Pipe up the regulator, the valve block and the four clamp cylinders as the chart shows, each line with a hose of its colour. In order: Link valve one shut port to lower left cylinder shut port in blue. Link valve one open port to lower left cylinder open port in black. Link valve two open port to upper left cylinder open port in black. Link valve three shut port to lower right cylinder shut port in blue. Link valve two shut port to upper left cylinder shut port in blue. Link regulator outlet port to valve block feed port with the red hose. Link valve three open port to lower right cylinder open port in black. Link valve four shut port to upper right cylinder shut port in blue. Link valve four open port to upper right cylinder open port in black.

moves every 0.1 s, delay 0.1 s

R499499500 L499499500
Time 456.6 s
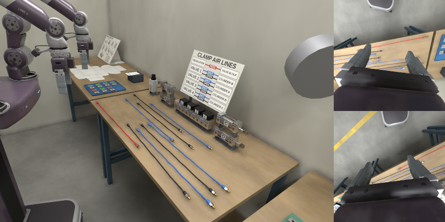C527 R406590459501600500479500598094e352497435 L400589538499600500478500597094e341497527

R499502500 L499502500
R499509500e500509500 L499509500e500509500
R499518499e500518500 L499518499e500518500
R499523499e500523500 L499523499e500523500
R499523500e501522500 L500523500e501522500
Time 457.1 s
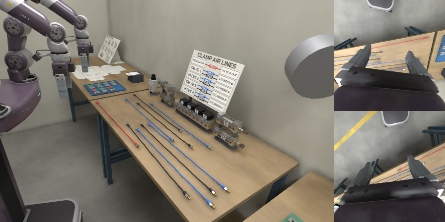C527 R405594459500600500479500598094e352500435 L400593538499600500478500597094e342501527

R499520500e500521500 L499520500e500521500
R499513500e498518499 L499513500e498518499
hold
hold
hold
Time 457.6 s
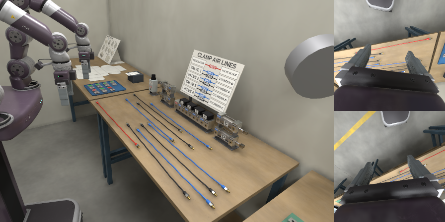C527 R406603459500600500479500598094e352510435 L400601538499600500478500597094e341510527

hold
hold
B501500501
B507498505
B517494511
B528491517
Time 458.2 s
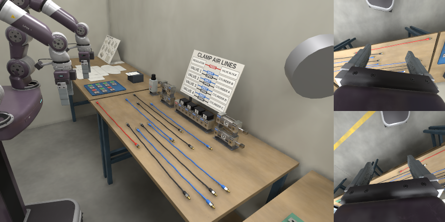C527 R406602460501600500478500598094e353509435 L400601539499600500477500597094e342510527

B538489523
B547486529
B554484534
B559483537
B563482540
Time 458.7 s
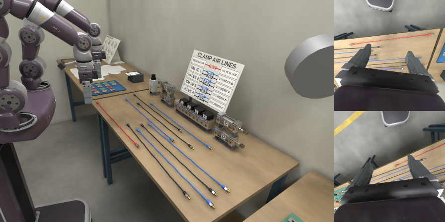C527 R429602466501600500470500595094e378509437 L416601545499600500468500595094e359510528

B566481542
B567481542
B567482541
B564482540
B559483537
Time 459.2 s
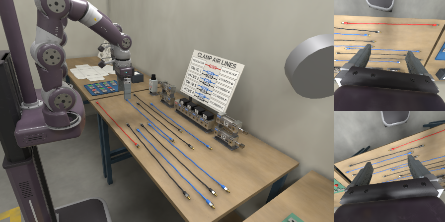C527 R461603480500600500457500590094e419509446 L438601556499600500456499590094e386510532

B553485533
B545487529
B537489523
B527491517
B517495511
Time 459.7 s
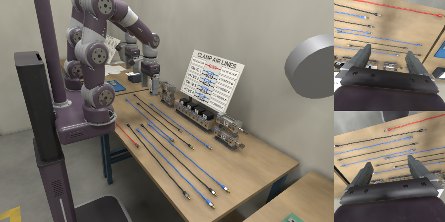C527 R490603498500600500446500584094e448509456 L458601570499600500445499583094e406510538

hold
hold
hold
hold
hold
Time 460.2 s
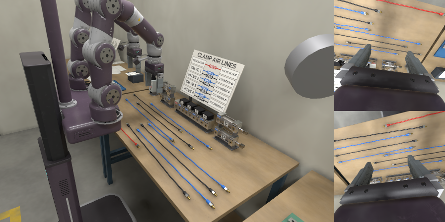C527 R493602501501600500444500583094e453509458 L459601572499600500443500582094e409510540

hold
hold
hold
R500499499500501500460 L499499500500499500460
R507500502500505500460 L503500504500495500460
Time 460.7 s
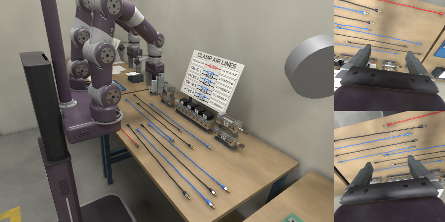C527 R494603501500600500444500583094e453509458 L460601572499600500443500582094e409510540

R516502505500511500460 L507502509500489500460
R527509507500518500467 L512509515500482500471
R535516508500523500500 L515516520500477500500
R541523508500526499500 L517523523500474500500
R544528506500528499500 L518528524500473499500
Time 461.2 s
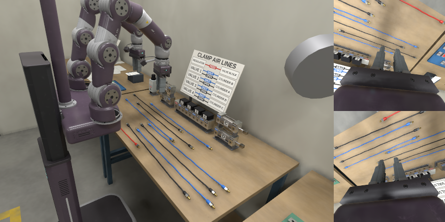C527 R502605503500600500461500592026e462511465 L463604577499600500428499570027e416513545

R545531503500528499500 L517531524500472499500
R545533500500528499500 L515533525501472499500
R545535498499528497500 L515535526502472500500
R546536496498528496500 L514536526503472501500
R547537493497527495500 L513537527505473501500
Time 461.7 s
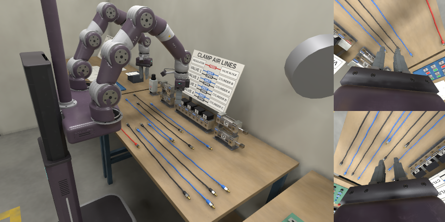C527 R528622505500600499515501599026e483522476 L473622591499600499402499522027e430522558

R547538490497527494500 L513538527506473501500
R547540487496527493500 L512540527508473502500
R547541485494526491500 L511541528510474502500
R545541483493525490500 L510542528512475502500
R542541482493524489500 L509542527513476502500
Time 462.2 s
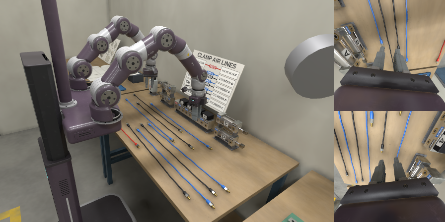C527 R552643500506599490560505580026e503540482 L480643606493599508404495473027e444539569

R536539483493520488500 L506540523513480503500
R528535485493515488500 L504536518512485503500
R517528490494509490500 L502529511511492503500
R508521494494504493500 L500522506509497502500
R503511498496501495500 L499512502505499501500
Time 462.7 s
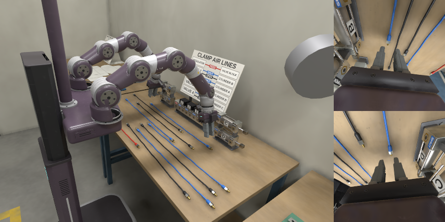C527 R569663492516596475583501556026e514560485 L484663616482595524417498444027e454558573

hold
R499499500 L499499499501500500500
hold
hold
hold
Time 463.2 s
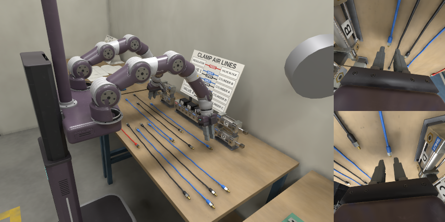C527 R570666491519594471583500555026e514563486 L484666617481594528418500443027e456561573

hold
R498498500
L498498500
hold
R499499499
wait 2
R499504500 L499505499
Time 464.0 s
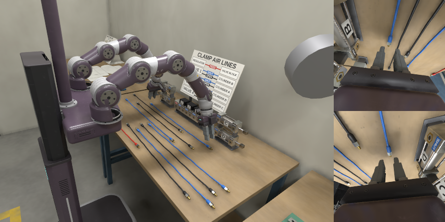C527 R570666491519594471583500556026e514563486 L484666617481594528418500443027e456561573

R499510500 L499511499
R499518501500499501500 L500517499
R499521502 L501520500500501500500
R499519502 L500519500
R499515501 L500514500
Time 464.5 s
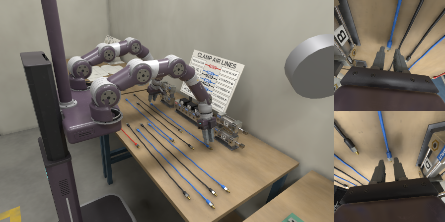C527 R570672492518594471583501556026e515569487 L484672617480594528418500443027e457566574

R499510500 L499509499
R498506499 L499506499
R499503499 L499504499
R499503499 L499503500
R499503500 L499503500
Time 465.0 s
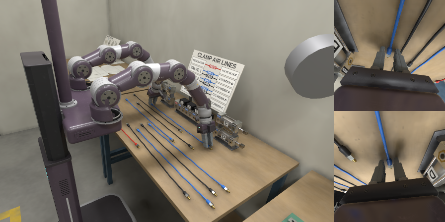C527 R570678492519594472583501556026e516573488 L484678617481594528417500444027e458571574

R499503500 L499503500
R499503500 L499503499
R499503499 L499503499
R499504499
hold
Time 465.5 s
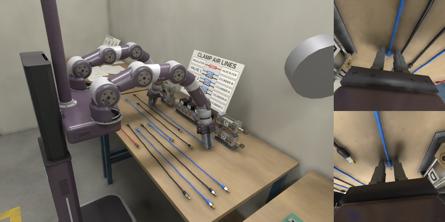C527 R570679492519594472583500556025e516575488 L484679617481594528417500444027e458572575

hold
R499501499 L500501499
R499499499500500500475 L500500499500500500474
L499499499
hold
hold
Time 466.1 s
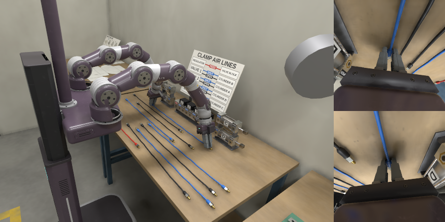C527 R570679492519594472583500556015e516574488 L484679617480594528417500444016e458572575

R499497499 L499497500
R498486500 L500487499
R497472502500499500500 L500473499500501500500
R494457505501495501500 L497458500499505499500
R490447509502490503500 L494447501497510499500
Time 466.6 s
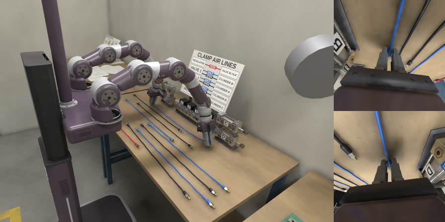C527 R570674493520594472582500557015e515569487 L485674617481594529417500444015e457568574

R486442513504484505500 L490442504495516498500
R482444517505479506500 L488444506493520497500
R478454520505476508500 L487454507492523498500
R476466523505475508500 L487466507491525498500
R475481525504474508500 L489480505492527499500
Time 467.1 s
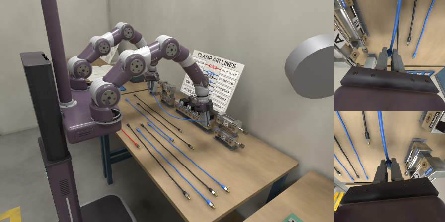C527 R562647500520597485561500579015e505546484 L480648619493597524404500471015e445544573

R473491528503473507500 L490491501493527500500
R468497533502472506500 L494497496495527500500
R464499538502472504500 L497498491497527500500
R460500543501473502500 L501499485499527500500
R457500546501473501500 L504499480500526500500
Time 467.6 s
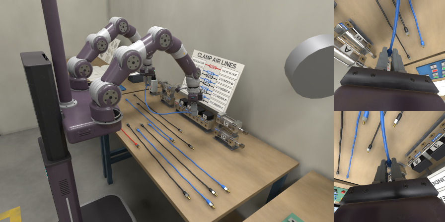C527 R550642514514599496522501598015e497539488 L477642619502599514401500515015e438538574

R457499549501474501500 L508499477500525500500
R457499550501476501500 L510499475500524501500
R459500551500477501500 L514500474500523500500
R462502553501478500500 L518502475500521500500
R469510554502480499500 L524510479501519499500
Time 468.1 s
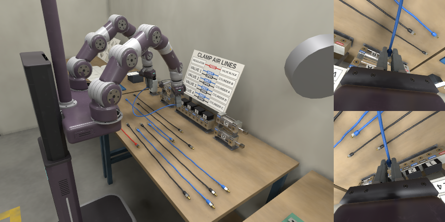C527 R527642542514599503473501596015e486539500 L481643607508599511421500561015e439536569

R478521554503482498500 L530520484502517497500
R490532552504485495500 L535532491504514495500
R500539546506489492500 L536540497506511492500
R508541535507493491500 L531541502506507491500
R512537523507496492500 L524536505506503491500
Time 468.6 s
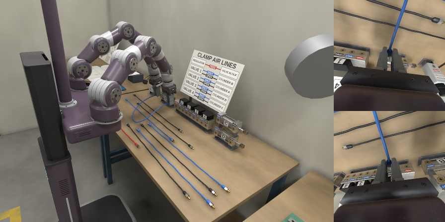C527 R519654569518598511446501584015e482555515 L497656601517598513442499581015e450546568

R512528513506499493500 L517528506505500493500
R510520508504500495500 L511520505504499495500
R506510504503500497500 L505510503
R502504500 L502503501501500498500
hold
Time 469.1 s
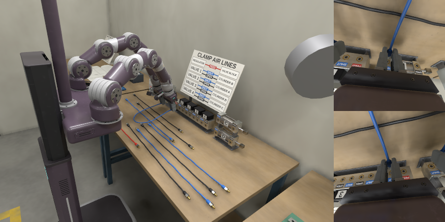C527 R524668577527594519444500583015e483568520 L506669603527594519444500583015e456558570

L499499499
hold
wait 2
R500499498
hold
L500498498
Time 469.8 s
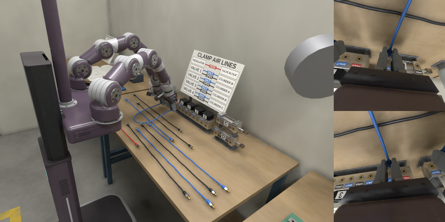C527 R524668577528594519444499583015e483568520 L506670604528594519444500583015e455558570

hold
hold
hold
R504499502 L503500502
R507499505 L506500504
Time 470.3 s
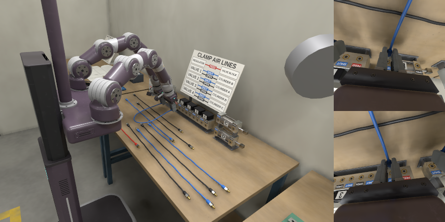C527 R525668577528594519444500583015e483568520 L506669604528594519444500583015e456558570

R508499505500500500500 L507500505
R507499504 L506499504
R506499504 L506499503
R506498504 L506498503
R506498503 L506498504
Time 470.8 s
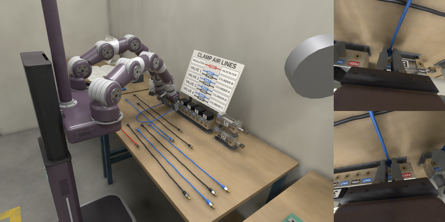C527 R529668580528594519444500583015e485572520 L509670606528594519444500583015e457561571

R506498503 L507498504
R505498503
hold
hold
hold
R505498503 L506498504
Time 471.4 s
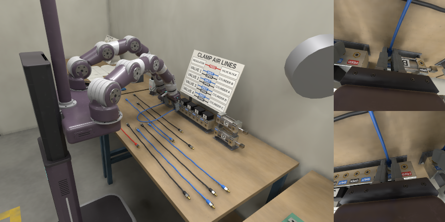C527 R530668581527594518444500583015e486575521 L510670607527594519444500583015e457563571

R508499505 L509498506
R511499507 L512498507
R513498509 L514498509
R514499510 L515498510
R514499510 L514498509
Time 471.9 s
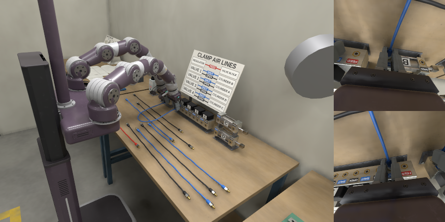C527 R531668582526595517444500583015e487579521 L512670608526595518444500583015e458565572

R512498508
hold
hold
R507499504 L508498504
R502499501 L503499501
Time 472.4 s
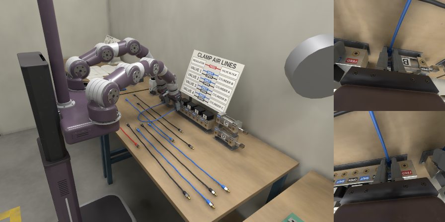C527 R531668582526595517444500583015e487580521 L512670608526595518444500583015e458566572

R499499499 L499499498
R496499497 L497499496
L497499496
R497499497 L497499496
hold
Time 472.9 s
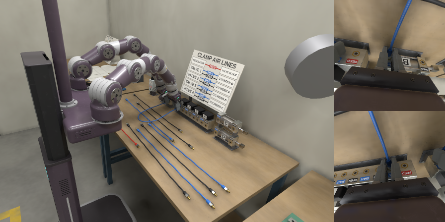C527 R531668582528594519444500583015e486575521 L512670608528594520444500583015e457562571

hold
R498498498500500500500 L498498498500500500500 B500500500
hold
hold
hold
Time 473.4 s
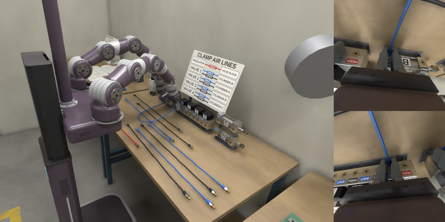C527 R531668582528594519444500583015e486575521 L512670608528594520444500583015e457562571

R499498498 L499498498
hold
hold
hold
R499499498500500500511 L499498499500500500511
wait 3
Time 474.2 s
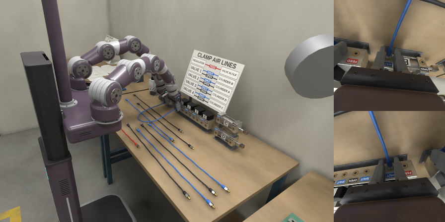C527 R531668581528594519444500583026e486575521 L512670608528594519444500583026e457562571

R498497498500501500500 L498498498500499500500
R493489492500504500500 L489490496500496500500
R488482484499509501500 L479482495499491501500
R488479477497515505500 L470479502496485505500
R491481472495520509500 L464482512493480508500
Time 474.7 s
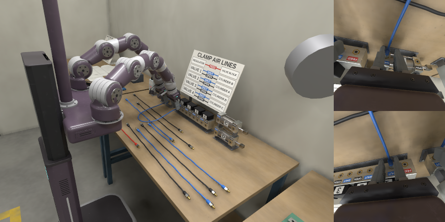C527 R529665579529594517449500586026e484569520 L508666607527594521438500579026e455557570

R497486471495523512500 L463487521491477508500
R501492472496525512500 L464492525490475507500
R503496471498526509500 L463496528492474505500
R504498469499527505500 L462498531495473503500
R505498468499528502500 L460499532498472502500
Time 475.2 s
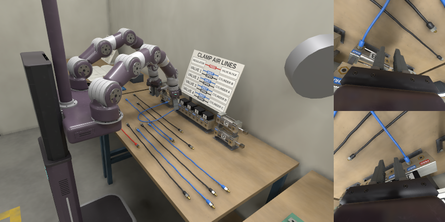C527 R527659565516599503488499599026e487562516 L489661618508599514412501548026e448553577

R505498468499528500500 L460499532500472501500
R505499469499528500500 L460499532500472501500
R505500469500527500500 L460499533500472500500
R506500469499527499500 L461499533502472500500
R506499469498527497500 L461500532504472501500
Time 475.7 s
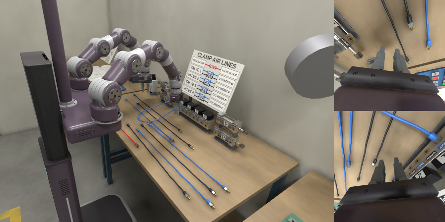C527 R530659549513599495538500593026e490556510 L469661636500599513400500499026e438555588

R506502469496527495500 L462502531506473502500
R506505471494525493500 L464504530508475503500
R506508475493521492500 L470506525509478504500
R505510481493517493500 L477508519509482505500
R503511487493512494500 L486509512508488505500
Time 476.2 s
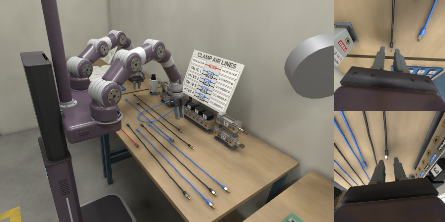C527 R532661534517597481575500566026e492556508 L451663652489597521411500454026e431560595

R501509492494507495500 L492507506507493505500
R500505496497503497500 L497503501
L499500499502499501500
hold
hold
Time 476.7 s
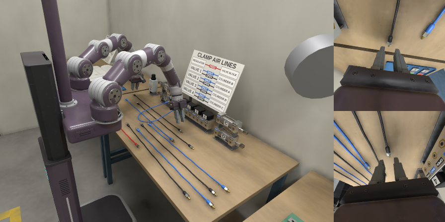C527 R533665531520594472583500556026e492561510 L447666656481594528417500444026e432564595

R499505499 L500505498
R499512499 L501511498
R499519499 L502517498
R498523499500501501500 L502520497501500500500
R499521499 L501519497
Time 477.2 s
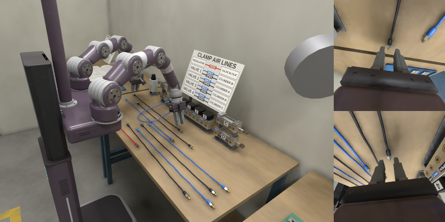C527 R533670531520594471582500557026e493564511 L447670656480594528418500443026e433568596

R499516499 L500514498
R500510499 L500509499
R499507499 L500506499
R500504499 L500504499
R500503499 L500502499
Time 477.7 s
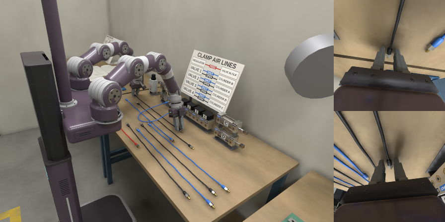C527 R533678531519594471583501556026e494571513 L448678655480594528418500443026e434574597

R500503498 L500502499
R499502498 L499502498
R499502498
hold
hold
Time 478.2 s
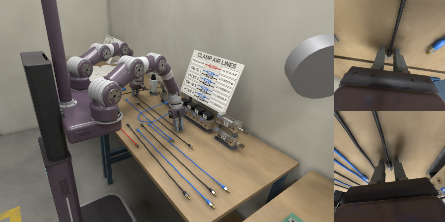C527 R533679531519594472583500556026e494572513 L448679655481594529418500443026e434575597

R499501498
R499500498500500500474 L499499498500500500474
hold
L501499500
hold
R499497498 L500497499
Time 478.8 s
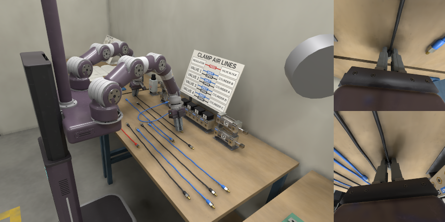C527 R533679531519594472583500556015e494572513 L448679655481594529418500443015e434575597

R499487499 L501486498500501500500
R499473501500498500500 L501472497500502500500
R499457501501494501500 L502456495499505500500
R499446501502490503500 L504445493497510499500
R500441501504484505500 L506440492494516497500
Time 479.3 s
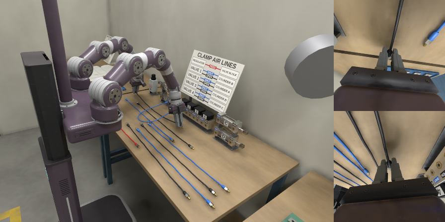C527 R532672532520594472582500558015e492563511 L448672655481594529416500445015e433566595

R500443502505479506500 L507443491492521497500
R500453504505475507500 L509453490491525497500
R499467505505474508500 L511466488491526498500
R498482507504473508500 L512481487492527499500
R497492509502473507500 L513492484493527500500
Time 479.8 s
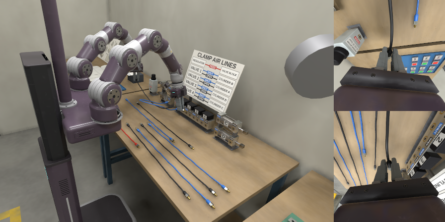C527 R532644534518598489553500585015e488542501 L452644650496598521402500482015e428546589

R494497512501473505500 L515497481495527500500
R491499514501473503500 L517499478497528500500
R489499517501472501500 L519499475499528500500
R487499519501472501500 L520498472500528500500
R485499522501473501500 L522499469500528500500
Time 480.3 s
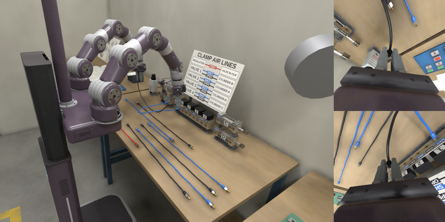C527 R530642540514599498511501599015e487541501 L460643642503599514404499526015e429543585

R484501525501473500500 L525500468500527500500
R487506531501473499500 L531506469500527500500
R492514535501474498500 L536514472501526499500
R500528535503478495500 L538530481503521496500
R507541532506484492500 L536542491506515492500
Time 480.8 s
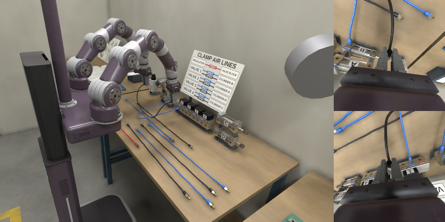C527 R523644555514599505462501592015e484546508 L473644627510599512428499569015e436542579

R511544524507491491500 L528545499507509491500
R512539516507496491500 L521540504506504491500
R510530509506499493500 L513531505505501492500
R507522505505500494500 L508522505504500494500
R505511501 L503511503503500497500
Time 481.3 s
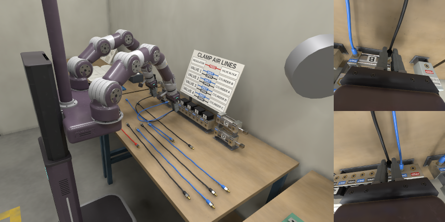C527 R528665569525595517443500582015e486563516 L489666625525595517444500583015e444557582

hold
hold
hold
hold
hold
R503499501 L504499502
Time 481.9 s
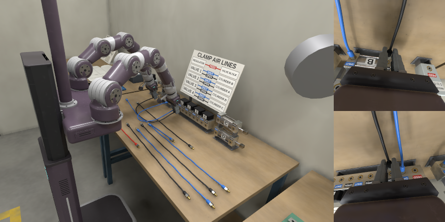C527 R529668570528594519443500582015e486566516 L490669626528594520444499583015e444560583

R507498503 L507500504
R509499503 L508500504
R508499503 L508499504
R506499503 L506499503500500499500
R506498504 L506498503
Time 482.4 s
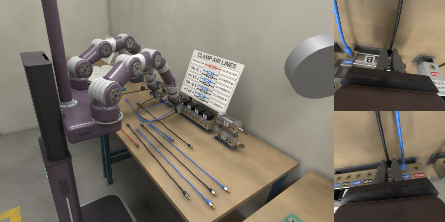C527 R532668571528594519443500582015e488568516 L493670628527594520444499583015e446562584

R505498503 L506497503
R506498503 L507497504
hold
hold
hold
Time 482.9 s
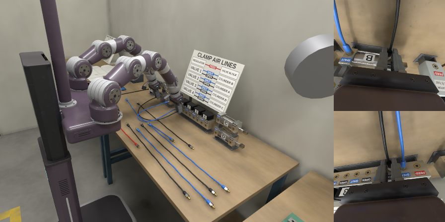C527 R534668573528594518443500582015e489571517 L495670629527594519444500583015e447564584

R505498504 L507498504
R508498506 L510498506
R511498507 L512498508
R513498509 L514498509
R514498510 L515498510
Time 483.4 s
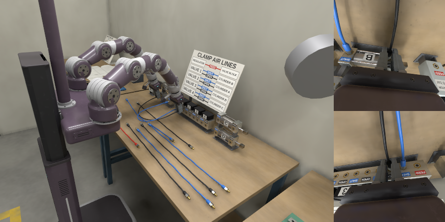C527 R535668573527595518443501582015e490573517 L496670630527595518444500583015e447566585

R513498509 L514498509
hold
hold
R507499505 L508498505
R502499501 L503499501
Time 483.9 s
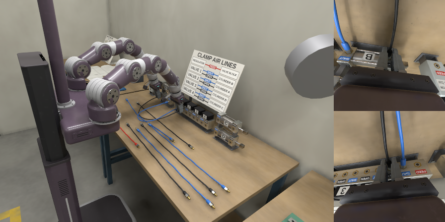C527 R536668574526595517443501582015e490575518 L496670630526595518444500583015e448568585

R499499499 L499499499
R496499497 L497499497
L497499497
R497499497
hold
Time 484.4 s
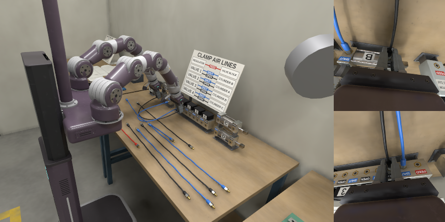C527 R536668574528594519443500582015e489571517 L496670630528594520444500583015e447564584

hold
R498498498500500500500 B500500500
hold
hold
hold
R499498498
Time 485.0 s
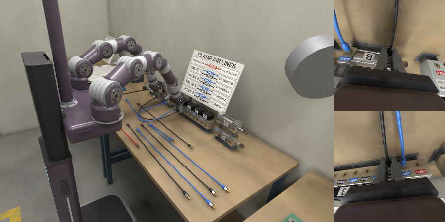C527 R536668574528594519444500583015e489571517 L496670630529594520444500583015e447564584

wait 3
R499498498500500500511 L497499496500500501511
hold
L499498498500500500500
hold
R499498497500501500500 L498497498500499500500
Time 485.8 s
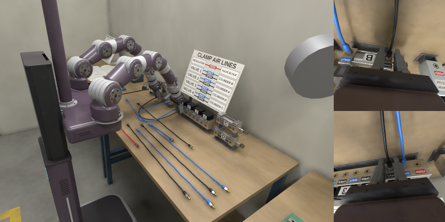C527 R535668573528594519443500583026e489571517 L496670629528594520444499583026e447564584

R494491490500504500500 L491490494500496500500
R489482481499509501500 L485481490499491501500
R490478469497515505500 L479478487496485504500
R495481459496520510500 L477481487493480507500
R501487455496524512500 L478487489491477508500
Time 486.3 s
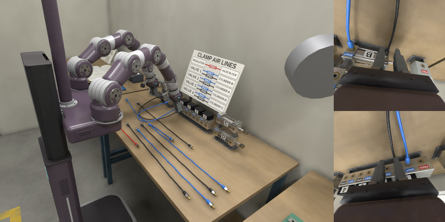C527 R532662567528595514454500589026e487562514 L490664626524595521434500575026e445556582

R506493454496525512500 L480492491490475508500
R508497452497526509500 L481496492492473506500
R509499450498528505500 L481498492495472503500
R510498448499529502500 L479499491497472501500
R511498447499528501500 L479498491499473500500
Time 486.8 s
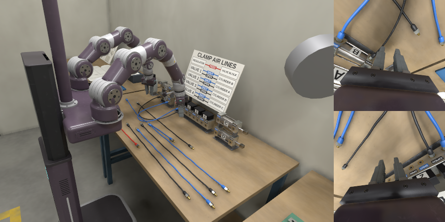C527 R535659540514599500503500600026e493554505 L479661622505599513406500533026e443552580

R511499447500528500500 L480499491500473500500
R512500447499528500500 L481499492500472500500
R512499447499528499500 L480500492501472500500
R512500448498528497500 L480500493503473501500
R511503449496528495500 L481502494505474502500
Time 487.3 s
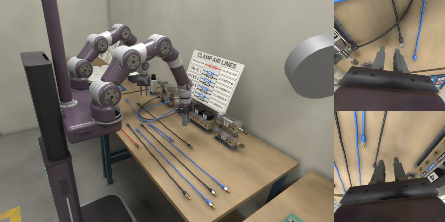C527 R540659513513599493551500586026e498548493 L468661618498599515401501484026e441548579

R511505453494526493500 L482504494507475503500
R509508460492522492500 L484507495508478503500
R507510469492518492500 L487509497508482504500
R505510480493513494500 L491509499508487505500
R503509488494508495500 L495508499506492504500
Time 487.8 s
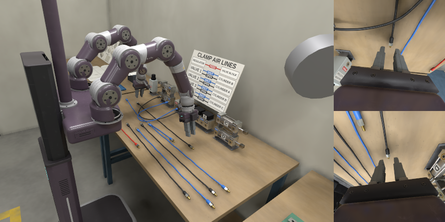C527 R544662494517596478579500562026e502550487 L461664616487596524414500450026e442549576

R501505495496504497500 L498504499
R499501498 L499501499501499500500
L499499499501500500500
hold
hold
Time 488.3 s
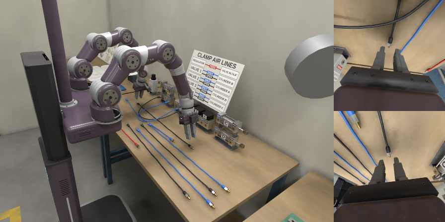C527 R545665491519594472583500555026e502553488 L460666616481594528417500444026e444552575

R500505500 L500504500
R499512500500499500500 L499511500
R498519501 L499518500
R498522501500499499500 L499521499500500501500
R498521500500499499500 L499519499
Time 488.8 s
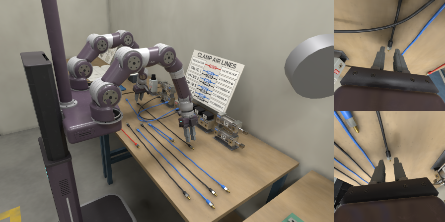C527 R545671492519594472583500556026e503557489 L459672616481594528417500444026e445556576

R499516500 L499514499
R499510499 L499509499
R499506499 L499506499
R499504499 L499504499
R499503500 L499503499
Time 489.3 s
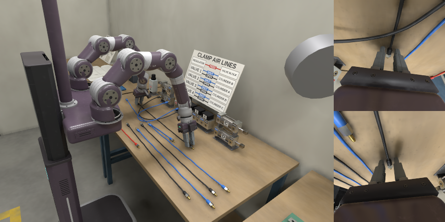C527 R544678492519594472582500557026e505563490 L459678616480594528417499444026e447562578

R500503500 L500503500
L500503500
R500502499
hold
hold
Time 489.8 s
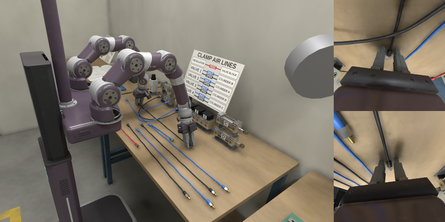C527 R544679492520594472582500557026e505564491 L459679616480594528417500444026e447564578

R500501499 L499500499
R500500499500500500474 L499499499500500500474
hold
R499500499
hold
R499498499 L499497500
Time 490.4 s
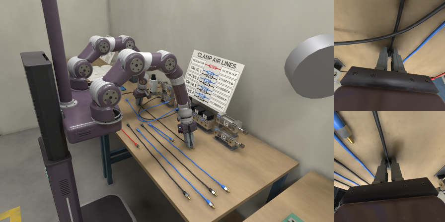C527 R545679492520594472582500557015e505564491 L459679616480594528417499444015e447563578

R498487500 L500486499
R498473502500499500500 L501472499500502499500
R497458505501495501500 L501458500499506499500
R497447509502490502500 L501448502497510499500
R497442515503484505500 L503442506495515498500
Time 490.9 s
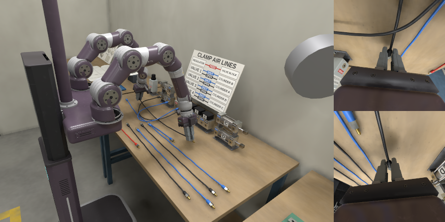C527 R544666494521594474579499561015e502556489 L460666616483594529414500449015e444554576

R497444520505479507500 L504444509493520497500
R496455523505476508500 L506454510491524497500
R495467525505475508500 L507466509491526498500
R495481528504474508500 L509480509492526499500
R494491529503473507500 L510491507494527499500
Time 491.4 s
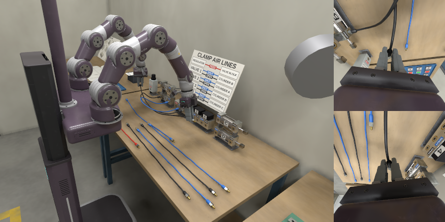C527 R543643505518598490549500587015e494537485 L463643621497598520401500486015e434537574

R492498531502472505500 L510497505496527500500
R490499532502472504500 L510499503497527500500
R489499533501472502500 L512498502499527500500
R488499535501472501500 L513499500500527500500
R486500537501473501500 L515499497500527500500
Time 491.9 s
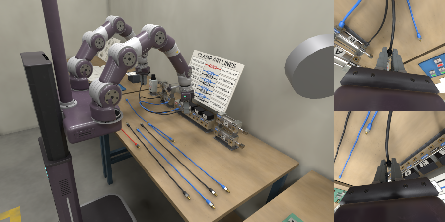C527 R539642522514599499502501600015e492537490 L470642623504599513406500534015e434538576

R487500538501473500500 L516499496500527500500
R488505541501472500500 L520500496501527499500
R492511543501473499500 L523501498502527498500
R499527540503478495500 L526504502504523496500
R505541535505483492500 L526508505506517493500
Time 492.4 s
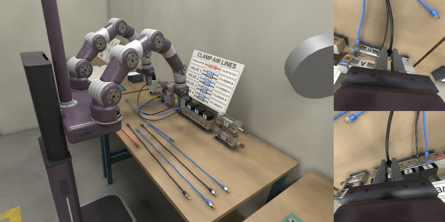C527 R534646544514599506455501589015e490543499 L480643622511599511433500574015e437541577

R508546525507489491500 L523509506507510491500
R510542515507494491500 L517508506507504491500
R509532508506498492500 L511505504505501492500
R507523504505500494500 L506503503504500494500
R503511502503500496500
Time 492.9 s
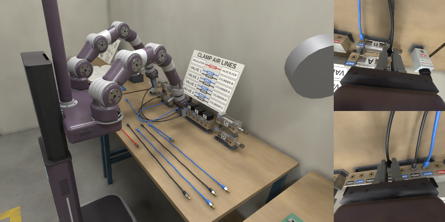C527 R539666554526595517443501582015e493560508 L490648625526595518443500582015e440545578

R501504499 L500499500
R500499499
hold
R500499499 L500499499
R504499500 L503500500
R507499502 L507501502
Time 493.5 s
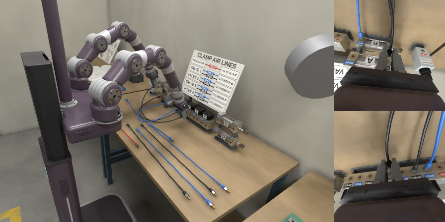C527 R539668555528594519443501582015e493562508 L490648626528594519443500582015e440545578

R508499503 L508501504
R507499504 L507500504
R507498504 L506498503
R506498503 L506498503
R505498503 L506498503
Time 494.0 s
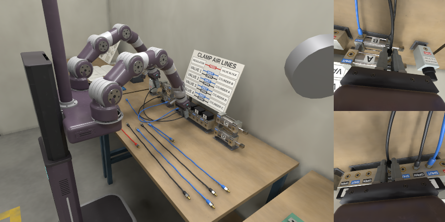C527 R543668557528594519443501582015e495565509 L494649628528594519443500582015e442548579

R506499503 L506498503
L506498503
hold
R503499501
hold
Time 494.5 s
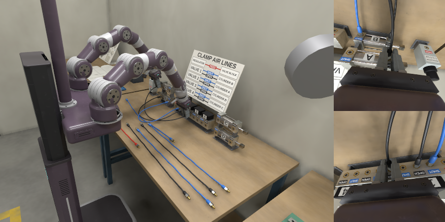C527 R545668557528594518443501582015e496566509 L495649629527595519443500582015e443550580

hold
R506498503 L506498503
R509498506 L509499505
R511498507 L512499507
R513498509 L514499508
R515498510 L515499509
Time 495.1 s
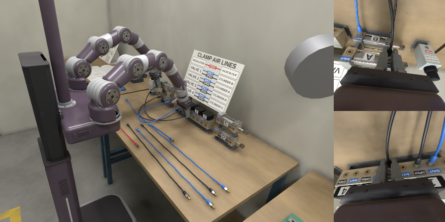C527 R545668558527595517443501582015e497568510 L496648630526595518443500582015e443552580

R515498510 L513498508
R513498509 L514498508
hold
hold
R507498505 L508499504
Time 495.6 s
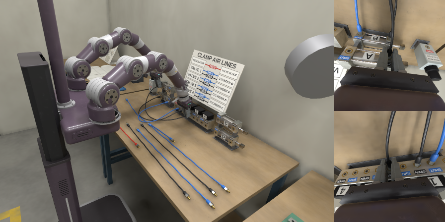C527 R546668558526595517443501582015e497570510 L497649630525595517443500582015e444554581

R502499501 L502499500
R499500498 L499499498
R497500496 L497499496
R496499496 L497499496
L497499496
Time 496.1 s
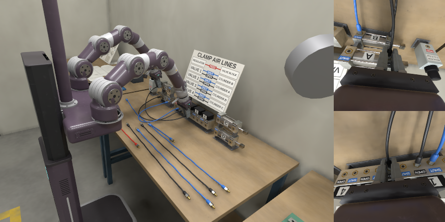C527 R546668558529594519443501582015e496567509 L497649630528594519443500582015e443550580

hold
hold
R498498498500500500500 L498497498500500500500 B500500500
hold
hold
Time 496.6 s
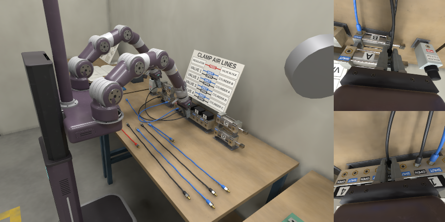C527 R546668558529594519443501582015e496566509 L497649630528594520443500582015e442550580

hold
R498498498500500500511 L498498497500500500511
hold
R499498498 L499498498
hold
R498497497500501500500 L497496498500499500500
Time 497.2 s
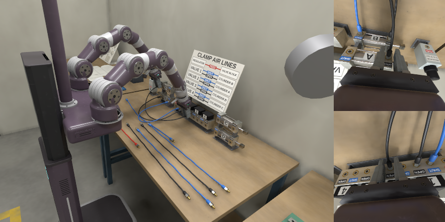C527 R546668558529594519443501582026e496566509 L496648630528594519443500582026e442550580

R491490491500505501500 L489489494500496500500
R484482485499509502500 L479482492499492501500
R479480479497515505500 L470480494496487504500
R479482477496520509500 L465482498493482507500
R481488478495522511500 L464488503491479509500
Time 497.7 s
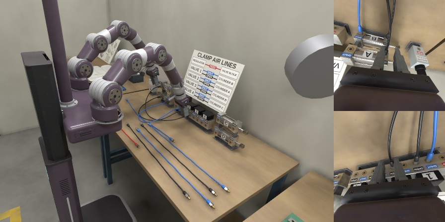C527 R541663554529595516451500587026e493558507 L491644628525595521437500577026e438543577

R483493479496523511500 L465493506491478508500
R483497479498525509500 L464497508492477506500
R483498478499526506500 L462498508495476503500
R482499476499526503500 L460499508498476502500
R483499476500526501500 L460499508499476501500
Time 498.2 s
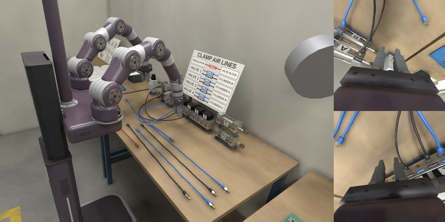C527 R532659543516599502491500600026e491552505 L472639631508599513412500548026e432540580

R483499477500527500500 L461499510500475500500
R484499477499527500500 L462499510500475500500
R484500477499526500500 L462499510501476501500
R485500477499526498500 L462502509502476501500
R485501477498526496500 L463508509505476501500
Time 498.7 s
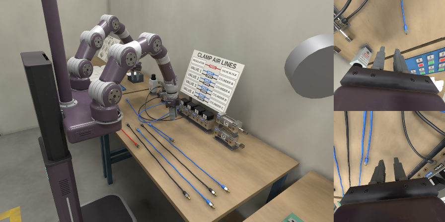C527 R522659531513599494542500591026e487547502 L450639637501599514400501501026e424537582

R486504478496524494500 L464518510507477502500
R488508479494522493500 L467533510509479503500
R491510482493520493500 L474542508510482504500
R494510488493515494500 L483543505509487504500
R496508492495509495500 L490537503507492503500
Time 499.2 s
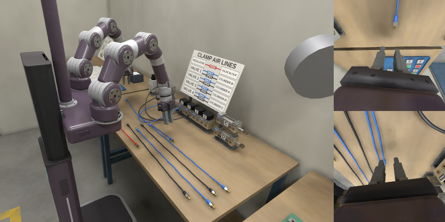C527 R515662520518596480576500565026e483548502 L433652643490596524407500462026e421543588

R498506495497504497500 L496529501505496502500
R499504497498502498500 L499518499504498501500
L500508498502500501500
hold
hold
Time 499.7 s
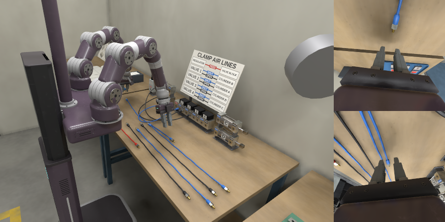C527 R514665519520594472581500558026e482552505 L430666644485594530411500455026e423554591

L500499499
B499493500
B497480500
B494468500
B494465500
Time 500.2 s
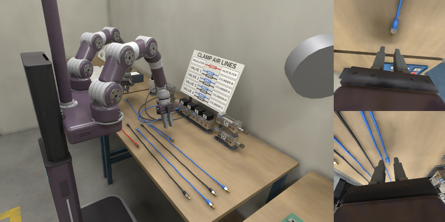C527 R516665515520594472581500558026e484552502 L432667640485594530411500455026e425554588

B495474500
hold
hold
hold
hold
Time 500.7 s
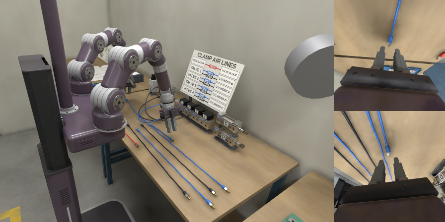C527 R520665506520594472581500558026e488552492 L436666631485594530411500455026e429554578

hold
hold
hold
hold
hold
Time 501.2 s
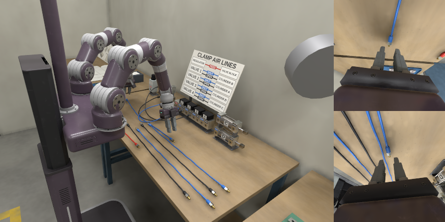C527 R520665505520594473581500558026e488552492 L436666631485594531411500455026e429554578

hold
R500505498 L500504497
R500512498 L501510496
R501519500 L501517496
R501522502500499500500 L502520497
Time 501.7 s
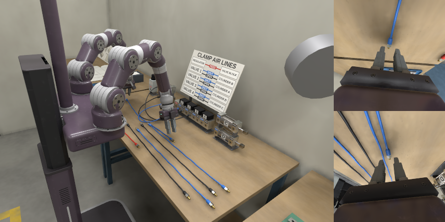C527 R520668506520594472581500558026e489554493 L436668631485594530411500455026e429556579

R501520501 L501519497
R500515500 L500514498
R501509500 L499509498
R503504501 L499505498
R503502501 L500503499
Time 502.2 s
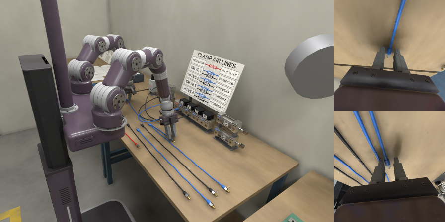C527 R520677507520594472581500559026e490562496 L436677630484594530411500455026e430563580

R501503499 L500503499
R500503499 L500503499
R500503499 L500502499
R500503499
R500503499
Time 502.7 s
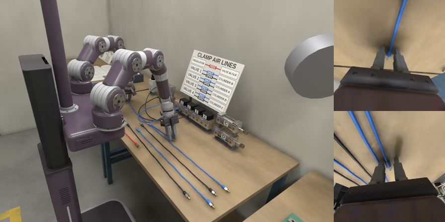C527 R521679508520594472581500559026e491564497 L436679630485594530411500455026e430565581

hold
hold
R500501499 L500499499
R500500499500500500474 L500498499500500500474
R500499499
hold
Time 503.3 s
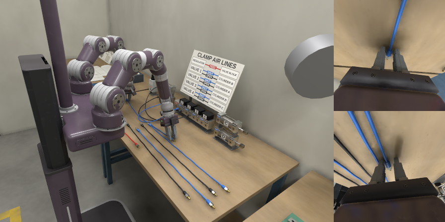C527 R521679508520594472581500559025e491564497 L436679630484594530411500455016e430565581

hold
R499498498 L499497498
R495488497 L497487495
R490476494500499500500 L492476491
R480465488501497501500 L482465483500502500500
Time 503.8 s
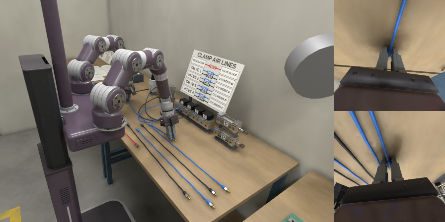C527 R521677507520594472581500559015e490562496 L436677630485594531411500455015e430563580

R470459481501494501500 L473459476499505500500
R463456477502491502500 L467456471497509499500
R462456476502488504500 L465456469495512499500
R466459479503485506500 L469459471493514499500
R470462482503482507500 L475462473492516499500
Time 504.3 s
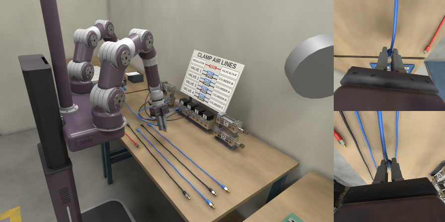C527 R505657499522595479572499569015e478540485 L423657619491595530406501467015e418541570

R485469486503479507500 L492470475492519500500
R504476490503477508500 L515478476492522500500
R522485493502476507500 L537487473492524500500
R534494493501476506500 L552494469493524500500
R537499494501477504500 L558499467495522500500
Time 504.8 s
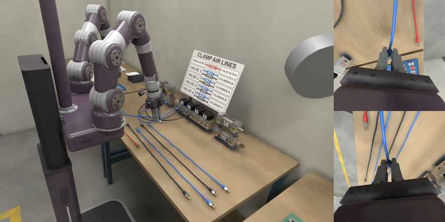C527 R501642493516598493541500591015e474525470 L423642606500598519400499501015e414524563

R537500495501479502500 L559501465497519499500
R534499496500482500500 L557501464498517499500
R532499497500483499500 L556500464499516499500
R531499499500484499500 L557500464499516499500
R531499500500485500500 L557500463499515499500
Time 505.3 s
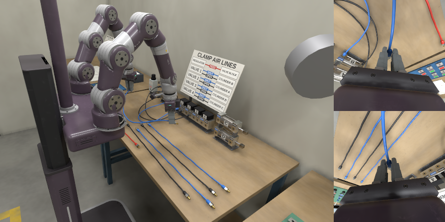C527 R518642491513599499509500600015e485526468 L449642591503599514405499532015e430524555

R530499500500486500500 L557500463499514499500
R529499500500486500500 L556500463499513499500
R528499501500486499500 L555500462499513499500
R527499502501487499500 L555500462499513499500
R527499502501488500500 L555499463499512499500
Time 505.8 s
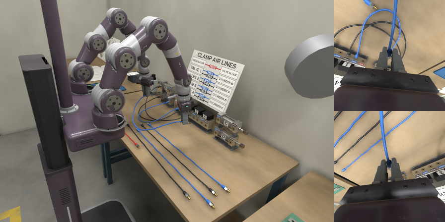C527 R534642491513599502482500598015e494529467 L478642573506599513416498554015e444527544

R528499504500488500500 L556499465499512499500
R528502506500488499500 L557502467499512499500
R530505508500488499500 L557506469499511498500
R530511510501489498500 L558511472500511497500
R531517512502490496500 L558517475501510496500
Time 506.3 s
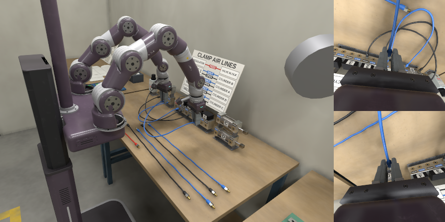C527 R550643493512599505460500592015e503535468 L507643555509599511429498571015e459536534

R530525515503491494500 L555525480503509495500
R529532518505492493500 L552531485505508493500
R524536519506494492500 L543535492505506492500
R518537518506497491500 L532536500505504491500
R512532514505499492500 L521532505505502491500
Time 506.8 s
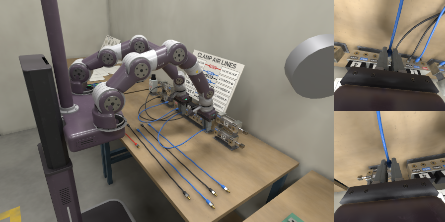C527 R568658501519597513445500583015e514551472 L538657544518597515442499581015e473557528

R508524510504500493500 L512525506504501493500
R505514506503500495500 L506515504503500496500
L502506501501500498500
hold
hold
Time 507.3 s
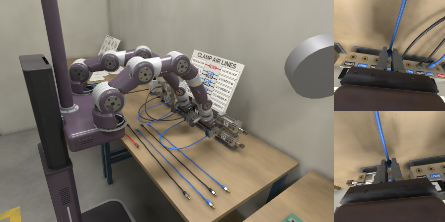C527 R573669506528594519444500583015e517561474 L545669546528594520443500582015e477568528

hold
hold
L498499501
R498499502
L498499501
hold
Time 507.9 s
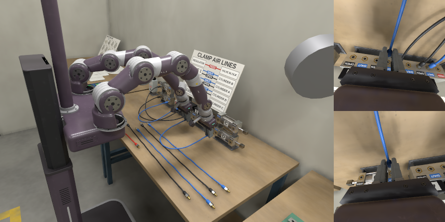C527 R573669506528594519444500583015e517561475 L545669547528594519443500582015e477567528

L498499500
hold
R499498500 L499499500
R503498501 L502499503
R507497503 L504499506
R507498504 L505499507
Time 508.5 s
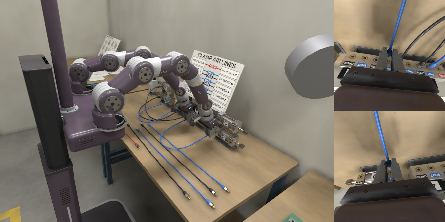C527 R574669506528594519444500583015e517561475 L545669547528594519443500582015e477568529

R506498504 L506499506
R505498504 L506498505
R505498504 L505498504
R504499505 L504498504
R505498505 L505498504
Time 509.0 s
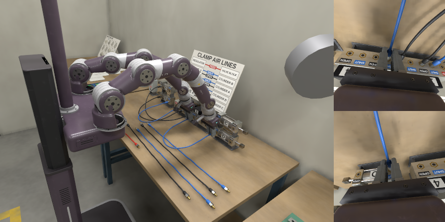C527 R577669508528594519444500583015e519564475 L548669550527594519443499582015e478572530

L505498504
L504498503501500498500
hold
hold
R505498504 L505497504
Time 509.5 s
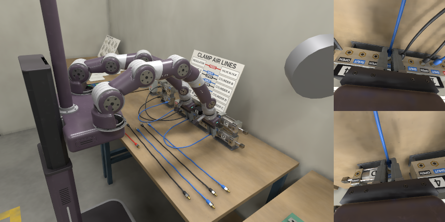C527 R578669509528594519444500583015e519565476 L549669550527594520443499582015e478573530

R508498507 L508497506
R510498508 L510498508
R513498510 L513498509
R514498511 L514498510
R515498511 L513498510
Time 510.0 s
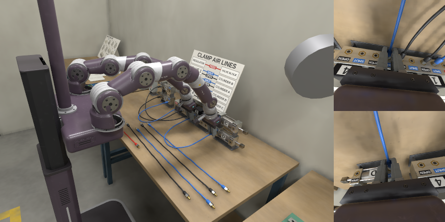C527 R578669509526595518444500583015e520567476 L551669551526595519443499582015e479577531

R514497510 L512498509
hold
hold
R506498505 L506498505
R501499502 L501499501
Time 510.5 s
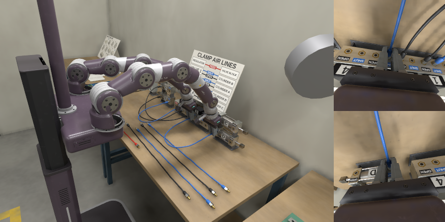C527 R579669510526595518444500583015e520569477 L551669551525595519443499582015e479579531

R498499499 L498499499
R495499498 L495499497
R495499498
hold
L495498498
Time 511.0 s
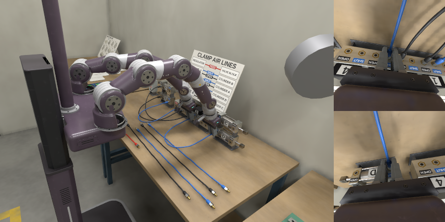C527 R579669510529594519444500583015e519565476 L551669551528594520443500582015e478573530

hold
R497498499500500500500 L497498499500500500500 B500500500
hold
hold
hold
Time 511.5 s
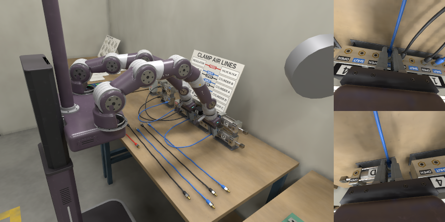C527 R579669510529594519444500583015e519565476 L551669551528594520443500582015e478573530

R498498500 L498498500
hold
hold
hold
L498499500
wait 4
R498499500500500500511 L498499500500500500511
hold
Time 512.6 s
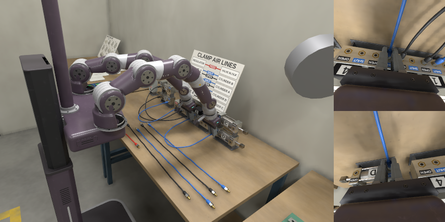C527 R579669510529594519444500583015e519565476 L551669551528594520443500582015e478573531

hold
R499498500
R496494496500501500500 L494495498500498500500
R490486487500505501500 L485486492499494500500
R486480475498511503500 L475479488498489502500
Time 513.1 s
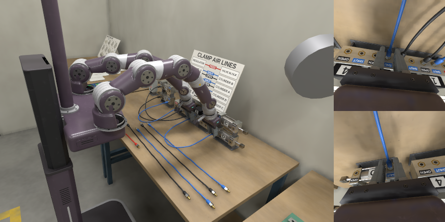C527 R579669510529594519444500583026e519564476 L550669551528594520443500582026e478572530

R487479463496517507500 L466479488495483506500
R491483455495521510500 L463484491492478508500
R495489451495524511500 L463490494490476508500
R498494449496525511500 L464495495490474507500
R500497447497526508500 L463497496492473505500
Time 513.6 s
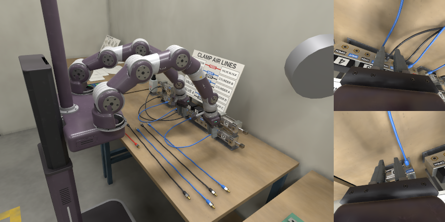C527 R573660491521598507472499596026e518554468 L534660546514597518420501560026e474558529

R500498445499527505500 L461499496496472503500
R500499443499528502500 L460499496498471501500
R501499443499528500500 L460499496499471501500
R501499443499528500500 L460500497499471501500
R501499444499527500500 L460501497500471501500
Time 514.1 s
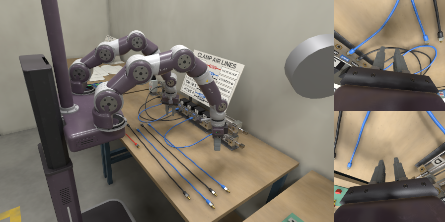C527 R573660465513599499515499599026e520551455 L517659545504599514402501519026e469549529

R501499444498527499500 L461500497501471501500
R501500444497527497500 L462501498503472501500
R501503445495527494500 L462504498506473502500
R502505450493525493500 L465507498508475504500
R502507459492521492500 L471509499508478505500
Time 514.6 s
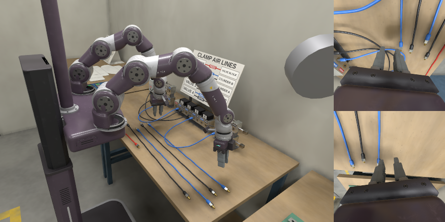C527 R574661434514598489563500578026e521551441 L496660543494598518407501463026e465543528

R502508469492516493500 L479511500508483505500
R501508481492511494500 L486511501507489505500
R500506490494507496500 L492509501505494504500
R499503497497503497500
L498501500501499500500
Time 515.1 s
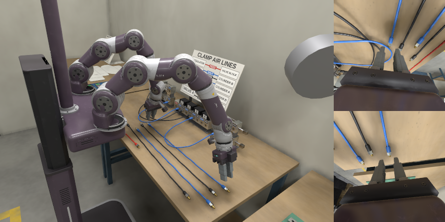C527 R575665420519595474581500559026e522555438 L486666543480594527420501440026e468548524

R499498500 L498499500
L498499500500500500500
R499501500 L499502500
R498507501499500500500 L499508500
R498514503 L498514500499500500500
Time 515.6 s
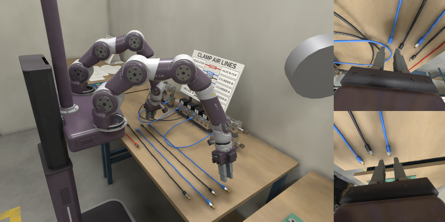C527 R575665420520594473581500558026e522556438 L486666543480594528421501439026e468549524

R497519504 L498519500
R498520504499499499500 L497520501499501501500
R497518502 L498517500
R498513501 L499513500
R498508500 L499509500
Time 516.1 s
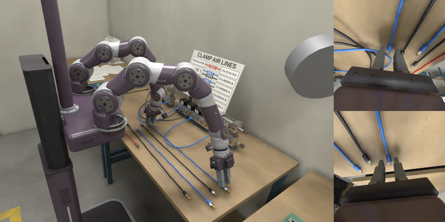C527 R575675421520594472581501559026e524564439 L485675543478594527420499440026e472557525

R499505500 L499505500
R499503500 L498504500
R499502500 L499503500
R499502500 L499503501
hold
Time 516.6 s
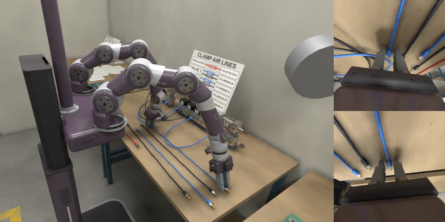C527 R574679421520594472581500559026e524567439 L485679543478594527420499440026e473560525

L499502500
hold
hold
L499501500500500500500
R498499500500500500474 L499499501500500500474
hold
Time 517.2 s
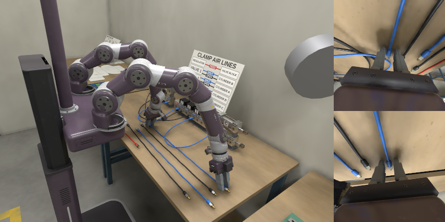C527 R575679421520594472581500559026e525567439 L485679543479594527420499440026e473560525

R498499500
hold
R498497500 L498497499
R495487499 L496487497
R491474496500499500500 L493475494500501500500
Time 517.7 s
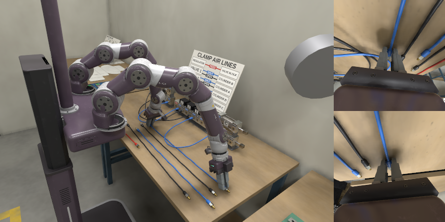C527 R574679421520594472581500559015e524567439 L485679543479594527420499440015e473560525

R481461491501496501500 L484463487499504499500
R471454485501493502500 L475455480498507499500
R465450481503489504500 L471451476497512498500
R463451482504485506500 L470451476495516498500
R467454490505480507500 L476454480493520498500
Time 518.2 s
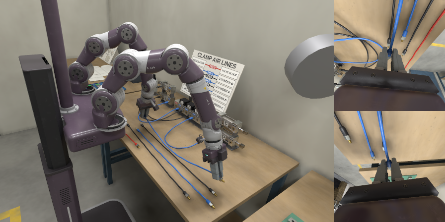C527 R564660416522595476574500567015e514547434 L477660535485595527414501449015e461540519

R472460502506477508500 L483460489492524498500
R479473523505475509500 L493473507492526499500
R485485544504474508500 L501485525493527500500
R487493559503475506500 L505494536494525500500
R486498565503478504500 L506498540496523500500
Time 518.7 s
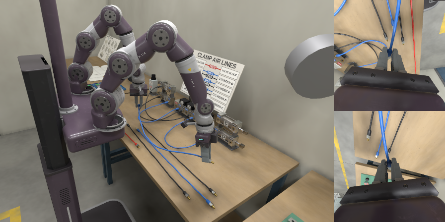C527 R551642424516598492538502593015e504529433 L471642536499599516400500494015e443523522

R485500567502480503500 L507499539499520500500
R484500566501482502500 L507498536500519500500
R483499566501483501500 L506498534501518500500
R483499566502484500500 L507499534501516499500
R482500566502485501500 L508500534501515500500
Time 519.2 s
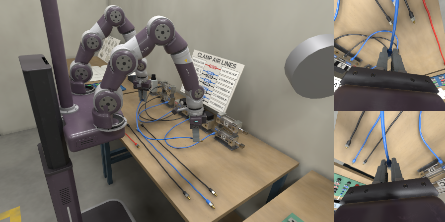C527 R544642458514599497505502600015e500527450 L475642555503599512404500529015e443523534

R482500566501485501500 L509499533501515500500
R483500566501486500500 L508499531501514500500
R482499566501486500500 L508499530501514499500
R481499565502487501500 L508499530501514500500
R482500565502487501500 L509499529500513500500
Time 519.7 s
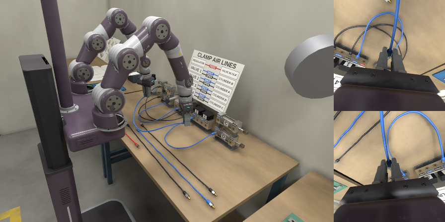C527 R536642492514599501480502598015e495528467 L480642572507599511415500553015e444526544

R483500565501487501500 L510499528500512500500
R484501566501488500500 L512499528501512499500
R487503566502488500500 L514499529501512499500
R489507565502488500500 L515500529501512499500
R492513564502489499500 L518502528502511498500
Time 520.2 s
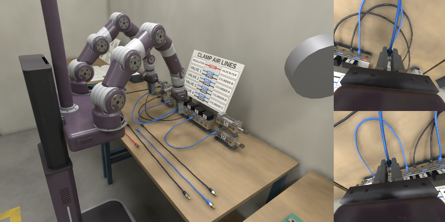C527 R530643522513599504462502592015e491536484 L486642585509599509428500569015e445532552

R495519562503490497500 L521504527503510497500
R499526559505491494500 L523505526505509495500
R503533553506492493500 L524506523506508493500
R507536540506494492500 L524506517506505492500
R511536526507496492500 L521506511506503492500
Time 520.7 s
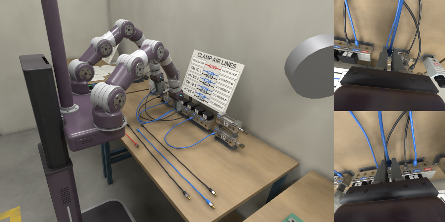C527 R530655553518598510447501585015e491555502 L498645600517598512441500581015e449540560

R512530515506498493500 L517504507506501493500
R510522508505500494500 L511503504504500495500
R505511503 L505501501502500497500
R501504501
hold
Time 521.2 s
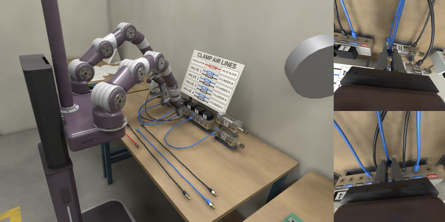C527 R535669562528594518444501583015e492569507 L505648604527594519444500583015e452544561

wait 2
L500499499
R500499497
hold
R500499497
hold
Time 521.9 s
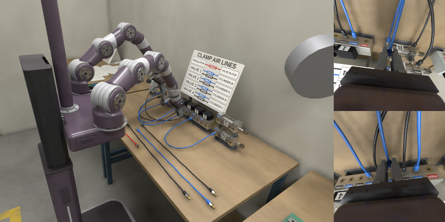C527 R535669562528594518444501583015e492569506 L505648604528594519444500583015e451544561

hold
hold
R502497501 L502499499
R504496503 L505499499
R504496503 L506499499
R504497502 L505500500
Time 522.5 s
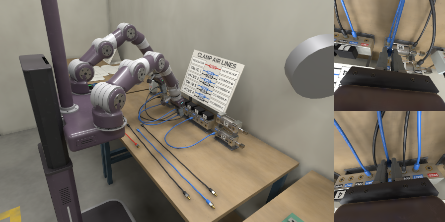C527 R536668562528594518444501583015e492569506 L506648605528594519444500583015e452545561

R505498503 L505499502
R506498503 L505498503
R506498503 L506498503
R506499503 L506498503
R505499503 L506498503
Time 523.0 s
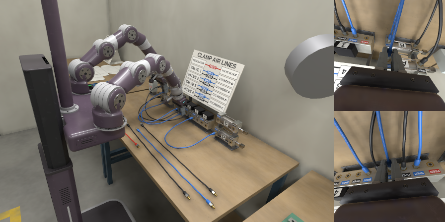C527 R539668565528594518444501583015e494572507 L509648606528594519444500583015e453547562

R506498503 L507497503
hold
R505499503
hold
hold
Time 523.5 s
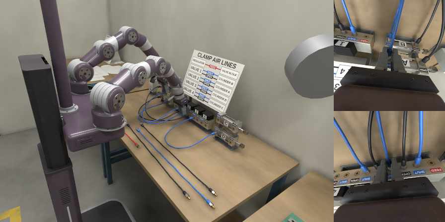C527 R540668565528595517444501583015e494574507 L511649607527595518443500582015e454549562

R506498504 L506498503
R509498506 L509498505
R512498508502499499500 L512498506
R514498509 L514498508
R516498511 L515498509
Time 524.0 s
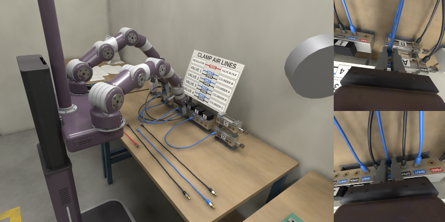C527 R541668566526595517444501583015e495577507 L511648607526595518443500582015e455551563

R517498512 L515498509
L513498507
hold
hold
R507498505 L508498504
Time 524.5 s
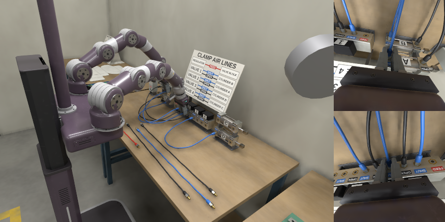C527 R542668566526595516444501583015e496580507 L512648608525595517443500582015e456553564

R502498501 L503499500
R499499499 L499499498502500497500
R497499497 L497499496
R497499497
R497499497 L498498496
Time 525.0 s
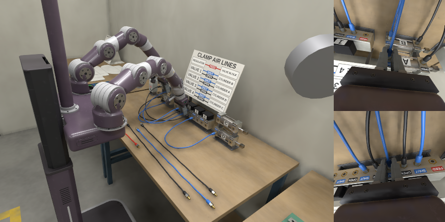C527 R542668566528594519444500583015e495575507 L512649608528594519443500582015e455549563

hold
hold
R498498498500500500500 L498498498 B500500500
L498498498500500500500
hold
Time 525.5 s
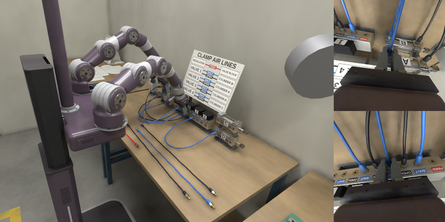C527 R542668566529594519444500583015e495574507 L512649608528594519443500582015e454549562

hold
R499498498500500500511 L499498497500500500511
hold
hold
R499499498 L499499499
R497497496500501500500 L497497498500499500500
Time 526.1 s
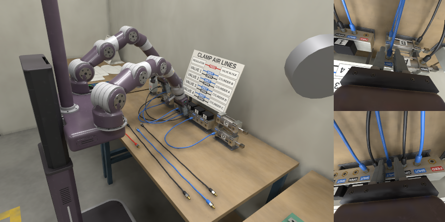C527 R541668566529594519444501583026e495574507 L512648608528594519443500582026e454549562

R492490489500504500500 L489489492500496500500
R486483478499508502500 L479482486499492501500
R482480462497514505500 L468480481497486504500
R483482449496518508500 L460483478494481507500
R485487441496521510500 L458487478491478508500
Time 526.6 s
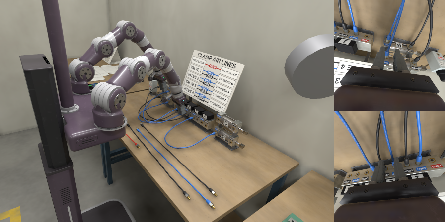C527 R536663558528595514454500589026e492563504 L504643603524595520434500575026e450540559

R487492438496523511500 L457491479490477508500
R488496437497523510500 L457496479492477506500
R489499437498523507500 L457499478494477504500
R490500436498523503500 L457500479497476502500
R490499435499523501500 L456499479499476501500
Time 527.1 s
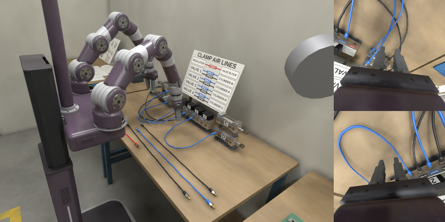C527 R529659527515599502491499600026e494547492 L482639593507599513410501543026e442530554

R490499436499523500500 L457499480499477501500
R490500436499523500500 L457499480499477501500
R491500436499522500500 L458500480500477501500
R491499436499522500500 L458500480500477500500
R490499436499523499500 L457500480501477500500
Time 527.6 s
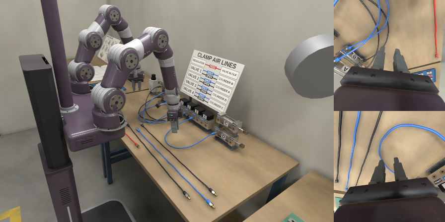C527 R523659495514599496531499595026e495539478 L460639583501599514400500503026e433523549

R490500435498523497500 L456502481503477501500
R491502435496523495500 L457510481505477502500
R492504438495522494500 L459520482506477503500
R492506445493520493500 L463531484507479504500
R494508453492518493500 L469538488508482505500
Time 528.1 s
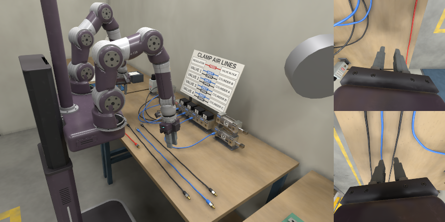C527 R518660462515598488566499575026e489538459 L438644574493598519407501462026e424523544

R496509466493514494500 L478540492507486505500
R498508478494510495500 L486537495506490504500
R500506490495506496500e502508503 L493530498505495503500e506530500
R500504497497502497500e505504505 L497522499503498501500e504515502
R500502499 L500512500
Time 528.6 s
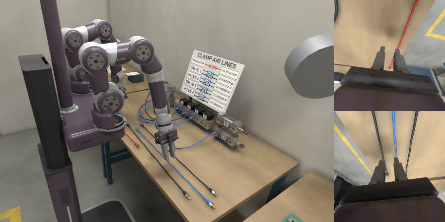C527 R515665447520595474581500559026e483545453 L427663570481594527418500442026e425542541

L500503500501500500500
hold
R499500499
hold
L500500500
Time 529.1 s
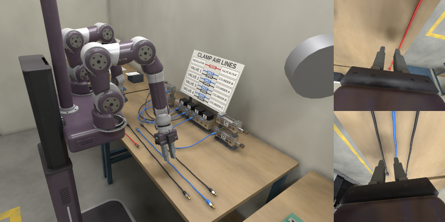C527 R515665447520594473581499559026e484545454 L427666570480594528419500442026e426544541

R500500501 L501500500
hold
R499500501
hold
hold
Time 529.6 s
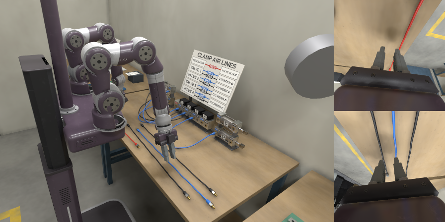C527 R515666447520594473581500559026e484546454 L427666570480594528418500442026e426544541

hold
B500504500
B498513500
L499500501 B495526500
B493539500
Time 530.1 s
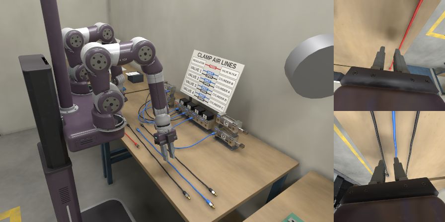C527 R514666449520594473581500559026e483546456 L426666572480594529418500442026e425544543

R496497503 B491550499
B490558499
B489563500
B489564500
B489561499
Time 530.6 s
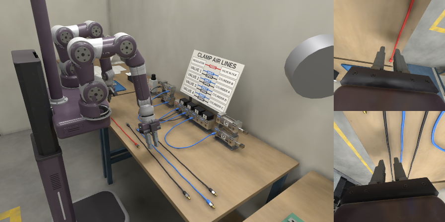C527 R493666470520594473581499559026e464546475 L405666593480594528418500442026e406545562

B490556499
B491549500
B493539500
B496526500
B498513500
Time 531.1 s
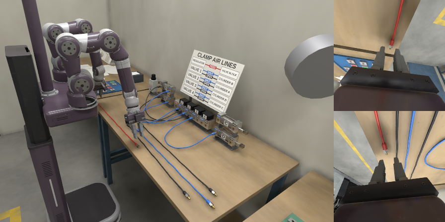C527 R474665489521594472581499558026e444546495 L386666612481594528418500442026e387544582

hold
hold
hold
hold
hold
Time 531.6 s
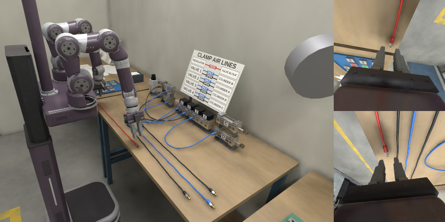C527 R474666490520594473581499558026e442546497 L386666613480594529418500442026e384544585

hold
hold
hold
R499505499 L499505499
R497512500 L499511498
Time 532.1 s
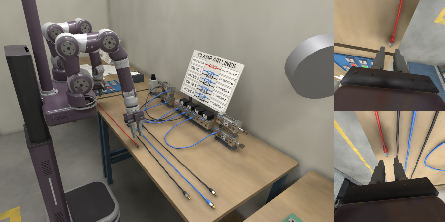C527 R474666490520594473581499558026e442546497 L386666613480594528418500442026e384544585

R494518501e506515506 L498517496e501508501
R493521501 L498520495
R495519501500501500500 L499519497
R498515500 L500515499500500500500
R499511500e508509505 L499510499
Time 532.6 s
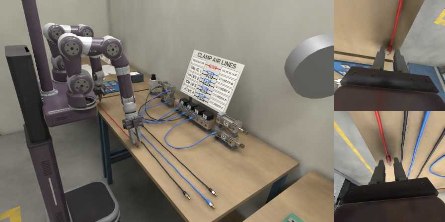C527 R471675490520594472582500558026e444553499 L385675612480594528418500442026e386552585

R499507500 L499507499
R500504500 L500504500
R500503499 L500503500
R499503499 L499503499
R499502500 L499503499e504502503
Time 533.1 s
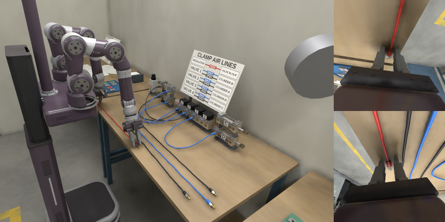C527 R471679490519594472582500558026e447557501 L385679612480594528418500442026e387556586

L500501500e504501503
Le501501501
hold
hold
L500500500
R500500500500500500474 L500499500500500500474
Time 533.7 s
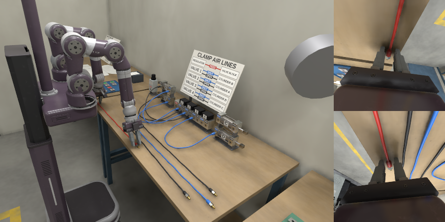C527 R471679490519594472582500558026e447557501 L385679611480594528418500442026e388557587

hold
hold
hold
R500498500 L500497500
R499487501 L501486499
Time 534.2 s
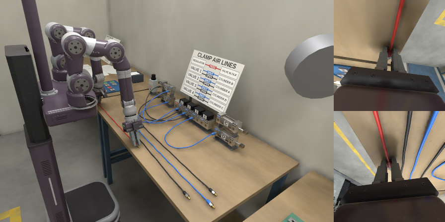C527 R471679490519594472582500558015e447557501 L385679612480594528418500442015e388557587

R500472504500498500500 L503472500500501500500
R504457510501494501500 L508458505499505499500
R509449517502490502500 L514449512497510499500
R516446526503486504500 L521446519495515498500
R520450533504482507500 L527449524493519498500
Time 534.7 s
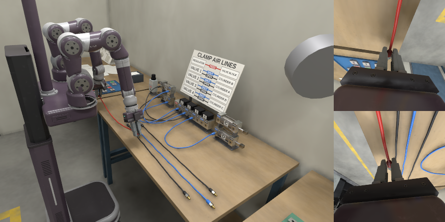C527 R473666494521594475578499562015e443542500 L388666613483594528416501446015e385541585

R522460538504479508500 L530459527493521498500
R523470540504478508500 L532469528493522498500
R523480543504477508500 L536480528493524498500
R523489548504474507500 L539489528494526499500
R523495553503472506500 L542495528495528499500
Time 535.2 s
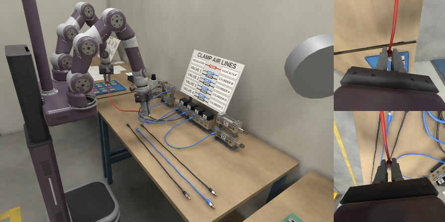C527 R484644512518598488552501585015e449525505 L403644625495598520402499479015e388523594

R523498555503472504500 L544497528497529499500
R522499557502472502500 L546498526498529499500
R521499558502471501500 L547499524499529499500
R520499559501471500500 L548499523500529499500
R519500560501471500500 L549499521501529499500
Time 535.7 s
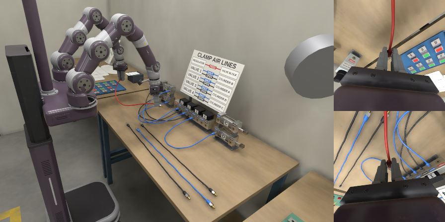C527 R499642542514599499501501600015e456532517 L429642641504599512406499534015e396531602

R519503561502472500500 L550502519501528499500
R520507561502473499500 L551507519501527499500
R521519556503477496500 L549518519503524496500
R522534548505481493500 L544533517506519493500
R520543535507487491500 L535542514508513491500
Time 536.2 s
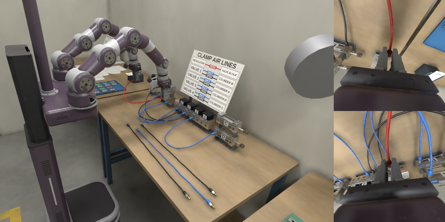C527 R510646573514599506455501589015e462548531 L455646651511599510433500574015e408546608

R516543523507493490500 L525543511508508490500
R511537513507497491500 L516537508507503491500
R507528507506498493500 L509528506506501493500
R505517503504499495500 L504517503504500495500
hold
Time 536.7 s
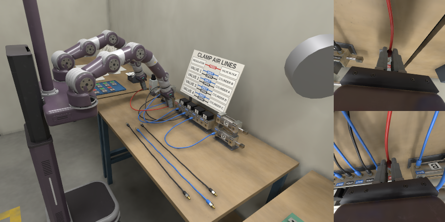C527 R518666585526595518443500582015e466566538 L467666657526595518443500582015e415563612

R500501499 L500500499
hold
hold
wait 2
R499498498 L499499498
hold
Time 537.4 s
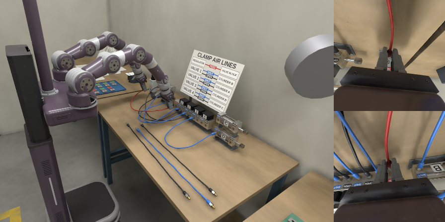C527 R519669585528594519443500582015e466568538 L468668658528594520443500582015e415564613

hold
R500499499 L500499499
R503498502 L503500502
R506497504 L506500505
R507498504 L508500506
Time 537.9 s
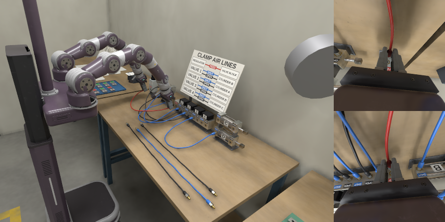C527 R519668585528594519443500582015e466568538 L468668657528594520443500582015e416565613

R506498504 L507499505
R505499503 L507498504
R506498504 L506498503
R506498503 L505498503
R506499504 L506498503
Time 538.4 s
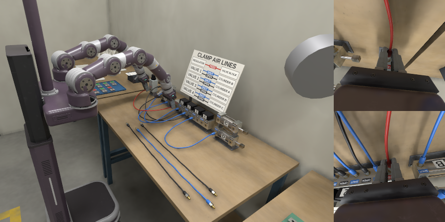C527 R523668588528594519443500582015e467572538 L472669660527594519443500582015e417569613

L506498503
hold
hold
R506498504 L506498503
R509498506 L509498505
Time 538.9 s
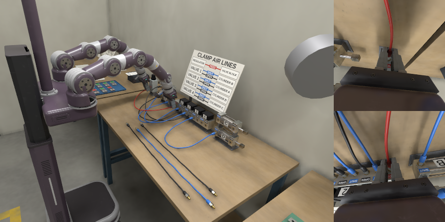C527 R524668588527594519443500582015e468574538 L473669661527594519443500582015e417571614

R511498508 L511498507
R513498509 L513498508
R515498511 L514498509
R516498511 L515498509
hold
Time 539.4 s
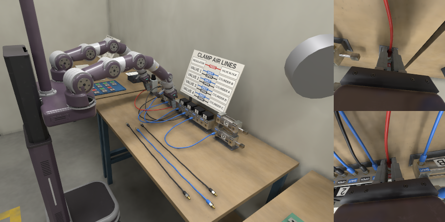C527 R525668589526595517443500582015e469578539 L474669662526595518443500582015e418575614

R512497509
hold
hold
R507498505 L507498504
R502499502 L502499500
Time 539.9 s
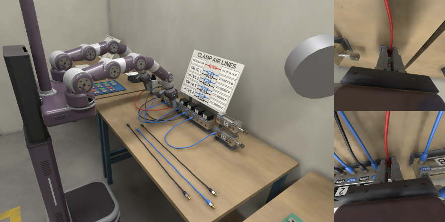C527 R525668589525595517443500582015e469580539 L474669662525595518443500582015e418576614

R499499499 L498499498
R497499497 L496499496
R496499497 L496499496
hold
hold
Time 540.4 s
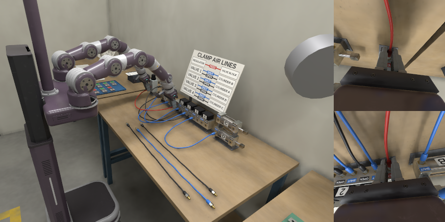C527 R525668589528594519443500582015e468574539 L474669662528594520443500582015e417570614

L498497498500500500500 B500500500
hold
R497499497
hold
R497499497500500500511 L498498498500500499511
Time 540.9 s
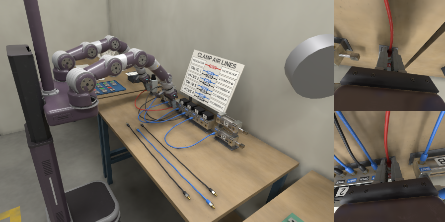C527 R525668589528594520443500582015e468573539 L474669662528594520443500582015e417570614

hold
L498498498501500500500
hold
L500499499
R495493494500503500500 L493493494499497501500
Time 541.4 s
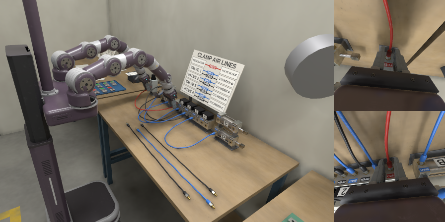C527 R524668589528594520443500582026e468573539 L474669662529594521443499582026e417570614

R488484485499507501500 L484485488498494501500
R484478471498513504500 L474479481496488503500
R482480457496518508500 L467479475494482506500
R483485448495522510500 L466484472492477509500
R485490445495525512500 L467490472490475509500
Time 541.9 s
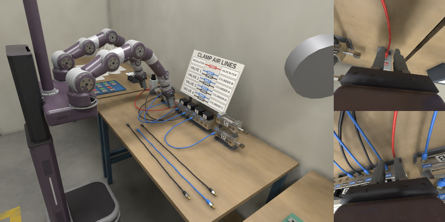C527 R520662581527595514455499589026e466560535 L466663657523595520433501574026e415558610

R487495443497526510500 L467495473491474506500
R488498440498527507500 L466498472494473504500
R487499437498528504500 L464499471496472502500
R487499436499528502500 L464499470498472501500
R488499435499528500500 L464499470499472501500
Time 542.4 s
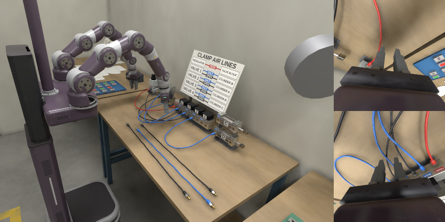C527 R511659549514599500503499600026e467548523 L447659641505599514405500532026e411547605

R488499435499529500500 L464499471500472501500
R488500436499529499500 L464500471501472500500
R488500437498528498500 L465500471502472500500
R489502438496527496500 L465500473504473501500
R490504440494527494500 L466502475506474503500
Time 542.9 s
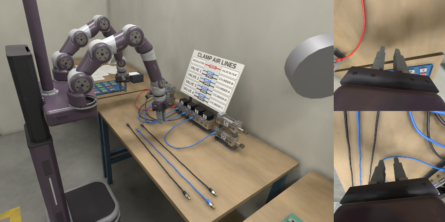C527 R505659520513599494547499588026e467540508 L430659628498599515401500487026e407539599

R492507448492524492500 L471504479508477504500
R494509458492519492500 L477505484508481505500
R497510472492514493500 L484505490507486505500
R498509485493509494500 L490505495506490504500
R499506494495505496500 L495503498504495502500
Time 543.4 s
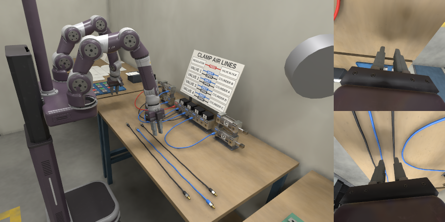C527 R500663493518596477580500561026e464544500 L415661617484595525415499447026e406540591

hold
hold
R499499499
R499499499
B500496500
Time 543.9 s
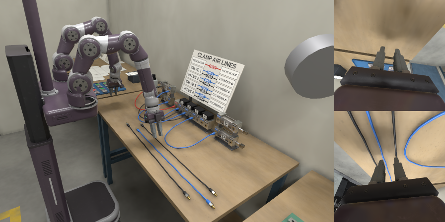C527 R500665492520594472582500557026e464547501 L414662617481594528417500444026e407541589

B501488500
B502478500
B503468499
B503458499
B504450499
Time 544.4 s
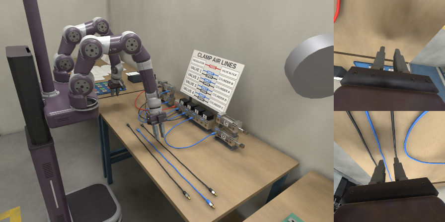C527 R505665486520594471582500557026e469547494 L419662611481594528417500444026e412541583

B504443500
B505437499
B505433499
B505431499
B505429499
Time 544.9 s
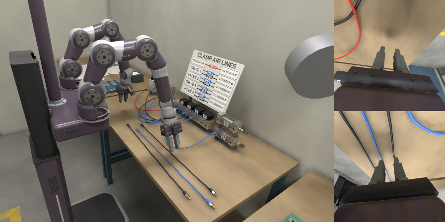C527 R521665464520594472582500557026e488547470 L436662589481594528417500444026e431541559

B506430499
B506432499
B505436499
B504441499
L498500501500500500500 B504448499
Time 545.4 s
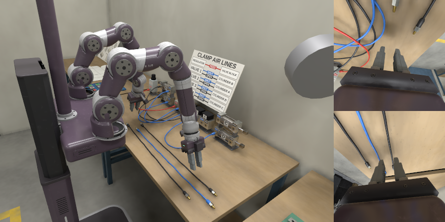C527 R546665432519594472583500556026e510547441 L461662558481594528417500444026e454541531

B504456499
B503464500
B502474500
B501484500
hold
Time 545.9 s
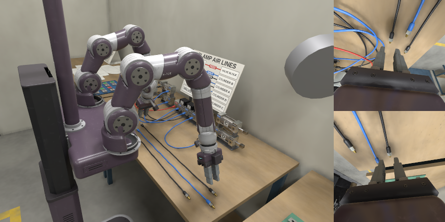C527 R559665415519594472583500556026e523547424 L474662541481594528417500445026e468542514

hold
hold
hold
hold
hold
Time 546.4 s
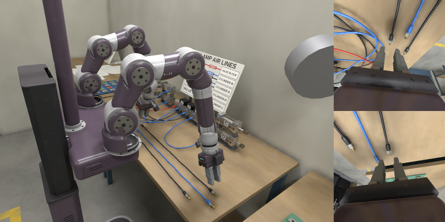C527 R560665414520594472583500556026e524547423 L476662540481594528417500445026e469542512

L499499499
hold
hold
hold
R499503500 L499504500
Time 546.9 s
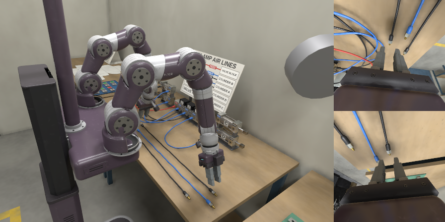C527 R560665414520594472583500556026e524547423 L476662539481594528417500445026e469542512

R498508501 L499510500
R497513503 L498516500500499500500
R496515505 L497520500
R496517506 L497522500
R497517505 L498521500500499499500
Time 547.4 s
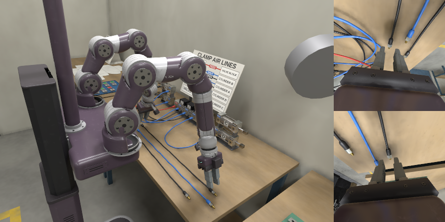C527 R560670415519594471583500556026e525551424 L475669540480594528417499444026e471547514

R498514502 L499517499
R499510500 L499513499
R499507500 L499509499
R499505499 L499506500
R499504500 L499504500
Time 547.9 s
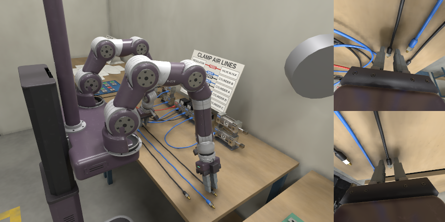C527 R559677416519594471583500556026e527558426 L475677540480594528418500443026e473555515

R499503500 L499503500
R499503500 L499503499
R499502499 L499503500
R499502499
Le490506492
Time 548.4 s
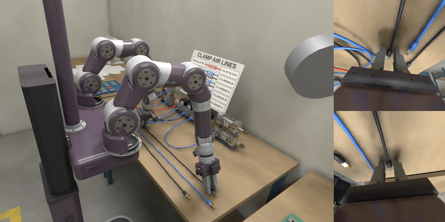C527 R559679416519594472583500556026e527559426 L475679540481594528418500443026e473557515

Le490507492
Le490507492
hold
L499502500501500500500
hold
R499501499 L499501500
R499500499500500500474 L499500500500500500474
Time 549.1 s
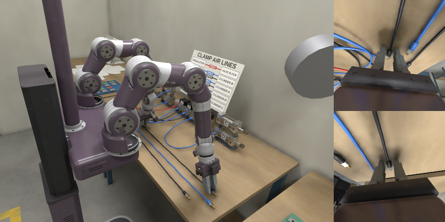C527 R559679416519594472583500556026e527559426 L475679540480594528418500443026e473557515

hold
L500499500
hold
R499498500 L499497500
R499487501500499500500 L500486499e492490494
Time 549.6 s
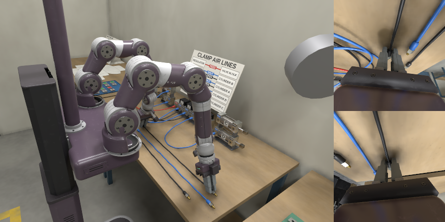C527 R559679416519594472583500556015e527559426 L475679540480594528418500443015e473557515

R499472502500498500500 L501473499500502500500
R501456505501495501500 L505457500499506499500
R505447510502490503500 L510447503497510498500
R511443516504484505500 L517443506494516498500
R514445520505479507500 L522445509492521498500
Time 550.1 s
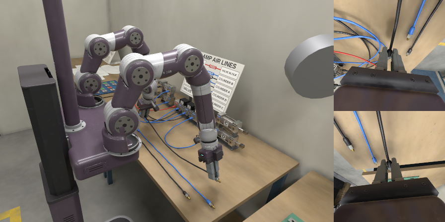C527 R560663419521595475578500563015e523545424 L478663540485595528413501450015e466543512

R516456523506475509500 L526455510492524498500
R516469526506474509500 L528468509492526498500
R515483529505473508500 L530482506492527498500
R513492531504472506500 L531492505493528499500
R511498534502471504500 L533497502496528500500
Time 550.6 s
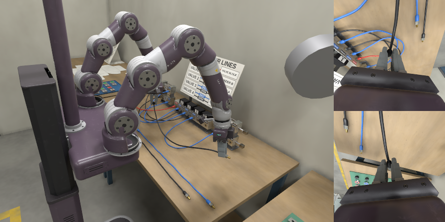C527 R569643430516598491544501590015e521530423 L491643544498598518400499491015e461528512

R510499537501471503500 L536499499498528499500
R508499540501472501500 L538499495499528499500
R505499542502472500500 L540499492500528499500
R503499545501471500500 L542499490500528499500
R502500547501471500500 L543500488500528499500
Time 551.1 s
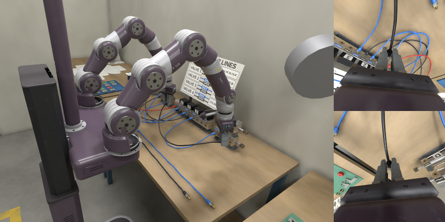C527 R575642452514599501490501599015e524534430 L513642542506599513411500545015e468533512

R504507551501472499500 L548506489501527499500
R507515554502474498500 L552514491502525498500
R511530550504479495500 L550528496504521495500
R515541542506485492500 L543540501506515492500
R514545530507491491500 L532543505507509490500
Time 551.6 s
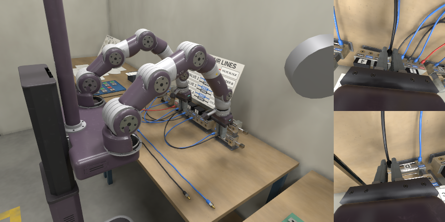C527 R580652477516598509448501585015e528545443 L538651538514598512438499578015e481545511

R512541520507495491500 L522539506507504490500
R509532512506498492500 L513530506505501492500
R507522507504500494500 L508522505504500494500
R504512504503500496500 L503511503
L501503501
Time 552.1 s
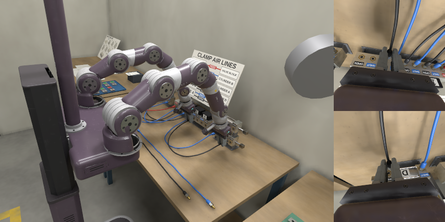C527 R586669486527594519443500582015e533561449 L548668541527594519443500582015e489561512

hold
hold
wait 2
L498500500
hold
L498499500
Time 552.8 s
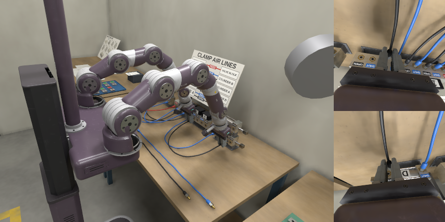C527 R587669486528594520443500582015e533562449 L548668541528594519442500582015e489562512

L498499500
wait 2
R499499500
R501499499 L501499499
R504498497 L505500497
R507498496 L507500496
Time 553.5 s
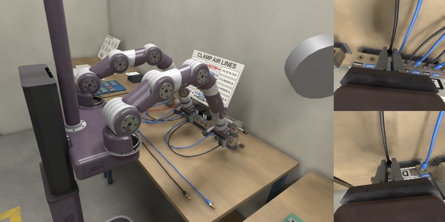C527 R587669486528594520443500582015e533562449 L549668541528594519442500582015e489562513

R507498497 L507499497
R506498499 L507498500
R505498502 L506499502
R505499504 L505499504
R505499505 L505499505
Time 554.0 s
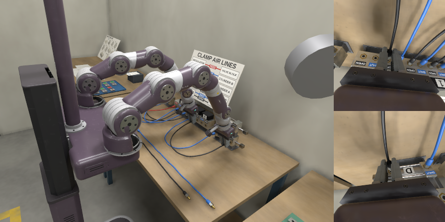C527 R591669485528594520443500582015e535564448 L553669541527594519442500582015e491565512

R506498505 L505498504
R506498505 L506497504
R505498504 L506498504
R504499504
hold
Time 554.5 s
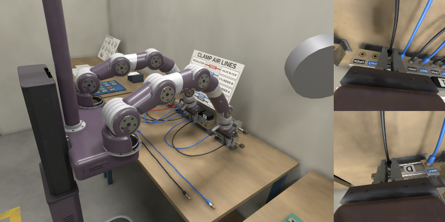C527 R593669487527594519443500582015e536566449 L554669543526595519442500582015e491567513

hold
R505498505 L506498504
R508498507 L509498506
R510498508 L511498508
R512498510 L513498509
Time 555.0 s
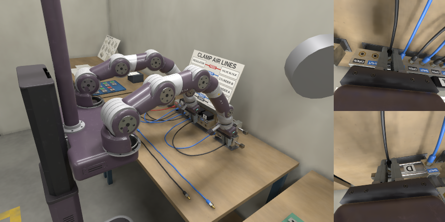C527 R593669487527595518443500582015e536568449 L555669543526595519442499582015e492569513

R514498511 L515498510
R514498511 L516498511
hold
R511497509 L513498509502500496500
hold
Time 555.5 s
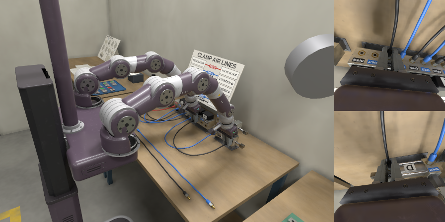C527 R594669488526595518443500582015e537570449 L556669544525595518442499582015e492571514

hold
R506498505 L507498505
R501499502 L502499501
R498500499 L499499499
R496500498 L496499497
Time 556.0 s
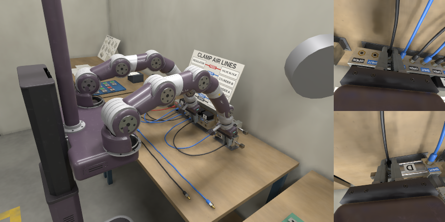C527 R594669488528594519443500582015e536568449 L556669544527594519442500582015e492569513

R495500498
L496498497
hold
hold
R498498499500500500500 L498498499 B500500500
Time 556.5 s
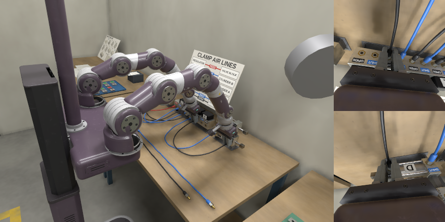C527 R594669488529594520443500582015e536566449 L556669544528594520442500582015e491567513

L497498499500500500500
hold
L498498499
L498499499
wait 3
R498499499500500500511 L498499499500500500511
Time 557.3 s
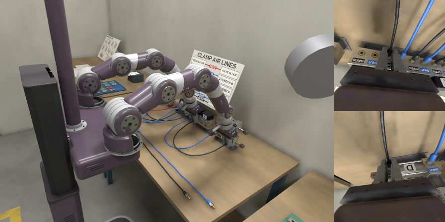C527 R594669488529594520443500582015e536566449 L556669544528594520442500582015e492567513

hold
hold
hold
R498497498500501500500 L498497499
R491490491499504501500 L489489494500497500500
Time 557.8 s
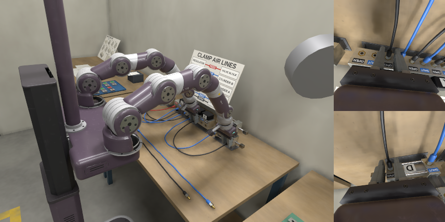C527 R594669487529594520443500582026e536567449 L555669544528594520442500582026e492567513

R483482481499508502500 L478481489499492501500
R478479468497514505500 L465478486496485504500
R476481458495520508500 L456481485493480507500
R477486453495524511500 L452487486490477509500
R478491451495526512500 L452493488490475508500
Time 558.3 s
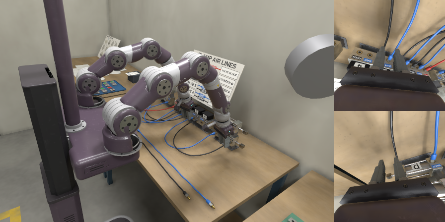C527 R584661473524597510464500593026e532554445 L540660538518597519425501566026e487555510

R479496449497527509500 L451497489492474506500
R479498446498528506500 L449499489495473503500
R478499444499528503500 L446500489497472502500
R478499444499528501500 L445500489498472501500
R478499443499528500500 L446500490499472501500
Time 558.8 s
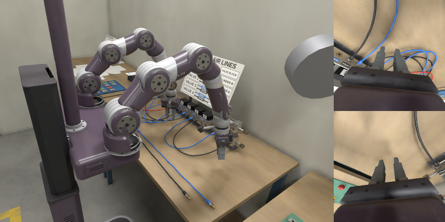C527 R573660446514599499512499599026e531545433 L514659533504599514403501524026e479544510

R478499443499529500500 L446500490500472501500
R479499443498529499500 L446500490501472501500
R479500444497528497500 L447500490503473501500
R480501445495528495500 L449503491505473502500
R482503449494526493500 L452506492507474503500
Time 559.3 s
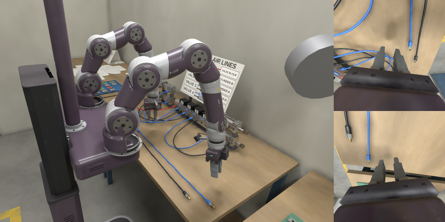C527 R562660418514599491558500581026e528540419 L487660528496599516403500475026e468538508

R486505457493523492500 L459509494509478504500
R489507466492518493500 L468510495509482505500
R493508479492513494500 L480511497507488505500
R496508489493508495500 L489510499506492504500
R499504495496504497500 L495506500
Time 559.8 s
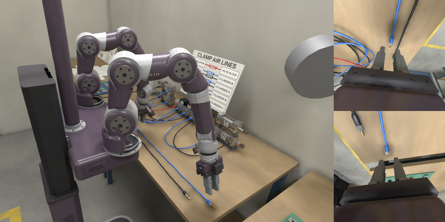C527 R556664401518595474582500558026e517546412 L471665525483595527416500446026e462543502

hold
hold
R498499500
L499500500
R498501500 L499501500
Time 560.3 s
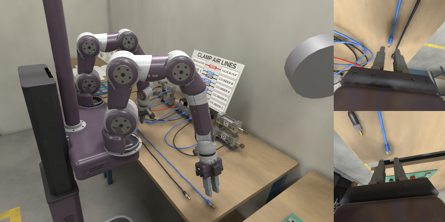C527 R556665400519594472583500556026e516548413 L470666525481594529417500444026e462545501

R498506501 L499506500
R497512502 L498512500
R496519503 L498517500
R495523504 L499520499500500500500
R496520503 L499519499
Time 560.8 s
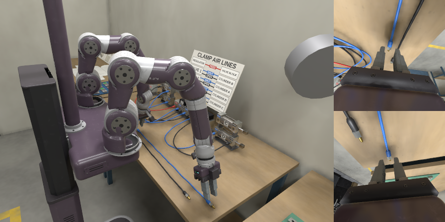C527 R554671401519594471583500556026e517552413 L470672525481594528417500444026e464550502

R498516502 L499515500500500500500
R499510501 L499509500
R499506500 L499506499
R499503499 L499504499
R499503500 L499503500
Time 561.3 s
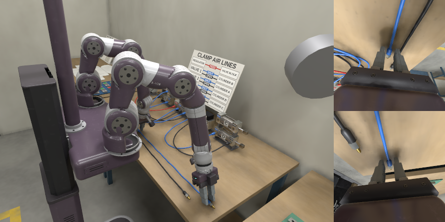C527 R554678402519594472583500556026e518560414 L470678525480594528417499444026e466556503

R499503500 L500503500
R499502500 L499503500
L499502500
R499501500499500500500
hold
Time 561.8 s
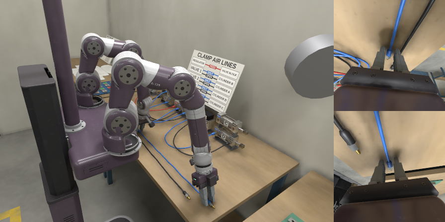C527 R554679402519594472583500556026e518561414 L470679525480594528417500444026e466557503

hold
L499501500
R499500500500500500474 L499500500500500500474
hold
hold
hold
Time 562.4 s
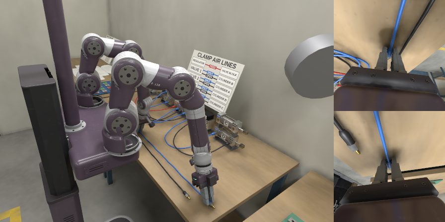C527 R554679402519594471583500556015e518561414 L470679525480594528417499444015e466557503

R498498499 L499498500
R498487500 L500487499e486492494
R499473503500499501500 L501473500500501499500
R501458508501495501500 L504458502499505499500
R504449513502490502500 L508449507497509499500
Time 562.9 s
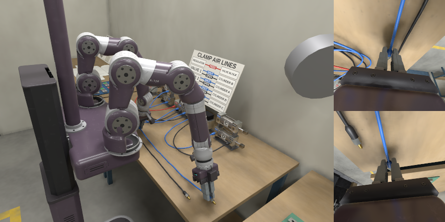C527 R554672403519594472582500557015e516556414 L471672525482594528416500445015e462553501

R509445520504485505500 L514445513495515499500
R512447527505481507500 L518446517493520498500
R513456532506477509500 L522455519493523498500
R513467535506475509500 L525466519492525498500
R512481537505473508500e505488504 L527479517493526499500e507485515
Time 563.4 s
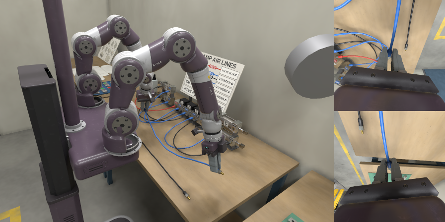C527 R560646415518597485559501581015e515532416 L480646532494597522403500475015e453531502

R510492541504473507500 L529490515494526499500
R507497546503473505500 L532497510496527499500
R504499551502472503500 L535499505497527500500
R500499556502472502500 L539498499499527500500
R496499560501472501500 L542499494499527499500
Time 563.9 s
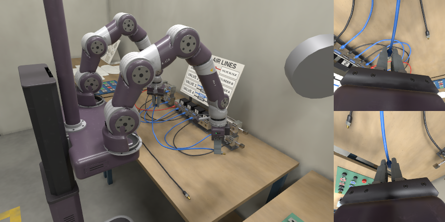C527 R565643438514599496514501599015e518530423 L498643538502599514403499523015e459529508

R492500564501473500500 L545499489500526499500
R490500565501474500500 L545499485500525499500
R490500565502476501500 L547499484500524499500
R492500565502477501500 L548501484500522499500
R497502565502479499500 L550510487501520498500
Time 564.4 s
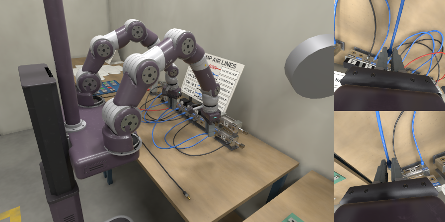C527 R562643471513599503469501595015e517535439 L522643531508599511423499563015e470535506

R502504563503482497500 L552520491502518496500
R508507558504486494500 L551531497504514494500
R512508550506489492500 L546538501506510492500
R514508537507493491500 L536539504506506491500
R514507525506496492500 L526535506506503491500
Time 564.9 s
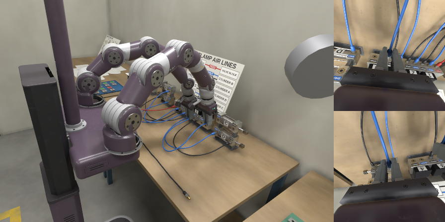C527 R566646498518598511446501584015e518546453 L545655529516598513441499581015e486552505

R512505515505499493500 L517527507505501492500
R509503509504500495500 L511520506504500494500
R505501504503500497500 L505510504
L501503501501500498500
hold
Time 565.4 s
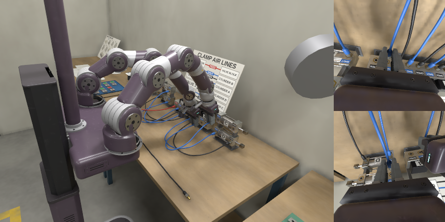C527 R572649506528594519444500583015e519551456 L555668532527594519443500582015e491565506

hold
R499499500
L499499500
R503498502 L502499502
R507496504 L505499505
R508497504 L507500506
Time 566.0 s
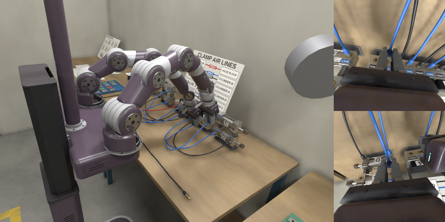C527 R573648506528594519444500583015e519551456 L555669532528594519443500582015e491566506

R507498504 L507499505
R506499504 L506499504
R505499504 L505498504
R505498504 L505498504
R506498504 L505498504
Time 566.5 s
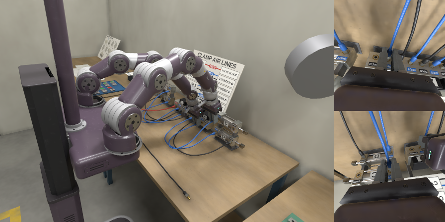C527 R577648508528594519444500583015e521554457 L559669534528594519443500582015e492569507

R505498504 L505498504
hold
hold
hold
R506498505 L505498504
R509498507 L508498506
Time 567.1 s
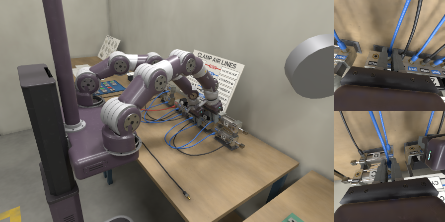C527 R578648509527594518444500583015e522556457 L560669535527594519443500582015e493571508

R511498508 L510498508
R513499510 L512498509
R514499511 L514498510
R512499510 L513498510
L512498509
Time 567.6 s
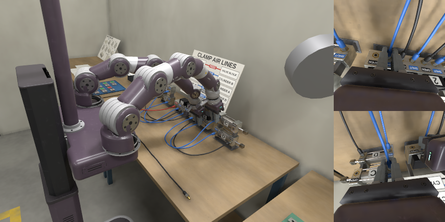C527 R579648510526595517444500583015e523559459 L561669536525595518443500582015e494574509

hold
hold
R507499506 L506498505
R502499502 L501499501
R498500500 L498499499
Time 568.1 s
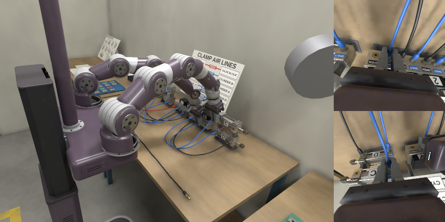C527 R579648510526595517444500583015e523559459 L561669536526595518443500582015e494574509

R496500498 L496499498
R496500498 L495499498
hold
hold
L498498499500500500500 B500500500
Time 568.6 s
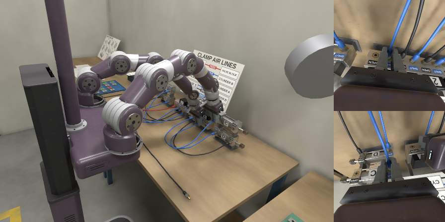C527 R579648510528594519444500583015e522555457 L561669536529594519443500582015e493570508

hold
hold
hold
hold
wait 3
R496499498499500500511 L498498499500500500511
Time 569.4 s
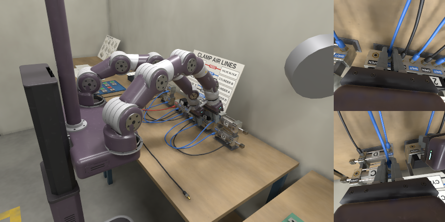C527 R579648510529594519444500583015e522555457 L561669536528594519443500582015e493570508

hold
R497499499
hold
L500500500
R495495495500502500500 L494495497500498500500
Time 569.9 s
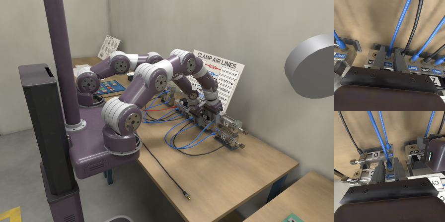C527 R578648510529594519444501583026e522555458 L561669536528594519443500582026e493570508

R489486487500505500500 L483486493500494500500
R481479474499511503500 L468480491498489503500
R475479460496517507500 L454479492495484506500
R474483451495522510500 L445484495492480508500
R475488448495524511500 L442489499491477508500
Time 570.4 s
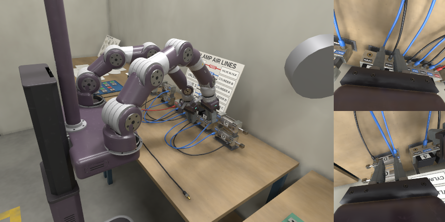C527 R570641497525596511460500592026e517545453 L546661533520596519429501571026e488559506

R475493445496525510500 L440495501491476507500
R475498441498527508500 L438498502493475505500
R475499439499528505500 L435499502496474503500
R474499438499528502500 L434499502498474502500
R474499437499527501500 L433499502499474502500
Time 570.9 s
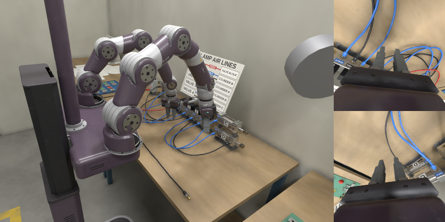C527 R557639468515599500507499600026e512532440 L515659534506599513406501534026e477546509

R475499437499527501500 L434500503500474501500
R476499438498528500500 L434500504500473501500
R475499438498528499500 L434500503501473501500
R476504438497528497500 L435501503503474502500
R477511438496527495500 L436502504506475502500
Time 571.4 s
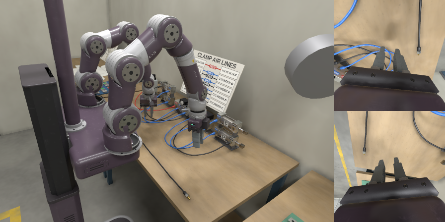C527 R544639437513599493553499585026e504524425 L481659536499599515401501487026e461539512

R480523443494525494500 L441505504508476503500
R483534450492522493500 L449508503509479504500
R488541462491518493500 L461509503508483505500
R492541474492514493500e509536503 L473509503507487505500e495512497
R495535485494509495500 L484508503506491504500
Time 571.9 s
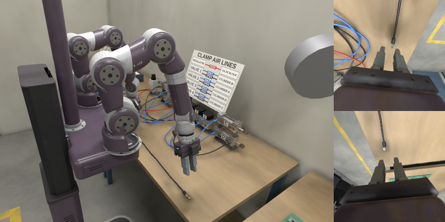C527 R534655412517596477581500558026e500533417 L456663538487596525412500453026e444543506

R498528494496504497500e506517504 L494507502505496503500e505508500
R500517498498501498500 L498504501
R499507499 L498501499501499501500
R499501500
L500499500500500500500
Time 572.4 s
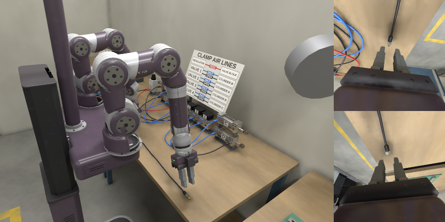C527 R533665410518594471585500553026e504545419 L453666539482594529415500447026e445546506

L500500500
hold
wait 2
L500499499
hold
hold
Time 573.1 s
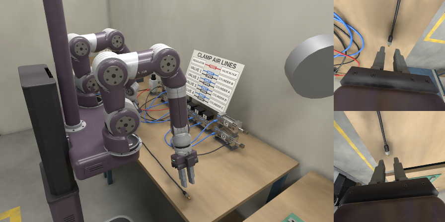C527 R533665410518594471585500553026e504545419 L453666538482594529415500447026e445546506

R499500500 L500501500
R499505500 L500506500
R498512501 L499511499
R496519502500501500500 L500517498
R495522503500501499500 L501521498
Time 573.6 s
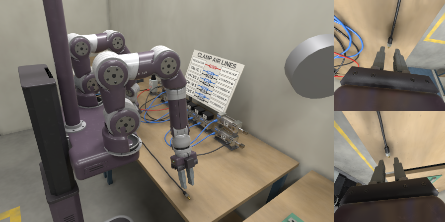C527 R533667410518594471585500553026e505547420 L453667538482594529415500447026e446548506

R496521502e507518507 L501520499e512515510
R498517501 L500516500e514511512
R499511501 L500511500
R499507500 L500507499
R500503499e505503502 L499503499
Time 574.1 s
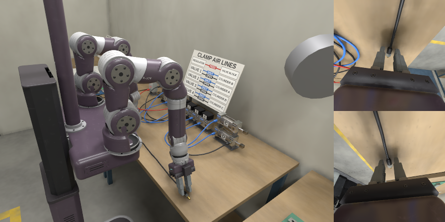C527 R531678411518594470585500552026e507556422 L453678538481594529415499447026e451556510

R499503499 L499503499500501500500
R499503500 L500503500
R500503500 L500503500
hold
hold
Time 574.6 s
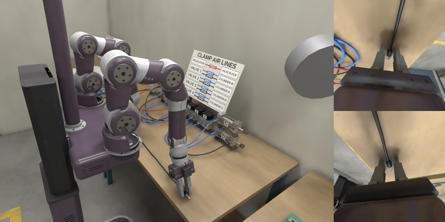C527 R531679411518594470585500552026e509557423 L453679538482594529415500448026e452558510

R500501500 L499501500
R500500500500500500474 L499500500500500500474
hold
hold
L500500500
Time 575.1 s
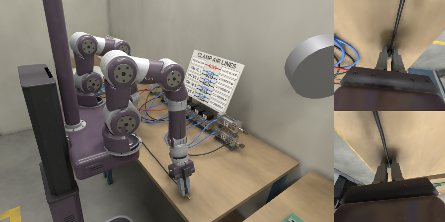C527 R531679411518594470585500552015e509557423 L453679538482594529415500448015e451557510

R500497499 L500498500
R500487500 L500487499
R500474502500499500500 L502474498500501499500
R505459505501495501500 L508459499499505499500
R512450507502491502500 L515449500498509499500
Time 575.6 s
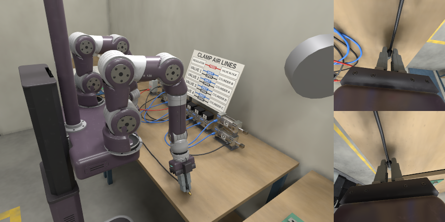C527 R532672412518594471584500554015e508552423 L454672538483594529414500449015e450553509

R521446511503485504500 L524446502495514499500
R528448514504481506500 L530449504493518499500
R531457517504478507500 L535457504492520498500
R532468518504477508500 L538467503492521498500
R532480521504475508500e514486501 L541479502492523499500e519481511
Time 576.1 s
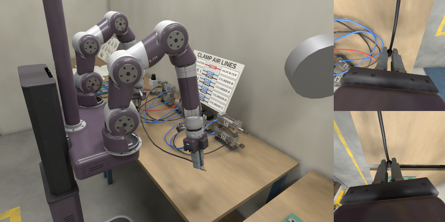C527 R544646419518597484564500577015e509528420 L469647539494597523403500476015e450528508

R532490524504474507500 L543489500493525499500
R530495529504473505500 L546495496495526499500
R527498532503472504500 L549498493496526499500
R525499536501472502500e517508515 L553499488498526500500e512505500
R523499540501472500500e509504511 L556500484499526499500e526512493
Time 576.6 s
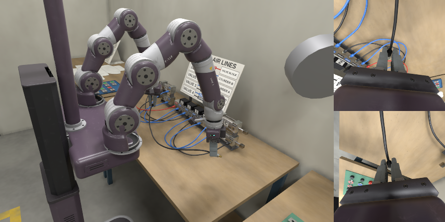C527 R561642432514599496521501598015e518526422 L493642537502599514402499521015e460525510

R520500543501472500500e511512519 L558499480499526499500e516506496
R517499545501473500500e506507512 L559500477499526499500e528516490
R515500547501474500500e509514521 L560500476500525499500e516510494
R514500549501475500500e506510513 L561500476500524499500e530522489
R515501549501477499500 L560507480501521499500
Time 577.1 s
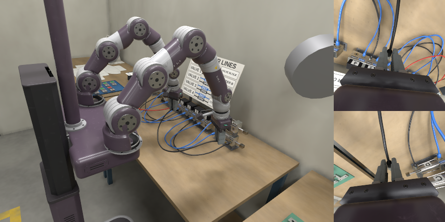C527 R572642455513599503473501596015e524532432 L524643527508599511421500562015e474532505

R517503548502480497500 L559517485502519497500
R519506545503484494500 L555528492503515494500
R519508540505488492500 L549536497505512492500
R517508532506492491500 L538539502506508491500
R515507523506496491500 L528537505506504491500
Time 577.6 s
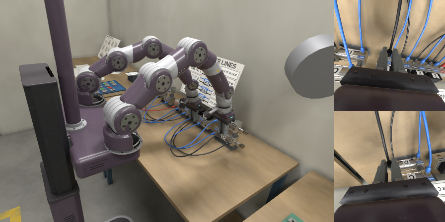C527 R581645476518598510447501585015e528542442 L550654521516598513440499580015e490551502

R512505515505498493500 L518531507505502492500
R509504509504499494500 L511523506504501493500
R506502504503500496500 L506512504503500495500
L501504502
R499499500 L499500500
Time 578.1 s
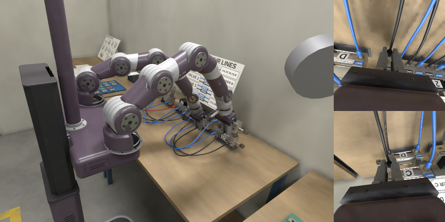C527 R588648483528594519444500583015e529546445 L560668524528594519443500582015e495565502

hold
hold
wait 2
L499498501
hold
hold
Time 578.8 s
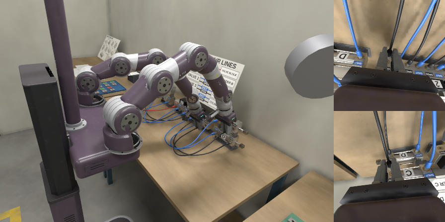C527 R588648484528594519444500583015e529546445 L560668524528594519443500582015e495565502

hold
R502498502 L502500501
R505497504 L505500503
R506497505 L506500505
R506498505 L506500505
R506499505 L506498505
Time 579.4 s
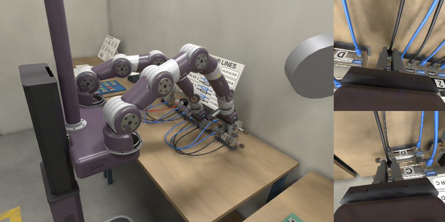C527 R591648485528594519444500583015e530548445 L562669526528594519443500582015e496567502

R505498504 L505498504
R505498504 L505498504
R506498505 L505498504
L505499504
hold
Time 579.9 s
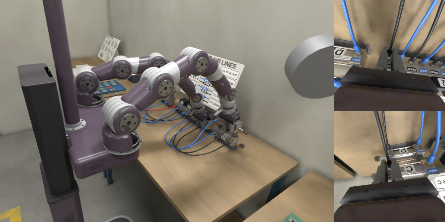C527 R593648487527594518444500583015e532551446 L564669527527594519443500582015e496570503

hold
R506498504 L505498504
R509498507 L508498506
R511498508 L510498508
R513498510 L512498509
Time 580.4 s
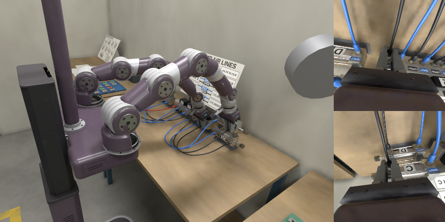C527 R593648487527595518444500583015e532552447 L565669528527595519443500582015e497572504

R514498511 L514498510
R515498511 L514498510
L512498508
hold
hold
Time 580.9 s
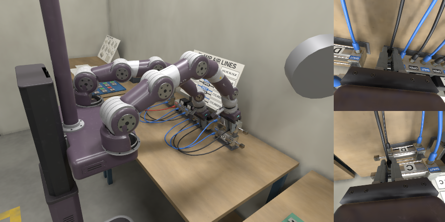C527 R594648488526595517444500583015e533555447 L566669529526595518443500582015e497575505

R507498506 L506499504
R502499502 L501499501
R498499500 L498500499
R496499498 L495500497
R495499498 L495499497
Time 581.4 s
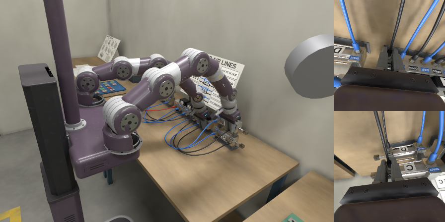C527 R594648488528594518444501583015e532552447 L566669529528594519443500582015e497572504

hold
hold
R497497499500500500500 L497498499500500499500 B500500500
hold
L497498499500500500500
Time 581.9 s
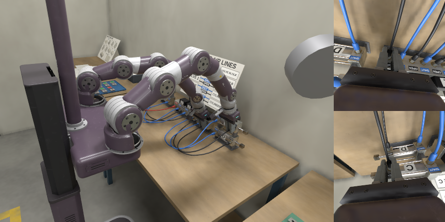C527 R594648488529594519444501583015e532550446 L566669529529594520443501582015e497570504

hold
R497498499500500500511 L497498499500500500511
hold
hold
hold
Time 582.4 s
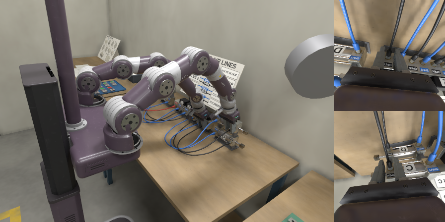C527 R594648487529594519444500583026e532550446 L565668528529594520443501582026e496570504

R500499500 L500499500
R497495498 L497491498500500501500
R493490495 L492481495
R487483492 L487468491
R483478489 L483458489
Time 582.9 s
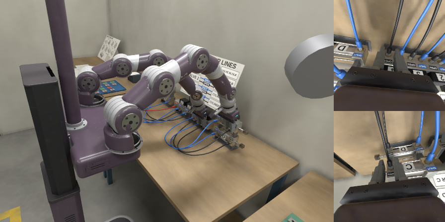C527 R592645486529594519444500583026e531548446 L564664527528594520443500582026e496566503

R481475485 L478451488
R480475481 L474449487
R478476477 L470452487
R477478475 L468455488
R478481475 L468463489
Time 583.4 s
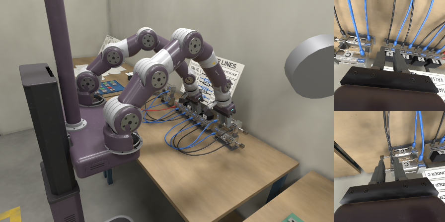C527 R582633477529594519444500583026e523534439 L552639521529594520443500582026e484542499

R480485476 L469471490
R483491479 L474482492
R486496483500500501500 L479492494
R492499490 L486498496
R497499496
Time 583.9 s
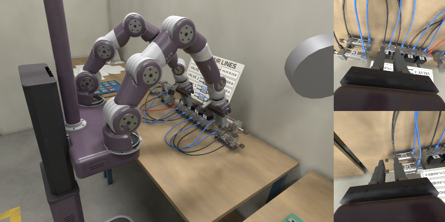C527 R573628466529594520444500583026e515525431 L538629517529594520443500582026e472528495

L498499500500500501500
L499499500
hold
R498499499
hold
hold
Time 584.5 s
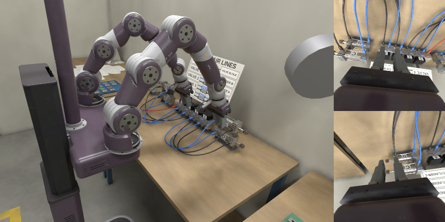C527 R573628466529594519444500583026e514524431 L538629517528594520443500582026e471527495

hold
hold
hold
hold
hold
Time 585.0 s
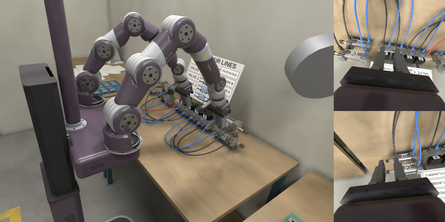C527 R573628466529594519444500583026e514524431 L538629517528594520443500582026e471527495

hold
hold
hold
hold
hold
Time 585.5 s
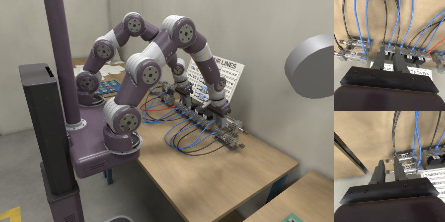C527 R573628466529594519444500583026e514524431 L538629517528594520443500582026e471527495

done
